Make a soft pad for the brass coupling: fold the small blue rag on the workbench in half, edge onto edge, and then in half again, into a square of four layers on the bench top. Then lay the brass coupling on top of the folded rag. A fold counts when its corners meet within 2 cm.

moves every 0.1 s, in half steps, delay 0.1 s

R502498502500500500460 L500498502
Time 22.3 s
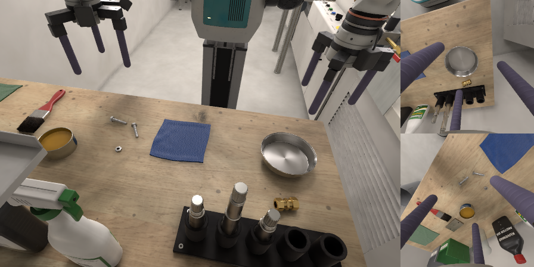C546 R439570380500600500598500481116e457476473 L575578356500600500598500481116e590477447

R515508499500494500460
R536522493500484500460
R554536487500476500460
R567544483500470500460
R575548483500466500471
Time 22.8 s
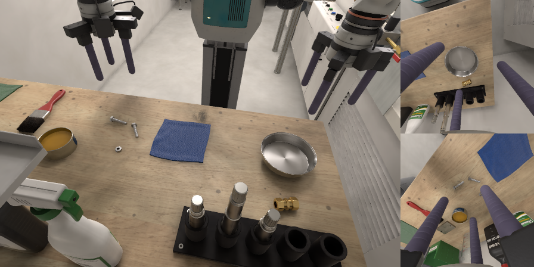C546 R448576377500600501600500494069e459478470 L575578356500600500598500481116e590477447

R577548483498466500500
R575548483498466500500 L501498504
R575548485498466500500
R575548483498466500500
R573548482500466500500
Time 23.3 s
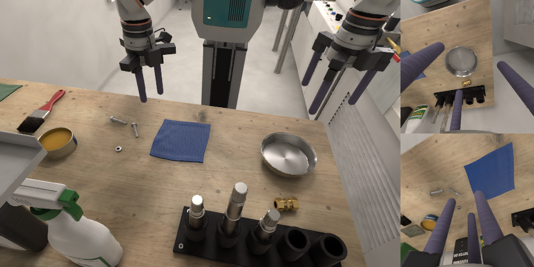C546 R469590372500600500596500527045e465483463 L575578356500600500598500481116e590477447

R573548482500466498500
R575548483498466498500
R575548483498466500500
R573546482498466500500
R573548482498466500500
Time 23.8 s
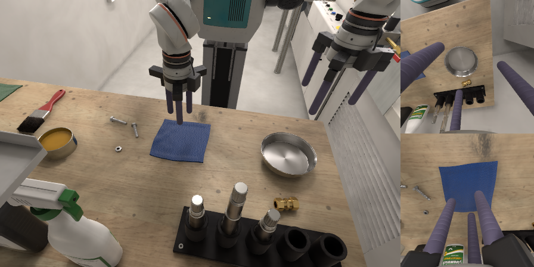C546 R490604366500600501582500557045e472492453 L575578356500600500598500481116e590477447

R571546482498468500500
R562540486498472498500
R547530489498478498500
R528518493498486500500
R510506500
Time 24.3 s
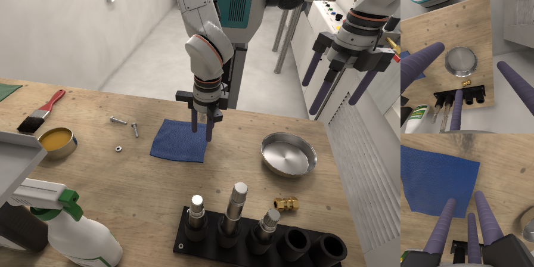C546 R506615362500600500565500576045e479503445 L575578356500600500598500481116e590477447

hold
hold
hold
hold
hold
R497496505
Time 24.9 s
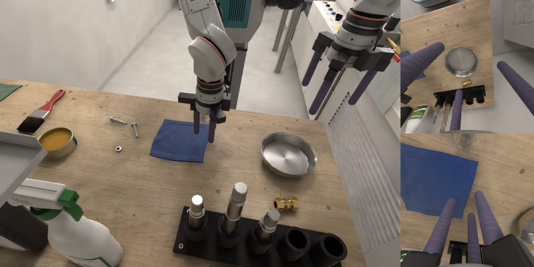C546 R507615362500600500564500577045e480504445 L575578356500600500598500481116e590477447

R495496505
hold
hold
hold
R498516500
R496532499
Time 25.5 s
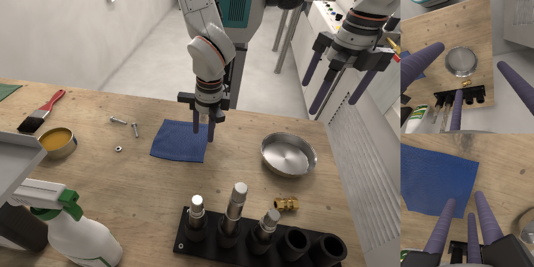C546 R507615362500600500564500577045e479504445 L575578356500600500598500481116e590477447

R496532499
R498524502
R497518504
R499516504
R500510502
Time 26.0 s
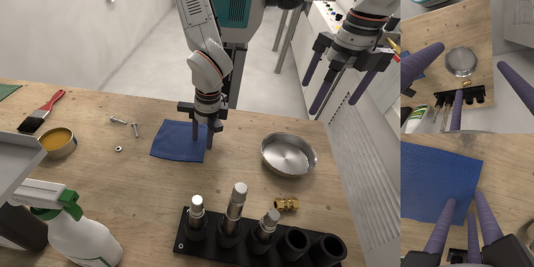C546 R506623361500600500564500577045e480508443 L575578356500600500598500481116e590477447

hold
hold
hold
R499504504500500498490 L498498502
R499506504500500498490
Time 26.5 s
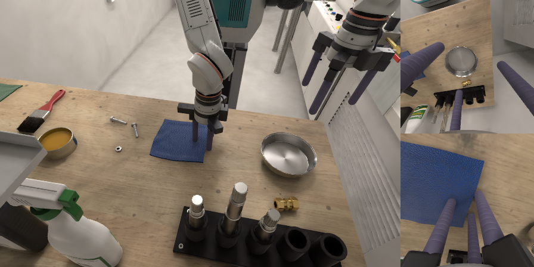C546 R506624361499600500564501577045e480509442 L575578356500600500598500481116e590477447

R500506502500500498490
R502506502500500498490
R502506502500500498490
R502506502500500498490
R501506504498500498490
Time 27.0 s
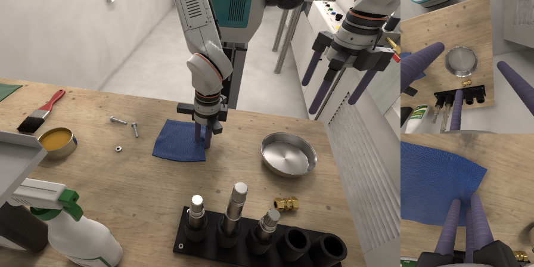C546 R506624361499600500564500577026e480509442 L575578356500600500598500481116e590477447

R501504504498500498490
R497492505500500492491
R493476505499500485492
R485462505496500479495
R478454506495500474495
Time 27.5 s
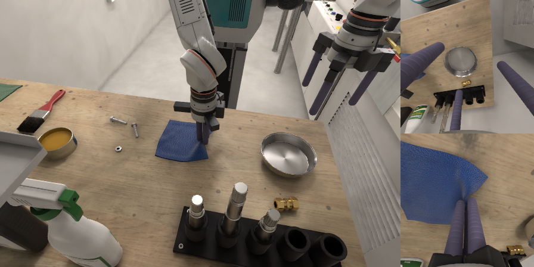C546 R505621361506600499564497577010e476507443 L575578356500600500598500481116e590477447

R474454507495500473495
R472460508496500471500
R470466508494500468500
R468472508494500470500
R472480507497500475500
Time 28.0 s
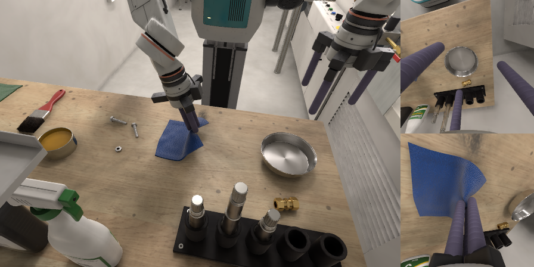C546 R497610363532594494561484577009e453501449 L575578356500600500598500481116e590477447

R478488506498500481500
R489494504498500489500
hold
hold
hold
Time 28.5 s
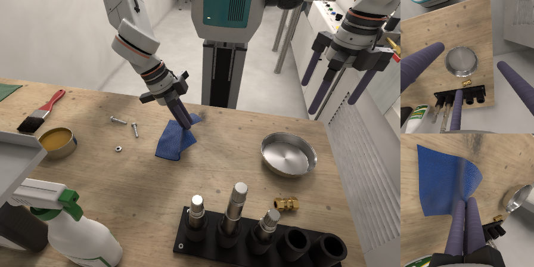C546 R494608363543590492559478578009e440504452 L575578356500600500598500481116e590477447

hold
hold
hold
R501500504
hold
R502498502
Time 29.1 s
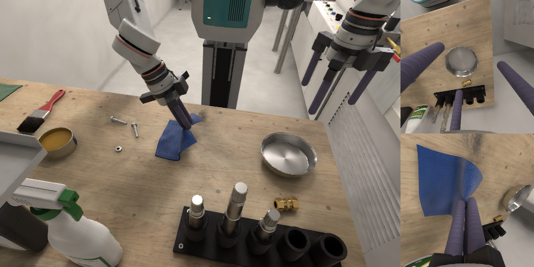C546 R494608363543590492559478577009e440504452 L575578356500600500598500481116e590477447

hold
hold
hold
hold
R499498504500500498500
R493500505498502489500
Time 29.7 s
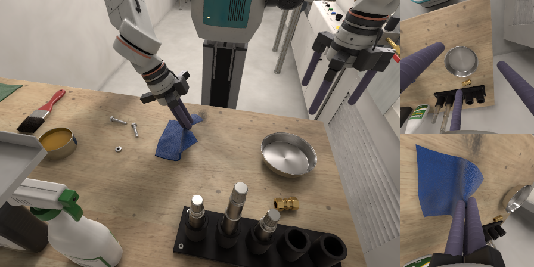C546 R494608363543590492559478578009e440504452 L575578356500600500598500481116e590477447

R484502507498504481500
R476508509497504475500
R474514509496504471500
R476518509495504473500
R480520506496502479500
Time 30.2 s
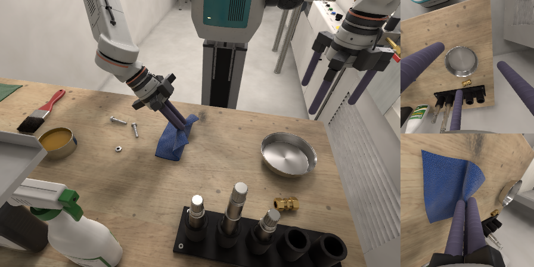C546 R489611365560579488556468576009e426511455 L575578356500600500598500481116e590477447

R487522505497500485500
R491524504498500489500
R495514503499500494500
R498502502498500498500
hold
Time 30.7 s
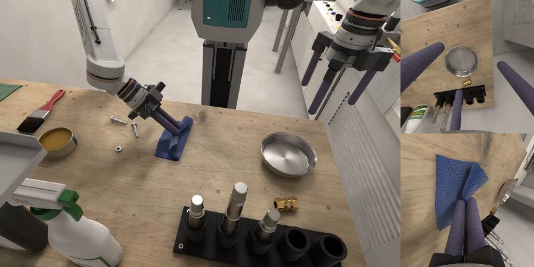C546 R486617366568572487553464577009e417522456 L575578356500600500598500481116e590477447

hold
hold
hold
R502498502
R504498503
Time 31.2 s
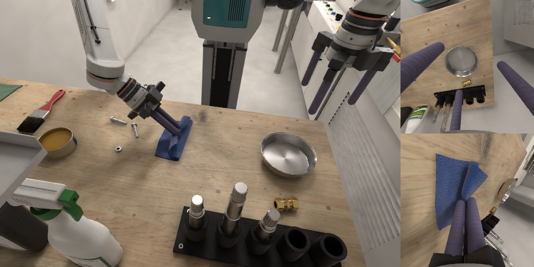C546 R486616366568572486553464577009e416522457 L575578356500600500598500481116e590477447

hold
hold
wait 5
R502498502500500500533
hold
hold
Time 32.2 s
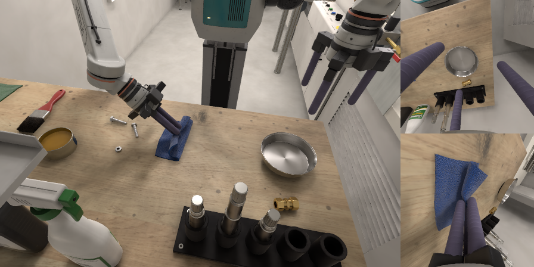C546 R486616366568572487553464577009e417522456 L575578356500600500598500481116e590477447

R500498502
hold
hold
hold
R491488504
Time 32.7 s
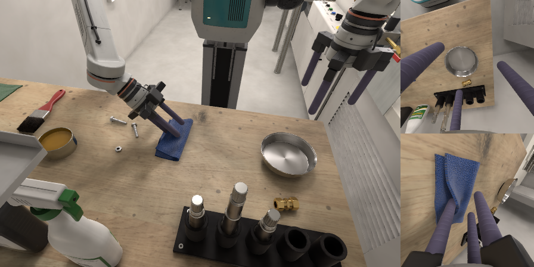C546 R486616366568572487553464577042e417522456 L575578356500600500598500481116e590477447

R474472507
R465462509
R465464509500498502500
R475476501494490507500
R491490494487482514500
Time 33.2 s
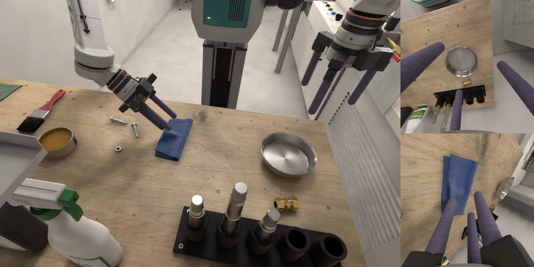C546 R479610367568572487553464577042e414518461 L575578356500600500598500481116e590477447

R500498488484478519500
R503498486483476521500
R500498488482474519500
R500498490484472519500
R498500489486472520500
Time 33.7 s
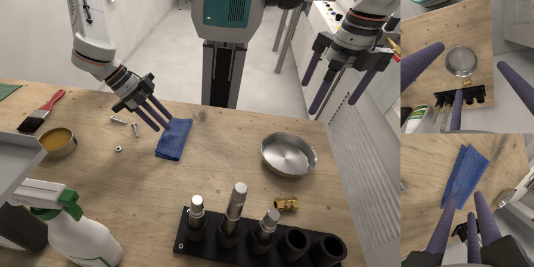C546 R478609363559580489539484591042e418516458 L575578356500600500598500481116e590477447

R501500486484472519500
R501502486486472520500
R501500486488472520500
R500500488488472520500
R500500488488472518500
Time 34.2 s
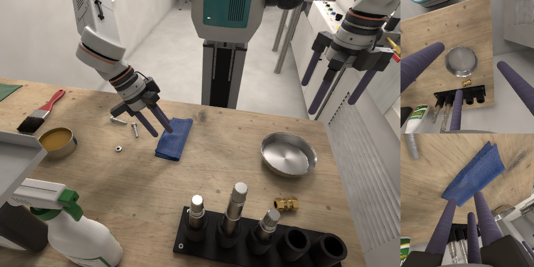C546 R478610359546589492514502599042e426515453 L575578356500600500598500481116e590477447

R500498488488470518500
R500500488490470518500
R500500488492470519500
R502500488492468519500
R501500486492468519500
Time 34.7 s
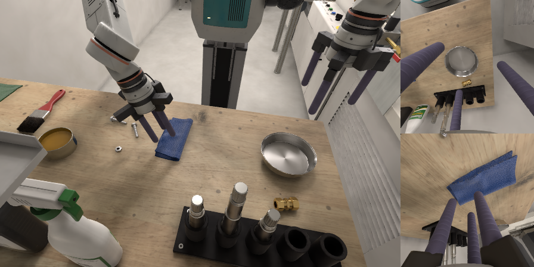C546 R477610355532595494484511598042e433515449 L575578356500600500598500481116e590477447

R500502488494468517500
R502502488496468518500
R500500488496468518500
R501500486496468518500
R501500486497468516500
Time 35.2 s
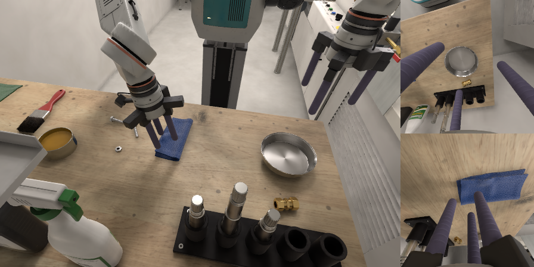C546 R478611351517598497453511587042e442517444 L575578356500600500598500481116e590477447

R502500488499468516500
R502502490501470516500
R502502490501474515500
R502500492500480510500
R500500498499488506500
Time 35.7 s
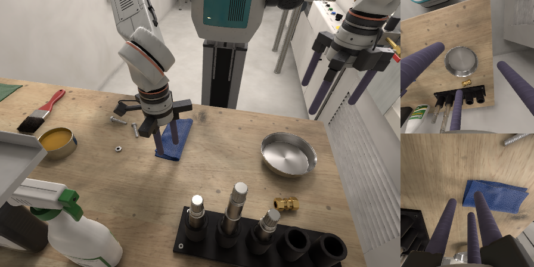C546 R478612347503600500429502570042e451521439 L575578356500600500598500481116e590477447

R498498502500494502500
hold
hold
hold
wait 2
R497498504
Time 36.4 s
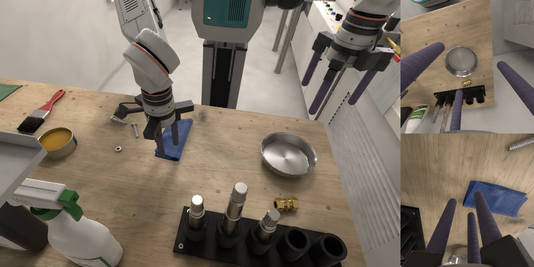C546 R478612346500600500424500565042e453522438 L575578356500600500598500481116e590477447

hold
hold
R499502504
R498522502500504500500
R496542499500506500500
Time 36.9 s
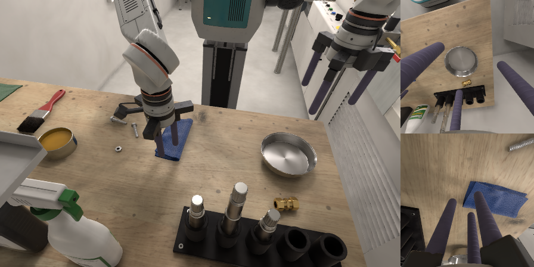C546 R478613346500600500425500566042e453522438 L575578356500600500598500481116e590477447

R496542499500504500500
R498532502
R499524504
R501520506
R499510504
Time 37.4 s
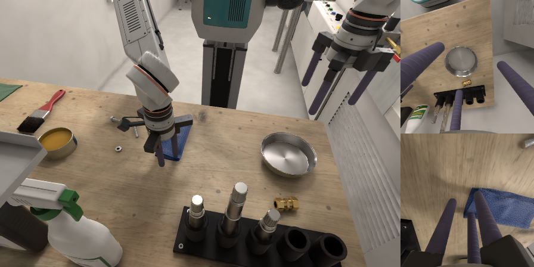C546 R478623346500600501426500568042e453527437 L575578356500600500598500481116e590477447

hold
hold
hold
R499504504e497518495
Re488524498
Re487528495
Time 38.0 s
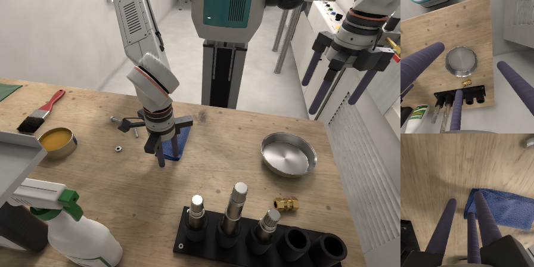C546 R478623346500600500426500568042e453528436 L575578356500600500598500481116e590477447

Re489530494
Re489530496
Re488528498
R499504504500500500490e493526496
R499502504500500500490e495524497
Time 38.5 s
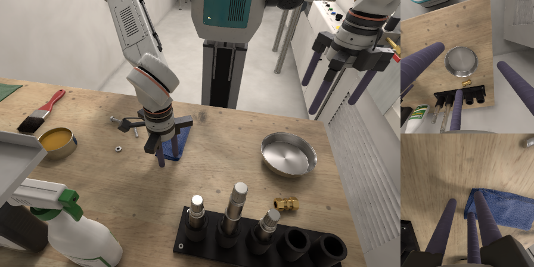C546 R478623346500600500426500568042e448533436 L575578356500600500598500481116e590477447

R499502504500500502490e500516498
R499502504500500500490e507508497
R500502502500500500490e509508498
R500502502498500500490
R500502502498500500490
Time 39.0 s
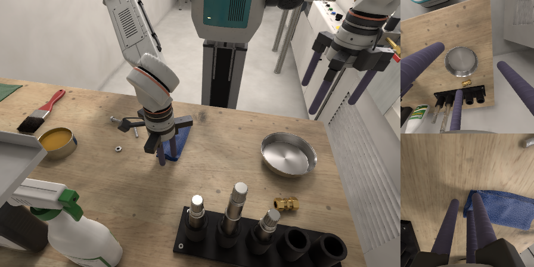C546 R478623346500600501426500568029e447534436 L575578356500600500598500481116e590477447

R497502504500500500490
R497502504500500502490
R499496504491500502493
R499490506483500505494
R500482510476500505495
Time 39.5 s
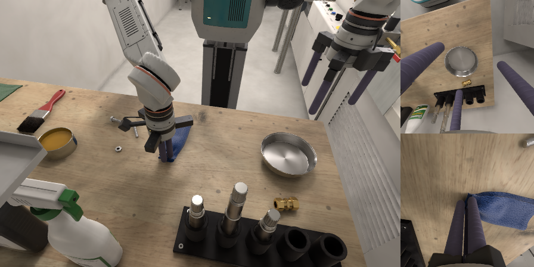C546 R478623346499600498426501568010e446532437 L575578356500600500598500481116e590477447

R501476513470500506495
R501472513466500507495
R501474515465500509500e477448530
R503476515466500507500e480458529
R503478515466500507500e490458527
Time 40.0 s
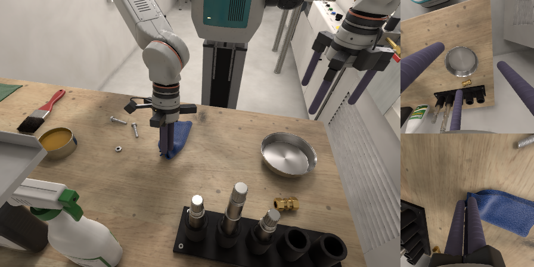C546 R478617348493595470426515566010e437516446 L575578356500600500598500481116e590477447

R503480515466500507500e506456522
R503482515466500507500e517456518
R503484517468500508500e520464514
R502484519468500508500e516476510
R504486521468500508500e507488504
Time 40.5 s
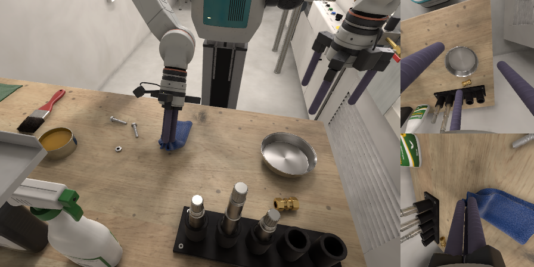C546 R479612352487580442424530558010e438503453 L575578356500600500598500481116e590477447

R503486523465500509500
R505486526463500509500e507504493
R507488528466500507500e508510489
R507490526470502506500e505516487
R506492522476502505500
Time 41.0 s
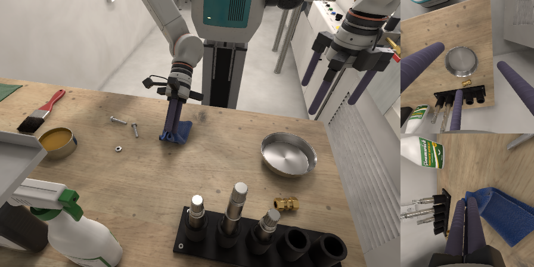C546 R480609359482557420421541547009e440501453 L575578356500600500598500481116e590477447

R503496513485500503500
hold
hold
hold
R506504520492504498500
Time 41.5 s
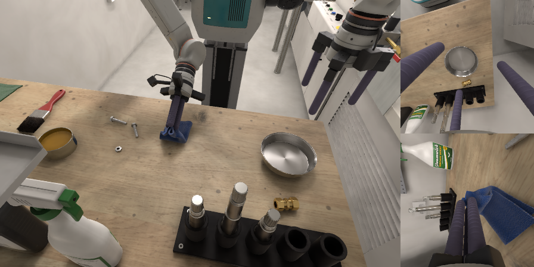C546 R481608361481547414421544542009e440504452 L575578356500600500598500481116e590477447

R514508540484508497500
R519516549484506499500
R515522546488502500500
R510528539494502501500
R506526532
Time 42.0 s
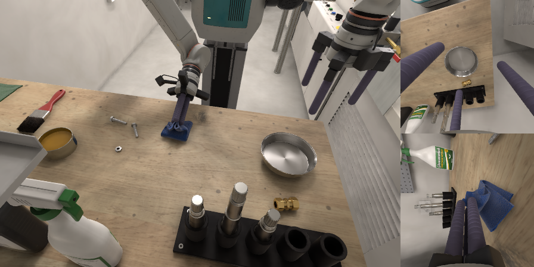C546 R485612370478539410423549540009e443509447 L575578356500600500598500481116e590477447

R502514519e500520490
hold
hold
hold
R500498502500500500521
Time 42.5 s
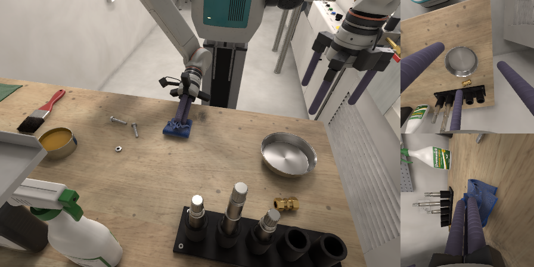C546 R485616374477538410423549540009e444512445 L575578356500600500598500481116e590477447

hold
hold
hold
R501498504
R504494519
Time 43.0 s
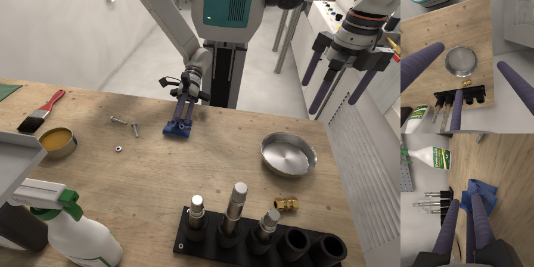C546 R485616374477538410423549540030e444512445 L575578356500600500598500481116e590477447

R507488536502500498500
R508478538506500499500
R508470532509500498500
R503458515515500495500
R498448500524500495500e467448552
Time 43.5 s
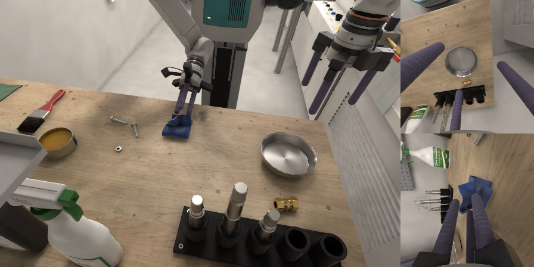C546 R487611382478543413424548543030e443507449 L575578356500600500598500481116e590477447

R496446491526500493500e462448557
R495448487526500493500e467458552
R497456485522500494500
R497468487517500495500
R499482494
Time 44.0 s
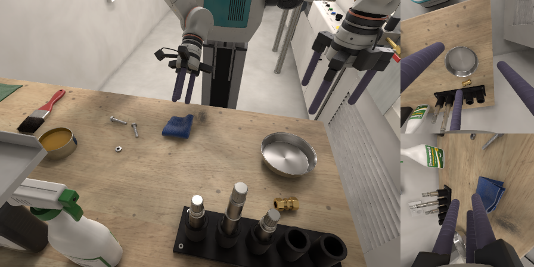C546 R486598379481562424426542553030e435493463 L575578356500600500598500481116e590477447

R500494498
hold
R500498502500500500500
hold
R495496505502500500500 L498500500498498500464
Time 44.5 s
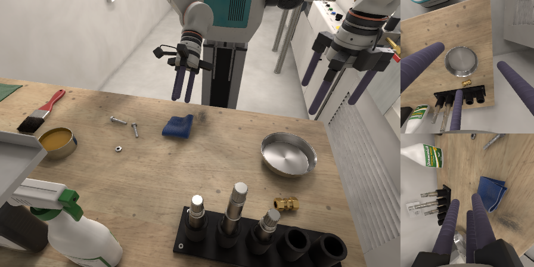C546 R486597378481564426426541554030e434492464 L575578356500600500598500481116e590477447

R472492515509500498500 L491510482494490501500
R446484526517500495500 L481524461490482500500
R423478535524500493500e424498572 L472534447485476501500
R410476543528500492500e418506581 L466540438481470502500
R407474544530502492500e422510582 L467540434479468502500
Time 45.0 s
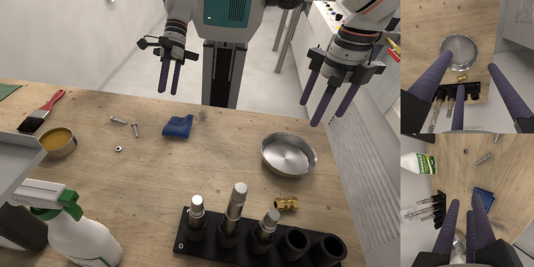C546 R473593383484575436428536559030e424490475 L571585347500600492600500496080e585480443

R407472544530502492500e429518575 L469540434479468504500
R410474543530500492500e437526569 L471542433478470506500
R410474543532500494500e445532560 L471542433478470506500
R412474543532502494500e455532550 L471542433480470508500
R414474541530502494500e465528540 L469542432480470508500
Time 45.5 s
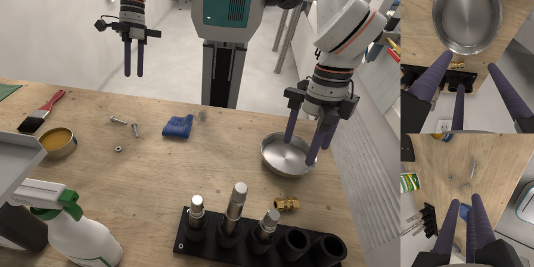C546 R448586395490591459430523567030e404496497 L562597328501597475597506525080e573491434

R427480536526502495500 L471542433480470510500
R447484528521500496500 L472540437480472510500
R472490517 L480532447482476509500
R493494507 L484522460486482507500
R501496504502502502500 L494510478491490504500
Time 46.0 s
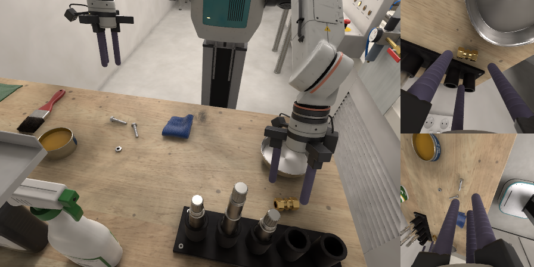C546 R434583402495597474431515571030e397502506 L554608311502592460586518547080e564505426

hold
R502498502
hold
hold
hold
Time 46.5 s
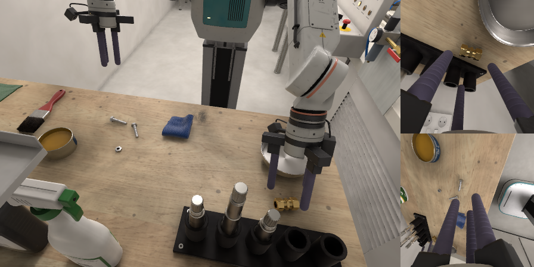C546 R434582402494597475431514571030e397501506 L553608310502591458585521548080e562507425

R504498501
R506496501 L505496503
L505496503
hold
L504500503
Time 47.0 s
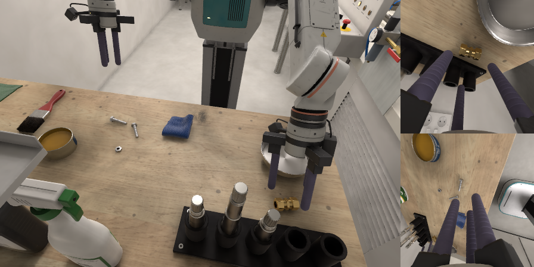C546 R434582401494597475431514571030e398501506 L554608310502591458585521548080e562507425

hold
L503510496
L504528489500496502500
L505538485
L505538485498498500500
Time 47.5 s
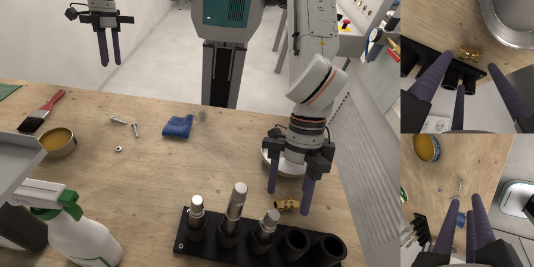C546 R434582402494597475431514571030e397501506 L554613308502591458584521550080e562510423

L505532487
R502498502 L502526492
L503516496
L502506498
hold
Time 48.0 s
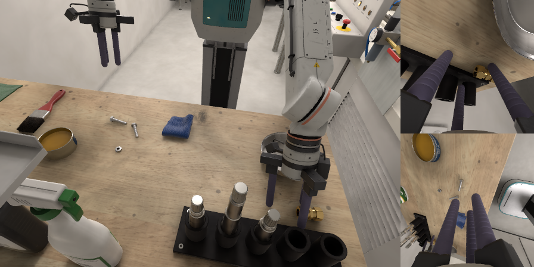C546 R434582401494597475431514571030e397501506 L554620305503590458584521550080e562517420

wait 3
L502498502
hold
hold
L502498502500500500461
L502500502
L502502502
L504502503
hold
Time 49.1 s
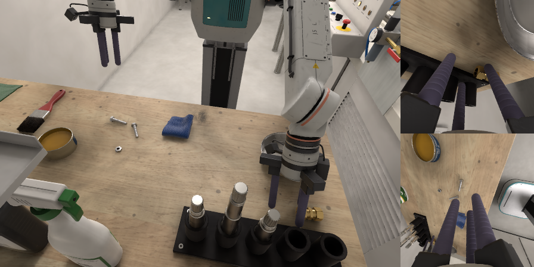C546 R434582401494597475431514571030e397501506 L554621305503590457584521550053e562518420

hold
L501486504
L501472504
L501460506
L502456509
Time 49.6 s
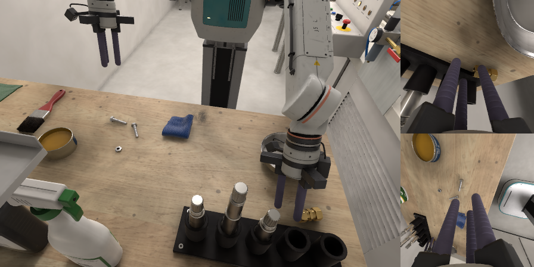C546 R434582401494597475431514571030e397501506 L554618305503590457584521550041e562516420

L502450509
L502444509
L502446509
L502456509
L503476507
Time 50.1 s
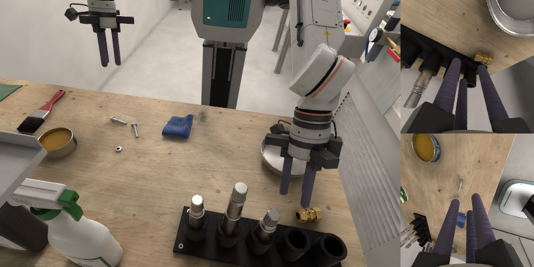C546 R434582401494597475431514571030e398501506 L554605307503590457584521550041e563508425

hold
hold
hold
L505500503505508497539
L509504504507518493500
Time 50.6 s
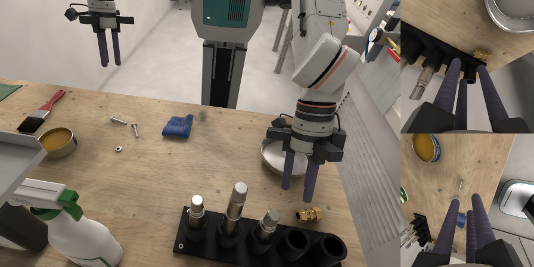C546 R434582401494597475431514571030e398501505 L554602307503590457584521550041e563506425

L513508505510524492500
L514510503510526490500
L516508503511528488500
L513508505512530490500
L513510505512530492500
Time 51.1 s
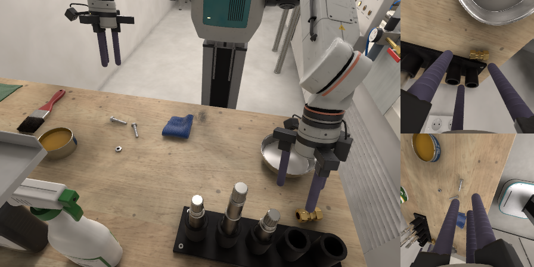C546 R434582401494597475431514571030e397501506 L557604307503594465594509531080e568510422

L516510503512530492500
L513510505512530492500
L515510505512530492500
L513510505512532492500
L513508505511532494500
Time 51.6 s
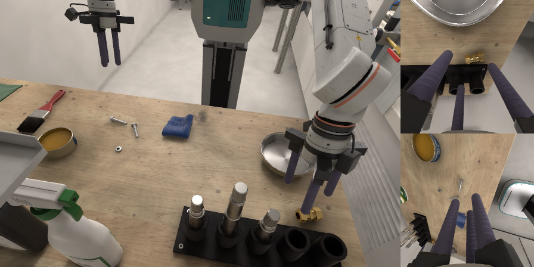C546 R434582401494597475431514571030e397501506 L560607308502597476600499503080e574516417

L513510505511530496500
L514510503509530496500
L513510505511530496500
L513508507511528496500
L511506504509524498500
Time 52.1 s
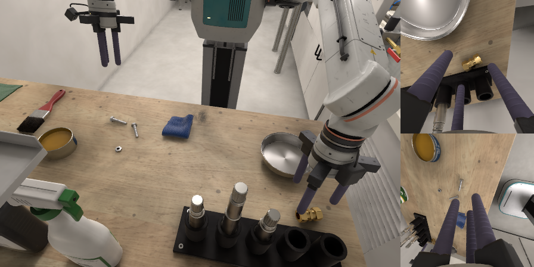C546 R434582401494597475431514571030e397501506 L563610308501599486596495473080e578526413

L509504504506518499500
L505502507502510498500
L503500507
hold
hold
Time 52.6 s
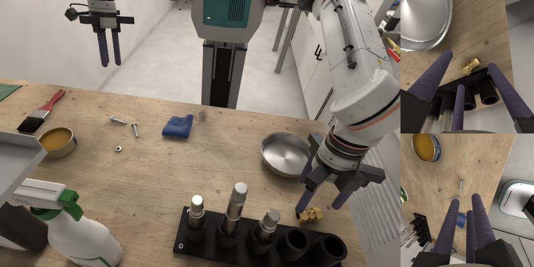C546 R434582401494597475431514571030e397501506 L565612309501600491591495459080e579532411

hold
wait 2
L503498507
hold
L503498507
hold
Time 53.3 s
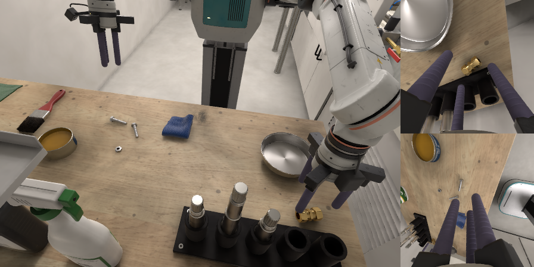C546 R434582401494597475431514571030e397501506 L565612309501600491591495460080e580531411

hold
L501516504
L501534504
L502536502
L502526500
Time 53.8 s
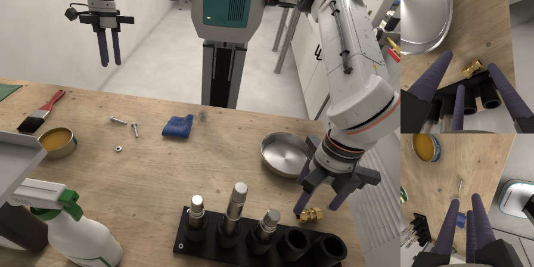C546 R434582401494597475431514571030e397501506 L565616309501600491591495460080e579533411

L502522502
L501518504
L503512505
L503502505
hold
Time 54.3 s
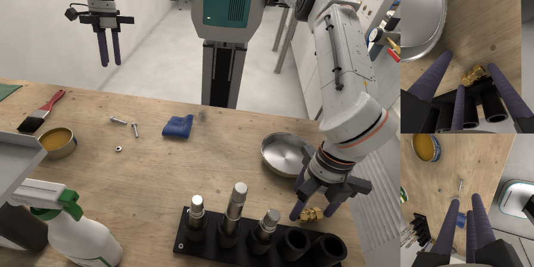C546 R434582401494597475431514571030e397501506 L565622308501600491591495460080e579538410

hold
hold
hold
L501500504500500502461
L501502504
L503502505
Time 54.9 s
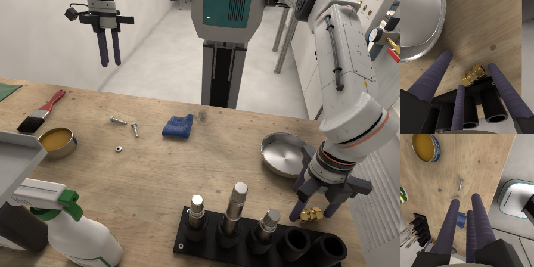C546 R434582401494597475431514571030e397501506 L564622308501600491591496460080e579538410

L503500505
L503500507
L503498507
L503488507
L501472504
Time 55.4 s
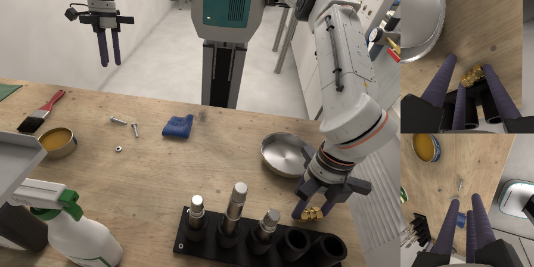C546 R434582401494597475431514571030e397501506 L565622308501600491591496460061e579538410

L501460504
L503454507
L502446509
L502440509
L501444506
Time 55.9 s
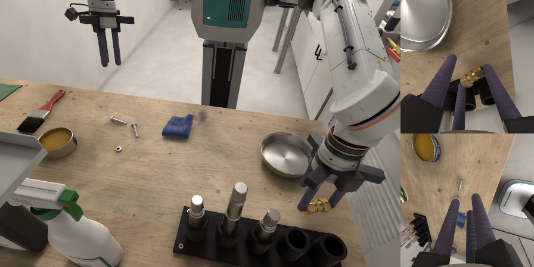C546 R434582401494597475431514571030e397501506 L565611309501600491591496460061e580532411

L501456506
L503474507
L503490505
hold
hold
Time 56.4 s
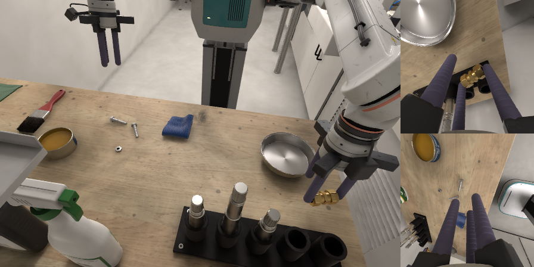C546 R434582401494597475431514571030e397501506 L565603309501600491591496460061e580528412

L483498523500504500500
L463498541
L450494555500506500500
L442496564500508500500
L435496568500508500500
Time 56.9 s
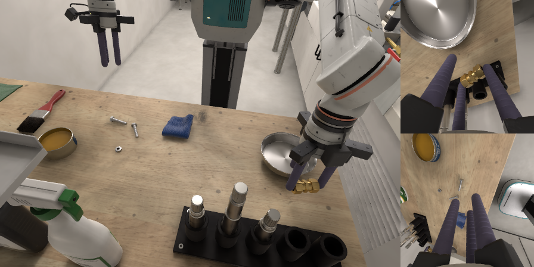C546 R434582401494597475431514571030e398501506 L556603317500600491590496456061e577517416

L430498571502508500500
L428498573502508500500
L428498573500508500500
L430496573500508500500
L428496573502508500500
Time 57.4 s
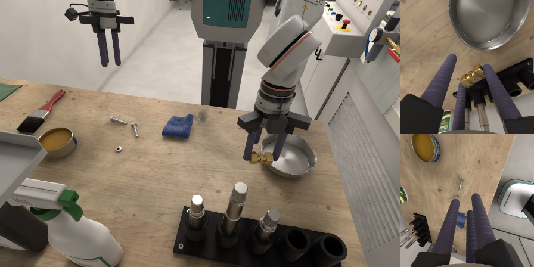C546 R434582401494597475431514571030e398501505 L536603336500600490586495449061e568501427

L428498573502508500500
L430500573502510500500
L430500571500510500500
L430500571500508500500
L428500573502508502500e489490516
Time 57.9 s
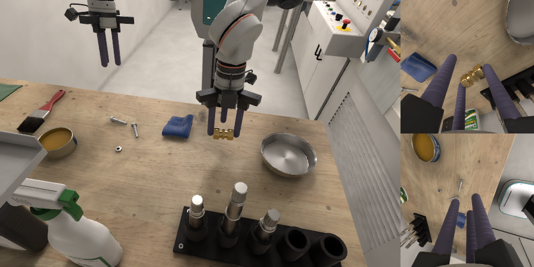C546 R434582401494597475431514571030e398501505 L515604356500600491582495442061e558493438

L428500573502508502500e503494505
L430500571500508500500e499498504
L430502573500508500500e491502502
L433508566500508502500e487506501
L443514558502508502500e487514493
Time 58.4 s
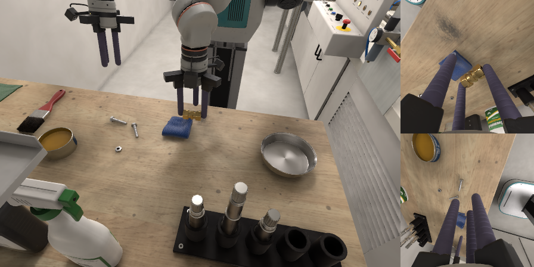C546 R434582401494597475431514571030e398501505 L495605376499600491577495436061e555490443

L463526539e491520486
L486540518500502500500e490524482
L499544504e493528476
L504538501e501526474
L504528503e505522476
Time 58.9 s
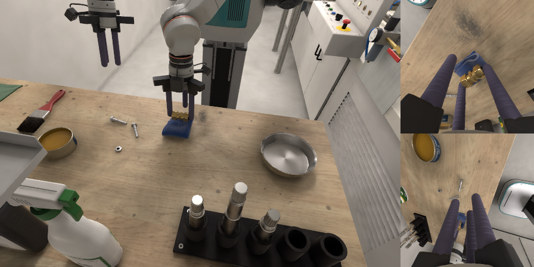C546 R434582401494597475431514571030e398501505 L488614382499600492575495434061e552494440

L504522503
L502514502
hold
hold
hold
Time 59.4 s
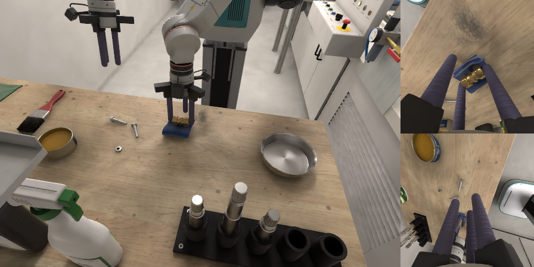C546 R434582401494597475431514571030e398501505 L488619382498600491575495434061e553497437

L504500503500500500519
hold
L502500502
hold
L502494500
L504476503
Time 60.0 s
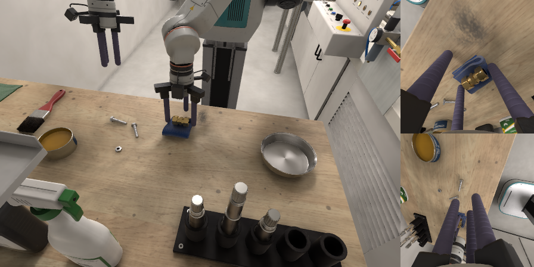C546 R434582401494597475431514571030e398501505 L488619382499600491575495434081e552497437

L504458503
L503450505
L505446505
L517436506
L531428506
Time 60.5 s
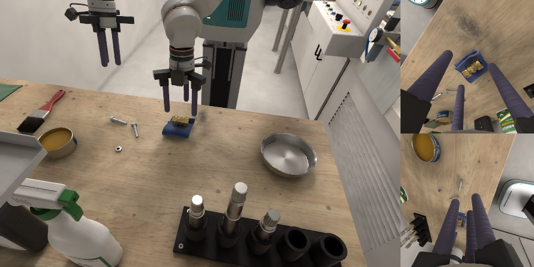C546 R434582401494597475431514571030e398501505 L489607383498600491575495434081e555492440

L552428507
L569432504
L577442502502500500500
L579452502
L569466502e556482507
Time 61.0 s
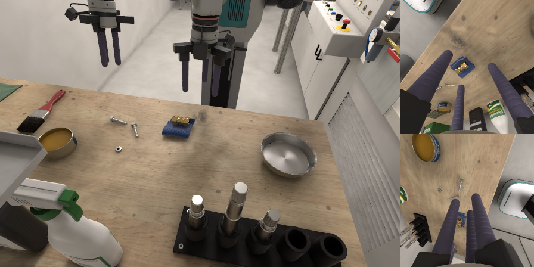C546 R434582401494597475431514571030e398501505 L505590384498600491575496434081e570480447

L553478501e542490503
L530490502
hold
L502498502
hold
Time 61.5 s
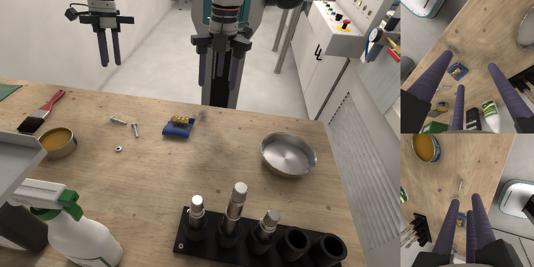C546 R434582401494597475431514571030e398501505 L514586384498600491575496434081e580476449

hold
hold
L504498501
L504498499
hold
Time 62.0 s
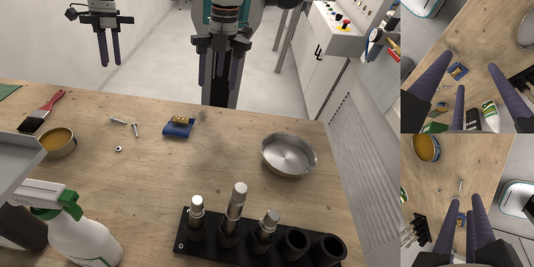C546 R434582401494597475431514571030e398501505 L514586384498600492575496434081e580476449

hold
hold
L480520500
L455542499
L439558500
L431564498
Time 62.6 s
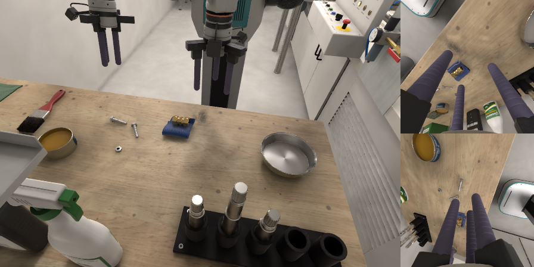C546 R434582402494597475431514571030e398501505 L509590383498600492575496434081e575479446

L431568498
L435564499498502502500
L445552499
L459538500
L480520500
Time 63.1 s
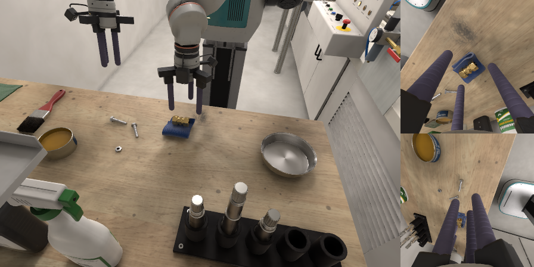C546 R434582401494597475431514571030e398501505 L491608382499600492574495433081e557491440

L496504501
hold
hold
L502514500
L500530498500502500500
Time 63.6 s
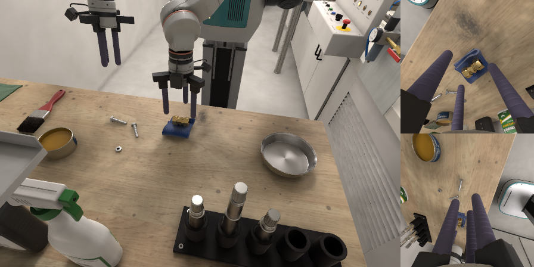C546 R434582401494597475431514571030e398501505 L488611382498600491574495433081e554493439

L500536498
L500530498
L502518500
hold
hold
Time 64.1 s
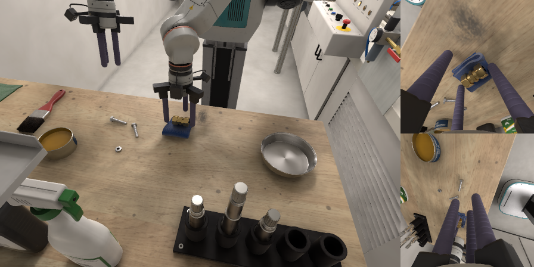C546 R434583401494597475431514571030e398501505 L487619381498600491574496433081e552497437

hold
L502500502500500500461
L502502502e504510489
L504502501e504510489
L504500501e499508494
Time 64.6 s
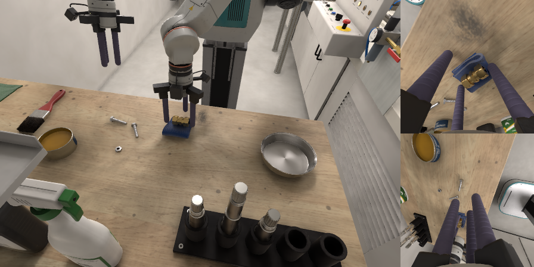C546 R434582401494597475431514571030e398501505 L487619382498600491574495433080e552498436

L502500502
L502496502
L502484502500498500500
L501472504500496500500
L502474511500496500500
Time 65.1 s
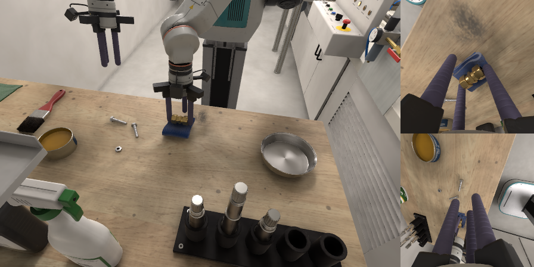C546 R434582401494597475431514571030e398501505 L487617382498600491574495433061e553497436

L505484517
L501500513
L497512504
L496514499
L494512499
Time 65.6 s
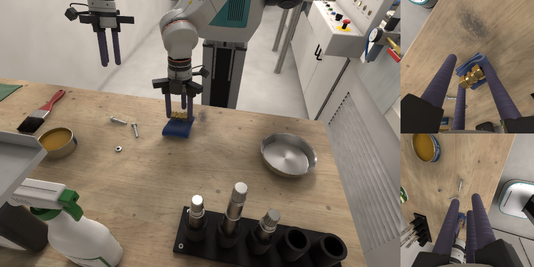C546 R434582401494597475431514571030e398501505 L487617384499600492575495434061e552496438

L494508499
L494506499e499518485
L496502499
hold
L502498500500500502500
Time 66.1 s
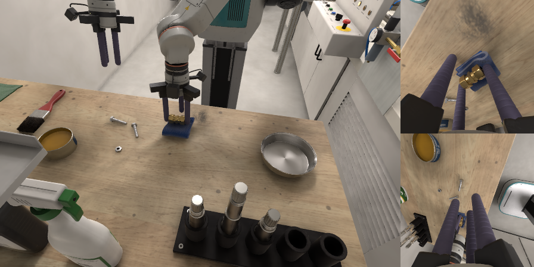C546 R434582401494597475431514571030e398501505 L485619383499600491575495434061e551499436

hold
L504498503
R506500501500498500505 L504496503
R522512494501492494500 L506480501
R542526484503482486500 L510464500
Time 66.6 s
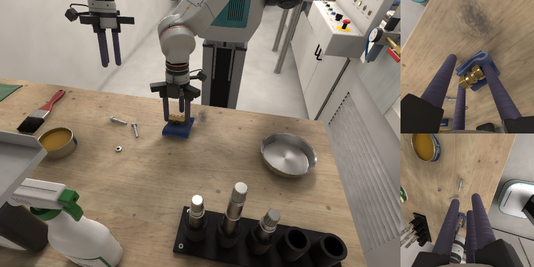C546 R435583401495597475431515570030e398501505 L485619383498600491575496434061e552498436

R558536477504476480500 L531464496
R564540474502472478500 L554472495
R569544473501470476500e490548451 L570486496
R569544473499472475500e490554451 L575494495
R566544475497472475500 L569504492
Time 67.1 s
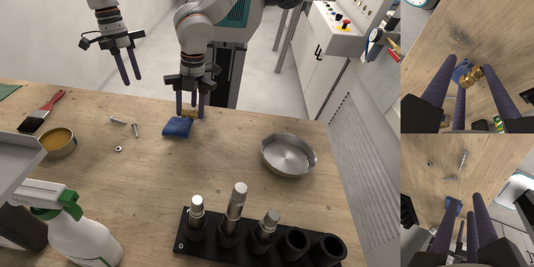C546 R451594394519596480419527553035e396508494 L497612381498600491575496434061e560492438

R568544475495472473500 L561508492
R569544473495472473500 L548520496
R567544473493472474500 L533530499
R567544473491474474500 L518536500
R564542474491476474500 L508532502
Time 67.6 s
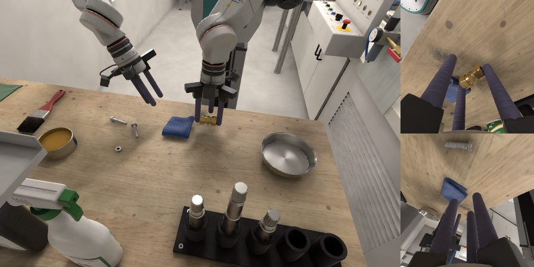C546 R469607387546588486417548530035e396522481 L510618380498600492575496434061e568490436

R555534481490480478500 L502518502
R542524486491486482500
R524512495494492489500
R508502500
hold
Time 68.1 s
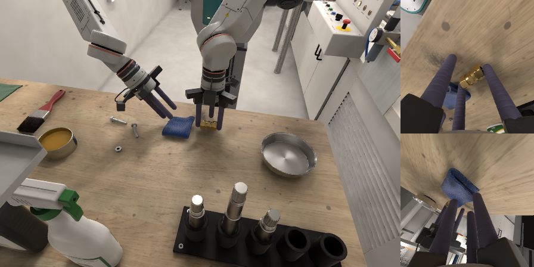C546 R479614382561579489423562515035e397534473 L510622380498600491575496434061e567492434

hold
hold
hold
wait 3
R510506500 L498498502
R515514499 L495498503
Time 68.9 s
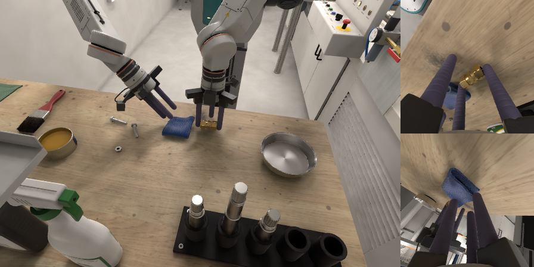C546 R479614382561579488423562515035e397535473 L510622380498600491575496434061e567492434

R514518501 L495498503
R510516500 L495496503e500508492
R506512501 L495496503
R504508503 L495498503
L493498503
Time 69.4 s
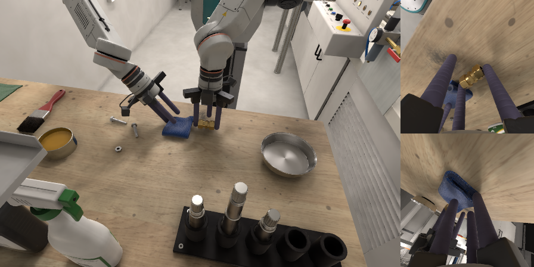C546 R482619382561579488423562515035e398536471 L508622380498600492575496434061e566493434

L491496504
L491496504
L491496502
L493496503
L495496503
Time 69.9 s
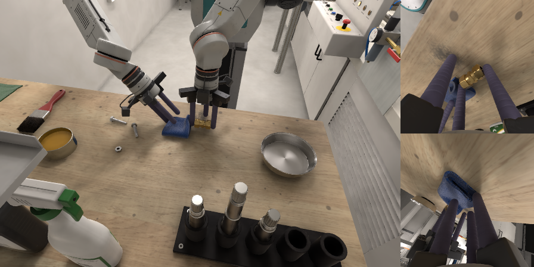C546 R482619382561579488423562515035e398536471 L505621380498600491575496434061e564493434

hold
hold
hold
R500488502498500502485 L516494499
R496480501495502505500 L531490496
R498482502488506510500 L538484496
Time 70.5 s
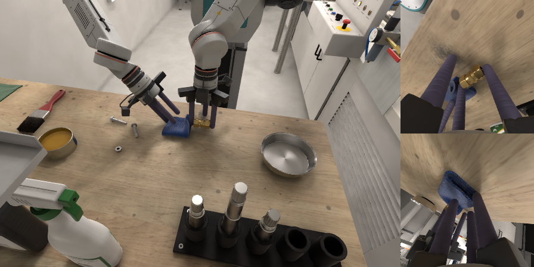C546 R481619382560579488423562515035e398536471 L505621380498600491575496434061e564493434

R500492502479508512500 L538478496
R500498502474510515500e494476519 L536472493
R500500502472510517500 L530468492
R502500500474510517500e513448507 L522468494
R502500500476510516500 L517470495
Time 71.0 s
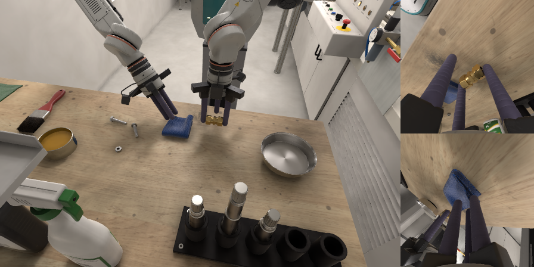C546 R480617382549581468417554509020e396528477 L515615378498600491575496434061e573489436

R502498500479508512500e532438492 L513476497
R502498500484506509500 L508486500
R500498500488504508500
R500502502490504508500
R501502504488504508500
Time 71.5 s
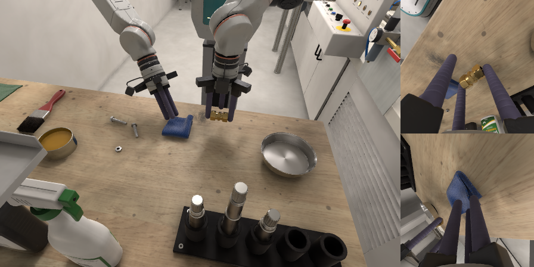C546 R480617381538578451412547506020e403513476 L517610377498600491575496434061e576487437

R504498503486504507500e492514498
R504500503486506507500 L502498502
R500498500487506505500
R500498500
hold
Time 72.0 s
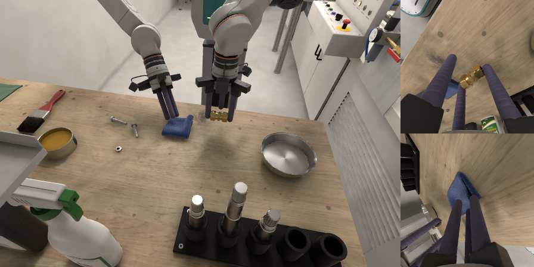C546 R480618382531574441409542505020e400518477 L517610377498600491575496434061e575487437

R504498501500500502500
hold
R502498502
hold
hold
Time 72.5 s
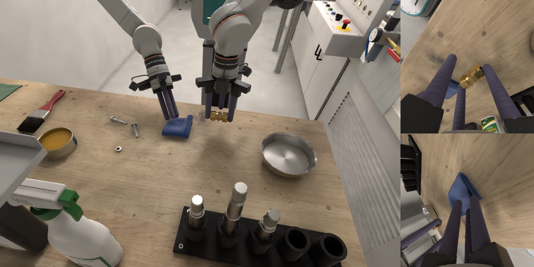C546 R480618381530574440409541505020e400518477 L517611377498600491575496434061e575487437

R501498504
hold
hold
hold
R502500500500508498500
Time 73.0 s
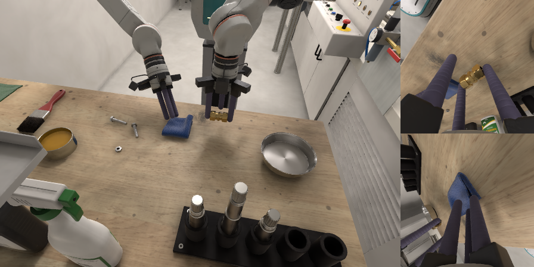C546 R480618382530574440409541505020e400518477 L517611377498600491575496434061e575487437

R504502501501516496500
R504508501500514498500
R504512501500508500500
R504514501
R502514500
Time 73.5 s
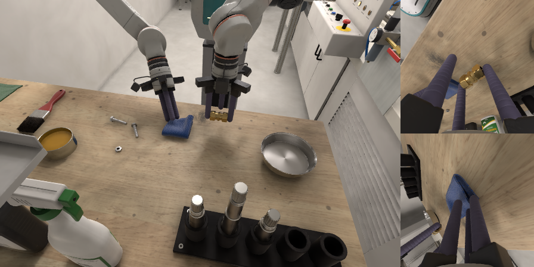C546 R480620382526574438411543514020e399522476 L517610377498600491575496434061e575487437

hold
hold
hold
hold
R497506504500500500490
R493508503
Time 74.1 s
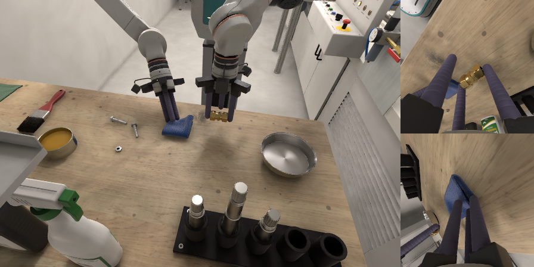C546 R480621381526574438411543514020e399524475 L517611377498600491575496434061e575487437

R493506503
R498504502502500500497
R500504502
hold
R500504502500500502495
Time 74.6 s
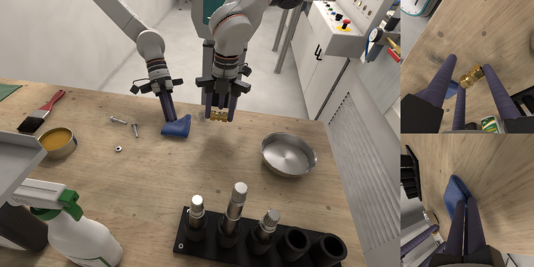C546 R480622382527574438411544513010e398524476 L517610377498600491575496434061e575487437

hold
hold
R500494502
R500486502
R502488502
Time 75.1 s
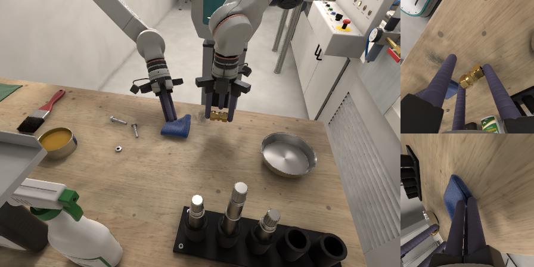C546 R479621382527574438411543513009e398524476 L517611377498600491575496434061e575487437

hold
hold
R502496500
R502496500500500500511
R497486504
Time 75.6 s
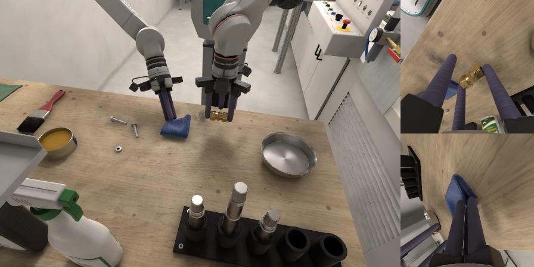C546 R479620382526574438411543513009e398522477 L517610377498600491575496434061e575487437

R492476509
R482474527
R472482545
R469488553
R476494548
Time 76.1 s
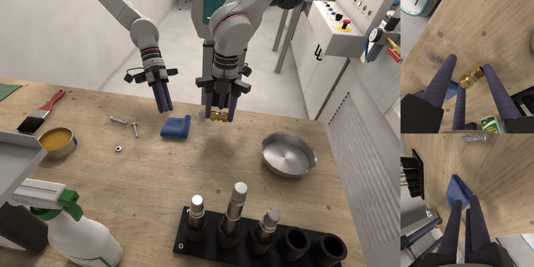C546 R474615388526574438411543513020e395520485 L517610377498600492575496434061e575487437

R488498528
R498500510
hold
hold
hold
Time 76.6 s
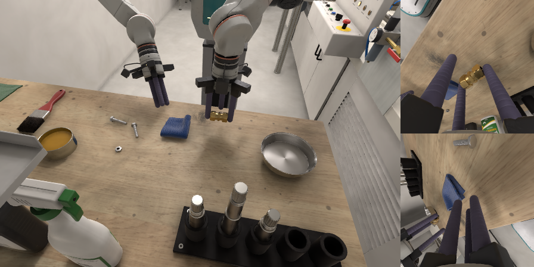C546 R471615393526574438411543514020e391521492 L517611377498600492575496434061e575487437

hold
R506492499502498511518e517480479 L531490496
R513486497506496520500e539450461 L564484489
R522482494511494527500e562426447 L585480485
R522480492512492531500 L591480486
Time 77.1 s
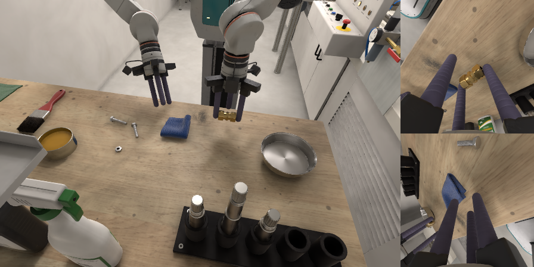C546 R472613393521578441407534513038e395516488 L525608375498600491575496434061e580485437

R520482490514490531500 L589478486
R518484491516488530500 L582478486e560498504
R520486490519488528500 L572480488e553500503
R523488488519486526500 L559484490e540502502
R525492487522484523500 L536492495e520502500
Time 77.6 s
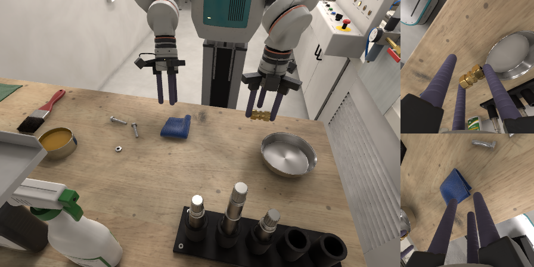C546 R478609389502589454400505505038e417496476 L547603371497600491575496434061e598483440

R525494487525482519500 Le503504496
R526494485526482513500
R526496485525480509500
R526500483525478505500
R528502483528478502500
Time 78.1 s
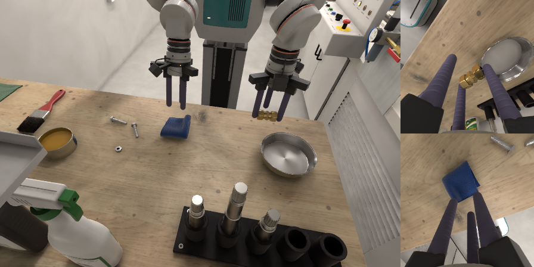C546 R485608385495597476401492486038e429496464 L550603371498600491575496434061e601482441

R528506483527480497500
R526510483526482495500
R519516488521486496500
R512520492513490497500
R506524499506496499500
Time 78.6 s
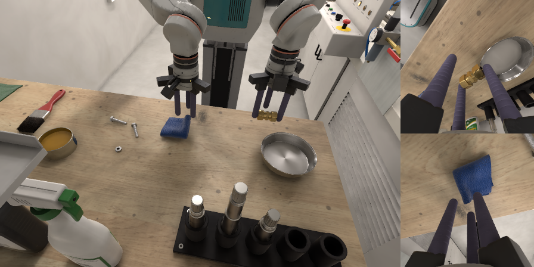C546 R492611380500600499405499468038e435507452 L550603371498600491575496434061e601482441

R502528502 L501496504
R500528502
R498526502
R500516502
hold
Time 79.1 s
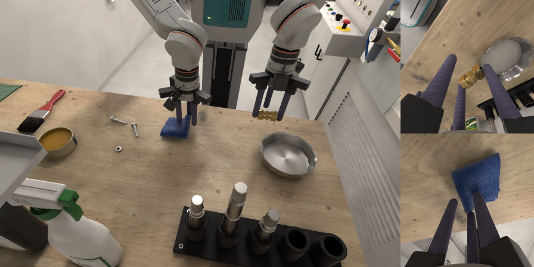C546 R492619380500600501405500467038e436512448 L550603371498600491575496434061e601482441

hold
hold
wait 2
R498498502 L498496502
hold
hold
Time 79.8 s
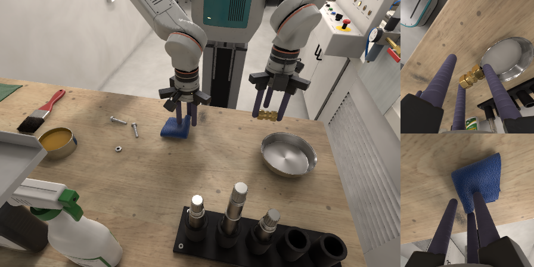C546 R492619379500600500405500467038e436512448 L550603371498600491575496434061e601482441

hold
R500498502500500500462
R500500502
hold
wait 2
R500496502
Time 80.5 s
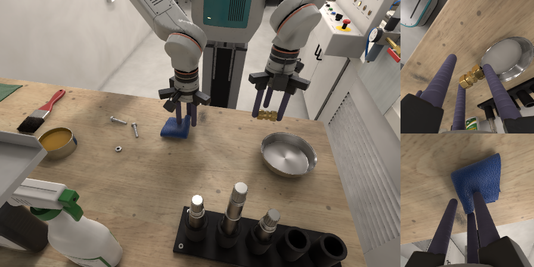C546 R492619379500600501405500467036e436512448 L550603371498600491575496434061e601482441

R498488500504498499500
R497480495511498496500
R496472489519496496500
R495468485524494495500
R495470483528494493500 L500498502
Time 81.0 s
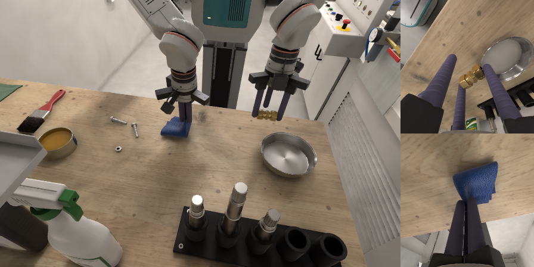C546 R491615377502599511406506465009e437514447 L550603371498600491575496434061e601482441

R493476482530494494500
R493480482528494493500
R493484484526496493500
R495490487521496496500
R496496491515498497500
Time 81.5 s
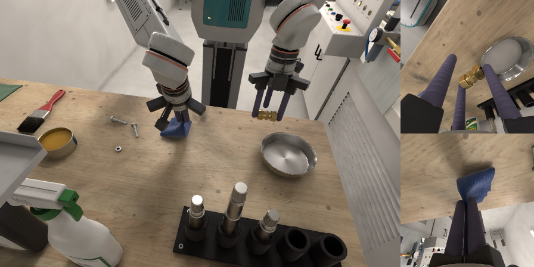C546 R490609372508593537409521464009e448525439 L550603371498600491575496434061e601482441

R496498497509498498500
R498498502
hold
hold
hold
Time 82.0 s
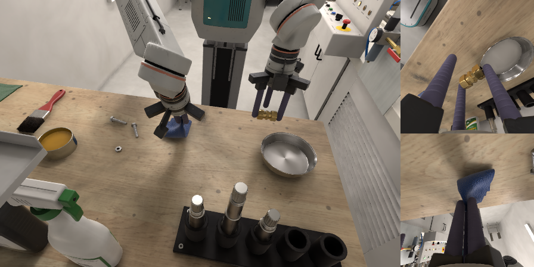C546 R489609371508590542410525464009e453530436 L550603371498600491575496434061e601482441

R500502512490498500500
R498506520481494502500
R497508526475492503500
R499512526473492503500
R499514524471496502500e447474530
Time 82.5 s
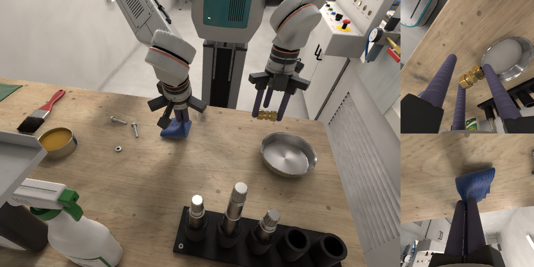C546 R489611374505596529411517457009e445523440 L550603371498600492575496434061e601482441

R499516522473498503500
R500518518474500505500
R501520515476500505500 L500498502
R504520511481500502500
R503518507487504501500
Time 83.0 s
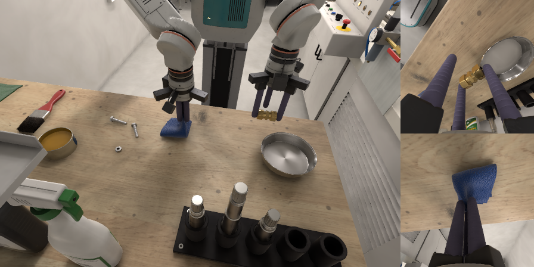C546 R489617379501600505412503453009e434515448 L550603371498600492575496434061e601482441

R501510504491504502500
hold
R500498502500500500500
hold
hold
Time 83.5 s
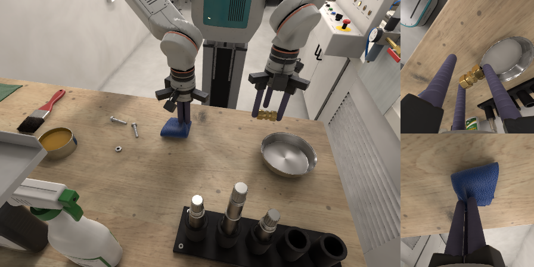C546 R490619379500600500411500455009e433514449 L550603371498600491575496434061e601482441

R498488498507498504500
R497474493518498510500
R496470491523496517500
R496472491524492523500
R493478494521488527500
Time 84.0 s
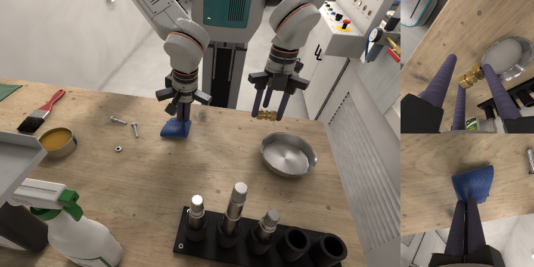C546 R489614377491599513412498452009e440514445 L550603371498600491575496434061e601482441

R490486500516488530500
R488498508507488528500
R489508514498490522500
R492516519489492514500
R496522518484494509500
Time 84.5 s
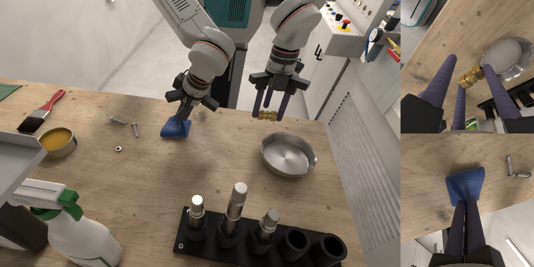C546 R486613378467592519420482443009e456514441 L550603371498600492575496434061e601482441

R501522515483496505500
R504522511487500501500
R501514504492502500500
R500504502
hold
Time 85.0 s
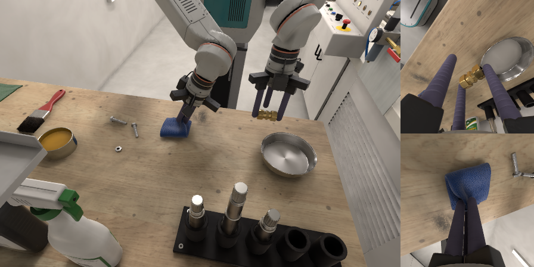C546 R487619381463593508421473445009e456511442 L550603371498600491575496434061e601482441

hold
R497484495509500498500
R497470487517502495500
R493468482522498494500
R489476485523492497500
R486486491517488495500
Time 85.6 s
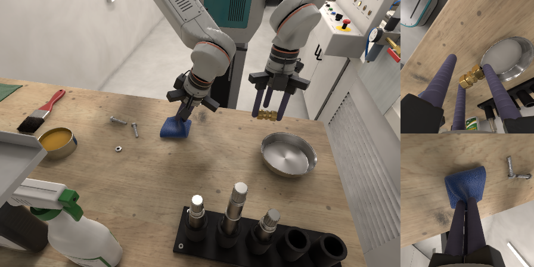C546 R486614378466592517421482442009e457514441 L550603371498600491575496434061e601482441

R486498499509486496500
R488508510498488500500e482512496
R495516515491492502500
R503518517487498503500
R507516514485502503500
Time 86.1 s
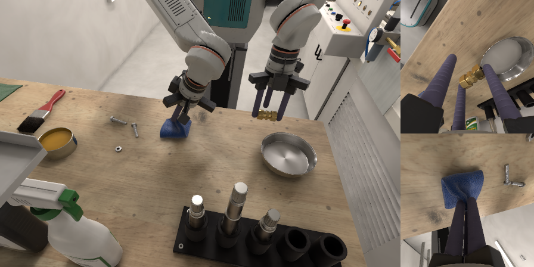C546 R483615378465592519427486433009e454517440 L550603371498600491575496434061e601482441

R512514511483508503500
R514512511483512503500
R513506509485512503500
R509500504489510502500
R505500503496506499500
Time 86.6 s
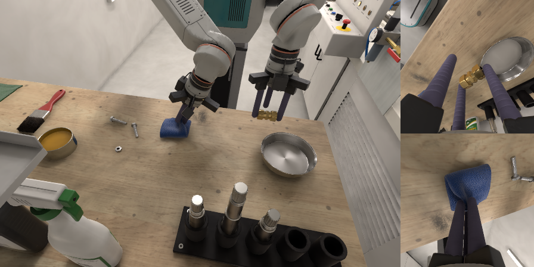C546 R486619380463593508423474442009e454512442 L550603371498600492575496434061e601482441

hold
R498498502500502500500
hold
R500498502
R500498502498500500523
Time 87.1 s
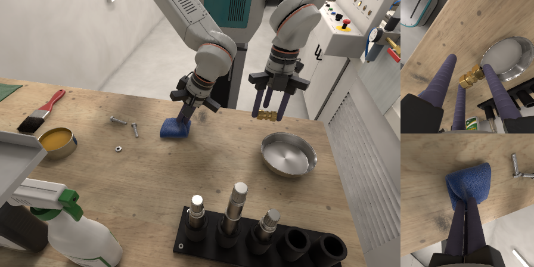C546 R487619380463593508421473445009e455512442 L550603371498600491575496434061e601482441

R497500504
R493502503
hold
R500496502
R512476502
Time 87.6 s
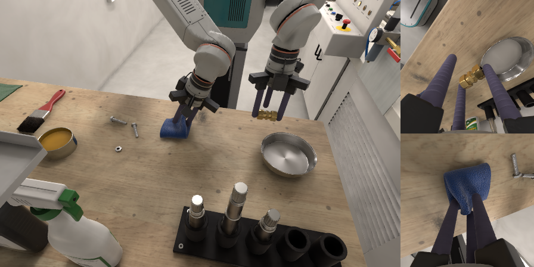C546 R486619380463593507421473445032e454512442 L550603371498600491575496434061e601482441

R520454500500500498500
R516442499499500494500
R501444504498500489500
R474450519495502485500
R452456533494504480500
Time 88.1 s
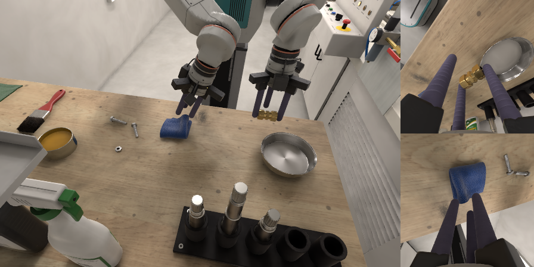C546 R489608380467594506420476445032e453506446 L550603371498600491575496434061e601482441

R437462540494506478500e393486554
R430468543496508479500
R423472545498508481500
R419474545498508481500
R415478546497508483500
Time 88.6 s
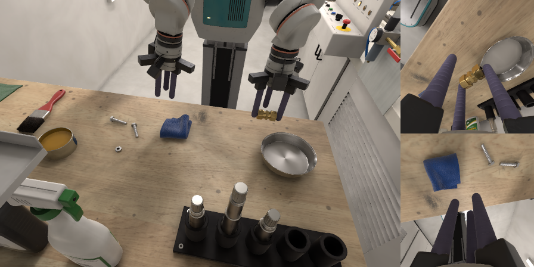C546 R473599390486599502414489451032e426501462 L550603371498600492575496434061e601482441

R415482546497508485500
R415484544498508489500
R418488542499508494500e437528567
R432494535501506496500
R448498526502504498500
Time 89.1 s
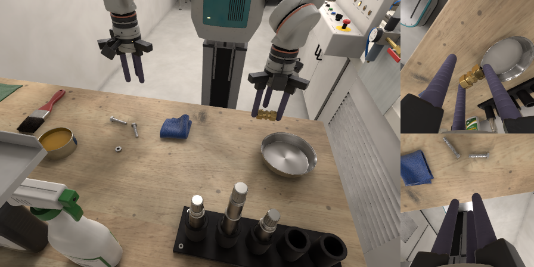C546 R449594402499600499410499457032e402506485 L550603371498600491575496434061e601482441

R472498515
hold
hold
hold
hold
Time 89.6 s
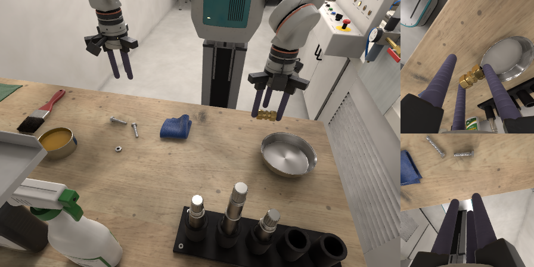C546 R442594405500600500409500459032e398509491 L550603371498600491575496434061e601482441

hold
L470498508
L436498513
L411500516
L400502520e429512485
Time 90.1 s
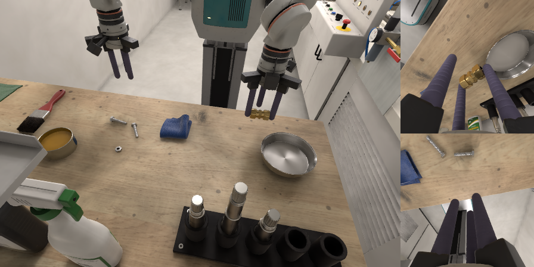C546 R442594405500600500409500459032e398508490 L543603372498600491575496434061e595482440

L396504521e429516487
L396504521e427518489
L398506522e424522491
L398506522e426524493
L402508521e427530495
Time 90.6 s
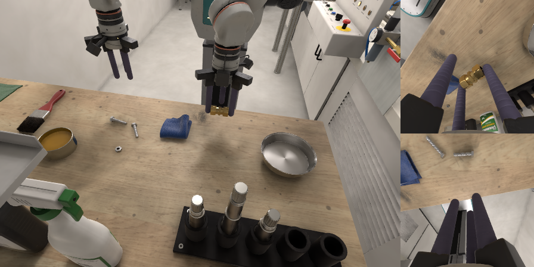C546 R442594405500600500409500459032e398508490 L514605377499600492575496435061e575485439

L404508519e431530496
L414508519e438532495
L423506517e443530499
L431512516e447534497
L436516515e452536496
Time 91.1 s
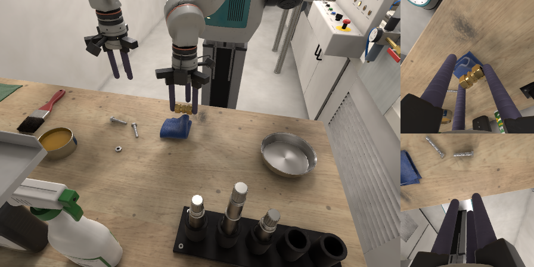C546 R442594405500600500409500459032e398508490 L488608382499600492575496434061e557492439

L452524513e466538485
L472528507e484536478
L493530503e494530478
L508528500e497522485
L519518498e504510489
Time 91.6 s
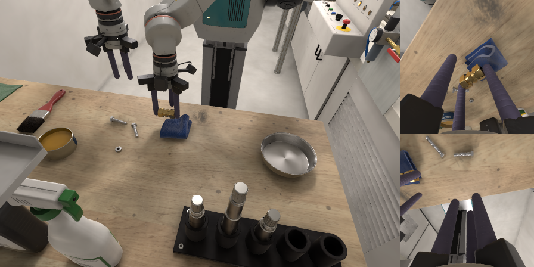C546 R442594405500600500409500459032e398508490 L477615384498600492575496434061e550500436

L525508499
L527502497
L527500497
L527498497
L525496497
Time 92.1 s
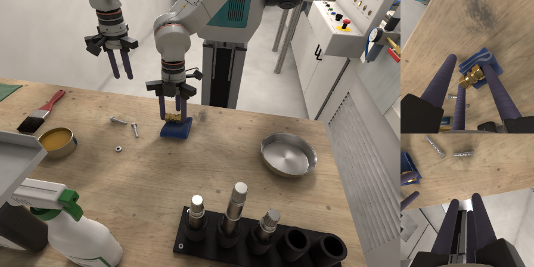C546 R442594405500600500409500459032e398508490 L483618383498600491575496434061e553500435

hold
L506498501
hold
hold
hold
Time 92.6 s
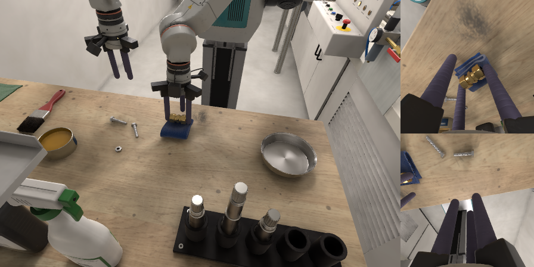C546 R442594405500600500409500459032e398508490 L486618383498600491575496434061e554499434

hold
L506496501
hold
hold
hold
L502500502
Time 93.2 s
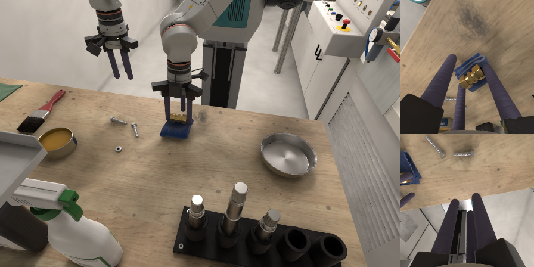C546 R442594405500600500409500459032e398508490 L486618383498600491575496434061e555498434

L500504502
L500504502
L500502502
L500500502
L502500502
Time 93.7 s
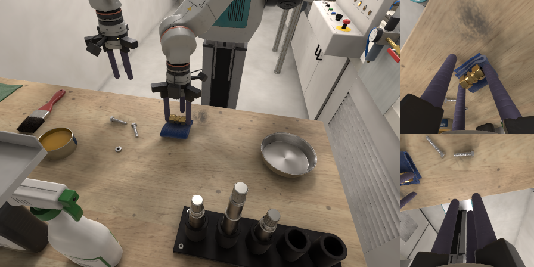C546 R442594405500600500409500459032e398508490 L485619383498600491575496434061e554499434

hold
hold
L502498502500500500515
hold
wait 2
L504494503
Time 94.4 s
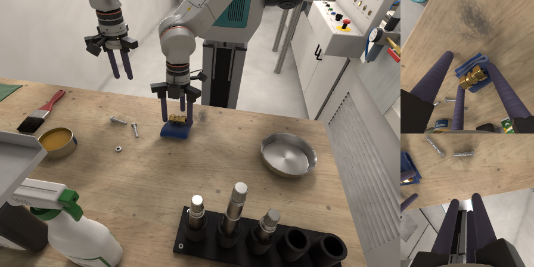C546 R442594405500600500409500459032e398508490 L485619383498600491575496434077e554499434

L504478503
L504458503
L503446505
L507444507
L519436508
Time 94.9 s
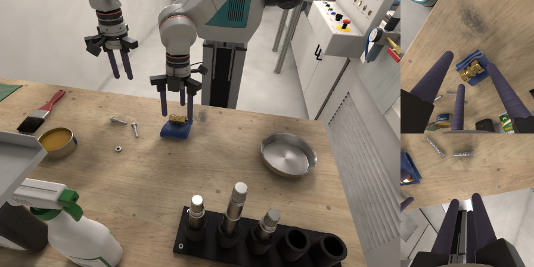C546 R442594405500600500409500459032e398508490 L486612383498600491575496434077e556495437

L537430508e540466512
L558430508e559462512
L576438509e566460516
L586450510e568464516
L588460508e568470516
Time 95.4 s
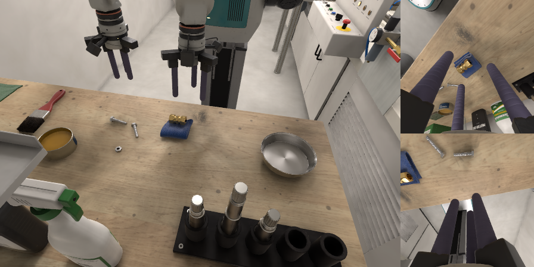C546 R442594405500600500409500459032e398508490 L497595385498600491575496434077e569484442

L574472507e557480512
L558484506e542490507
L534494503
hold
hold
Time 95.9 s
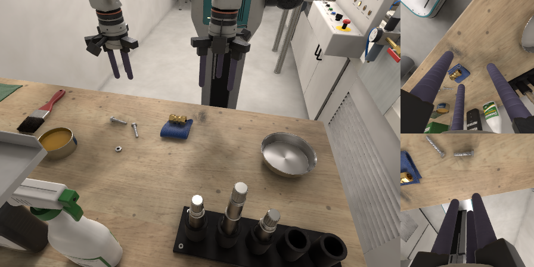C546 R442594405500600500409500459032e398508490 L514588386498600491575496434077e584478446

L502498502
hold
hold
hold
hold
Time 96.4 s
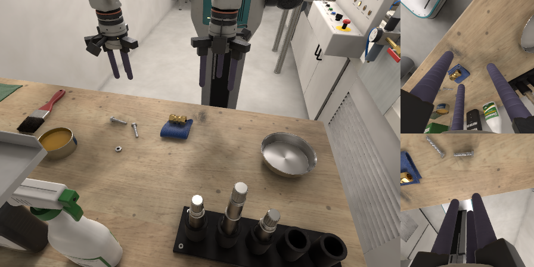C546 R442594405500600500409500459032e398508490 L514588386498600491575496434077e584478446

hold
hold
hold
hold
hold
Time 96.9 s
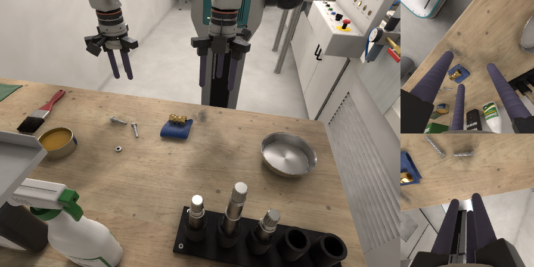C546 R442594405500600500409500459032e398508490 L514588386498600491575496434077e583478446

hold
hold
hold
hold
hold
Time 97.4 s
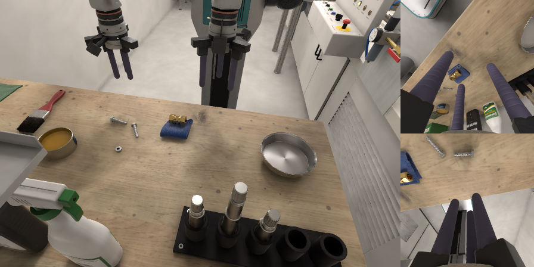C546 R442594405500600500409500459032e398508490 L514588386498600491575496434077e583478446

done
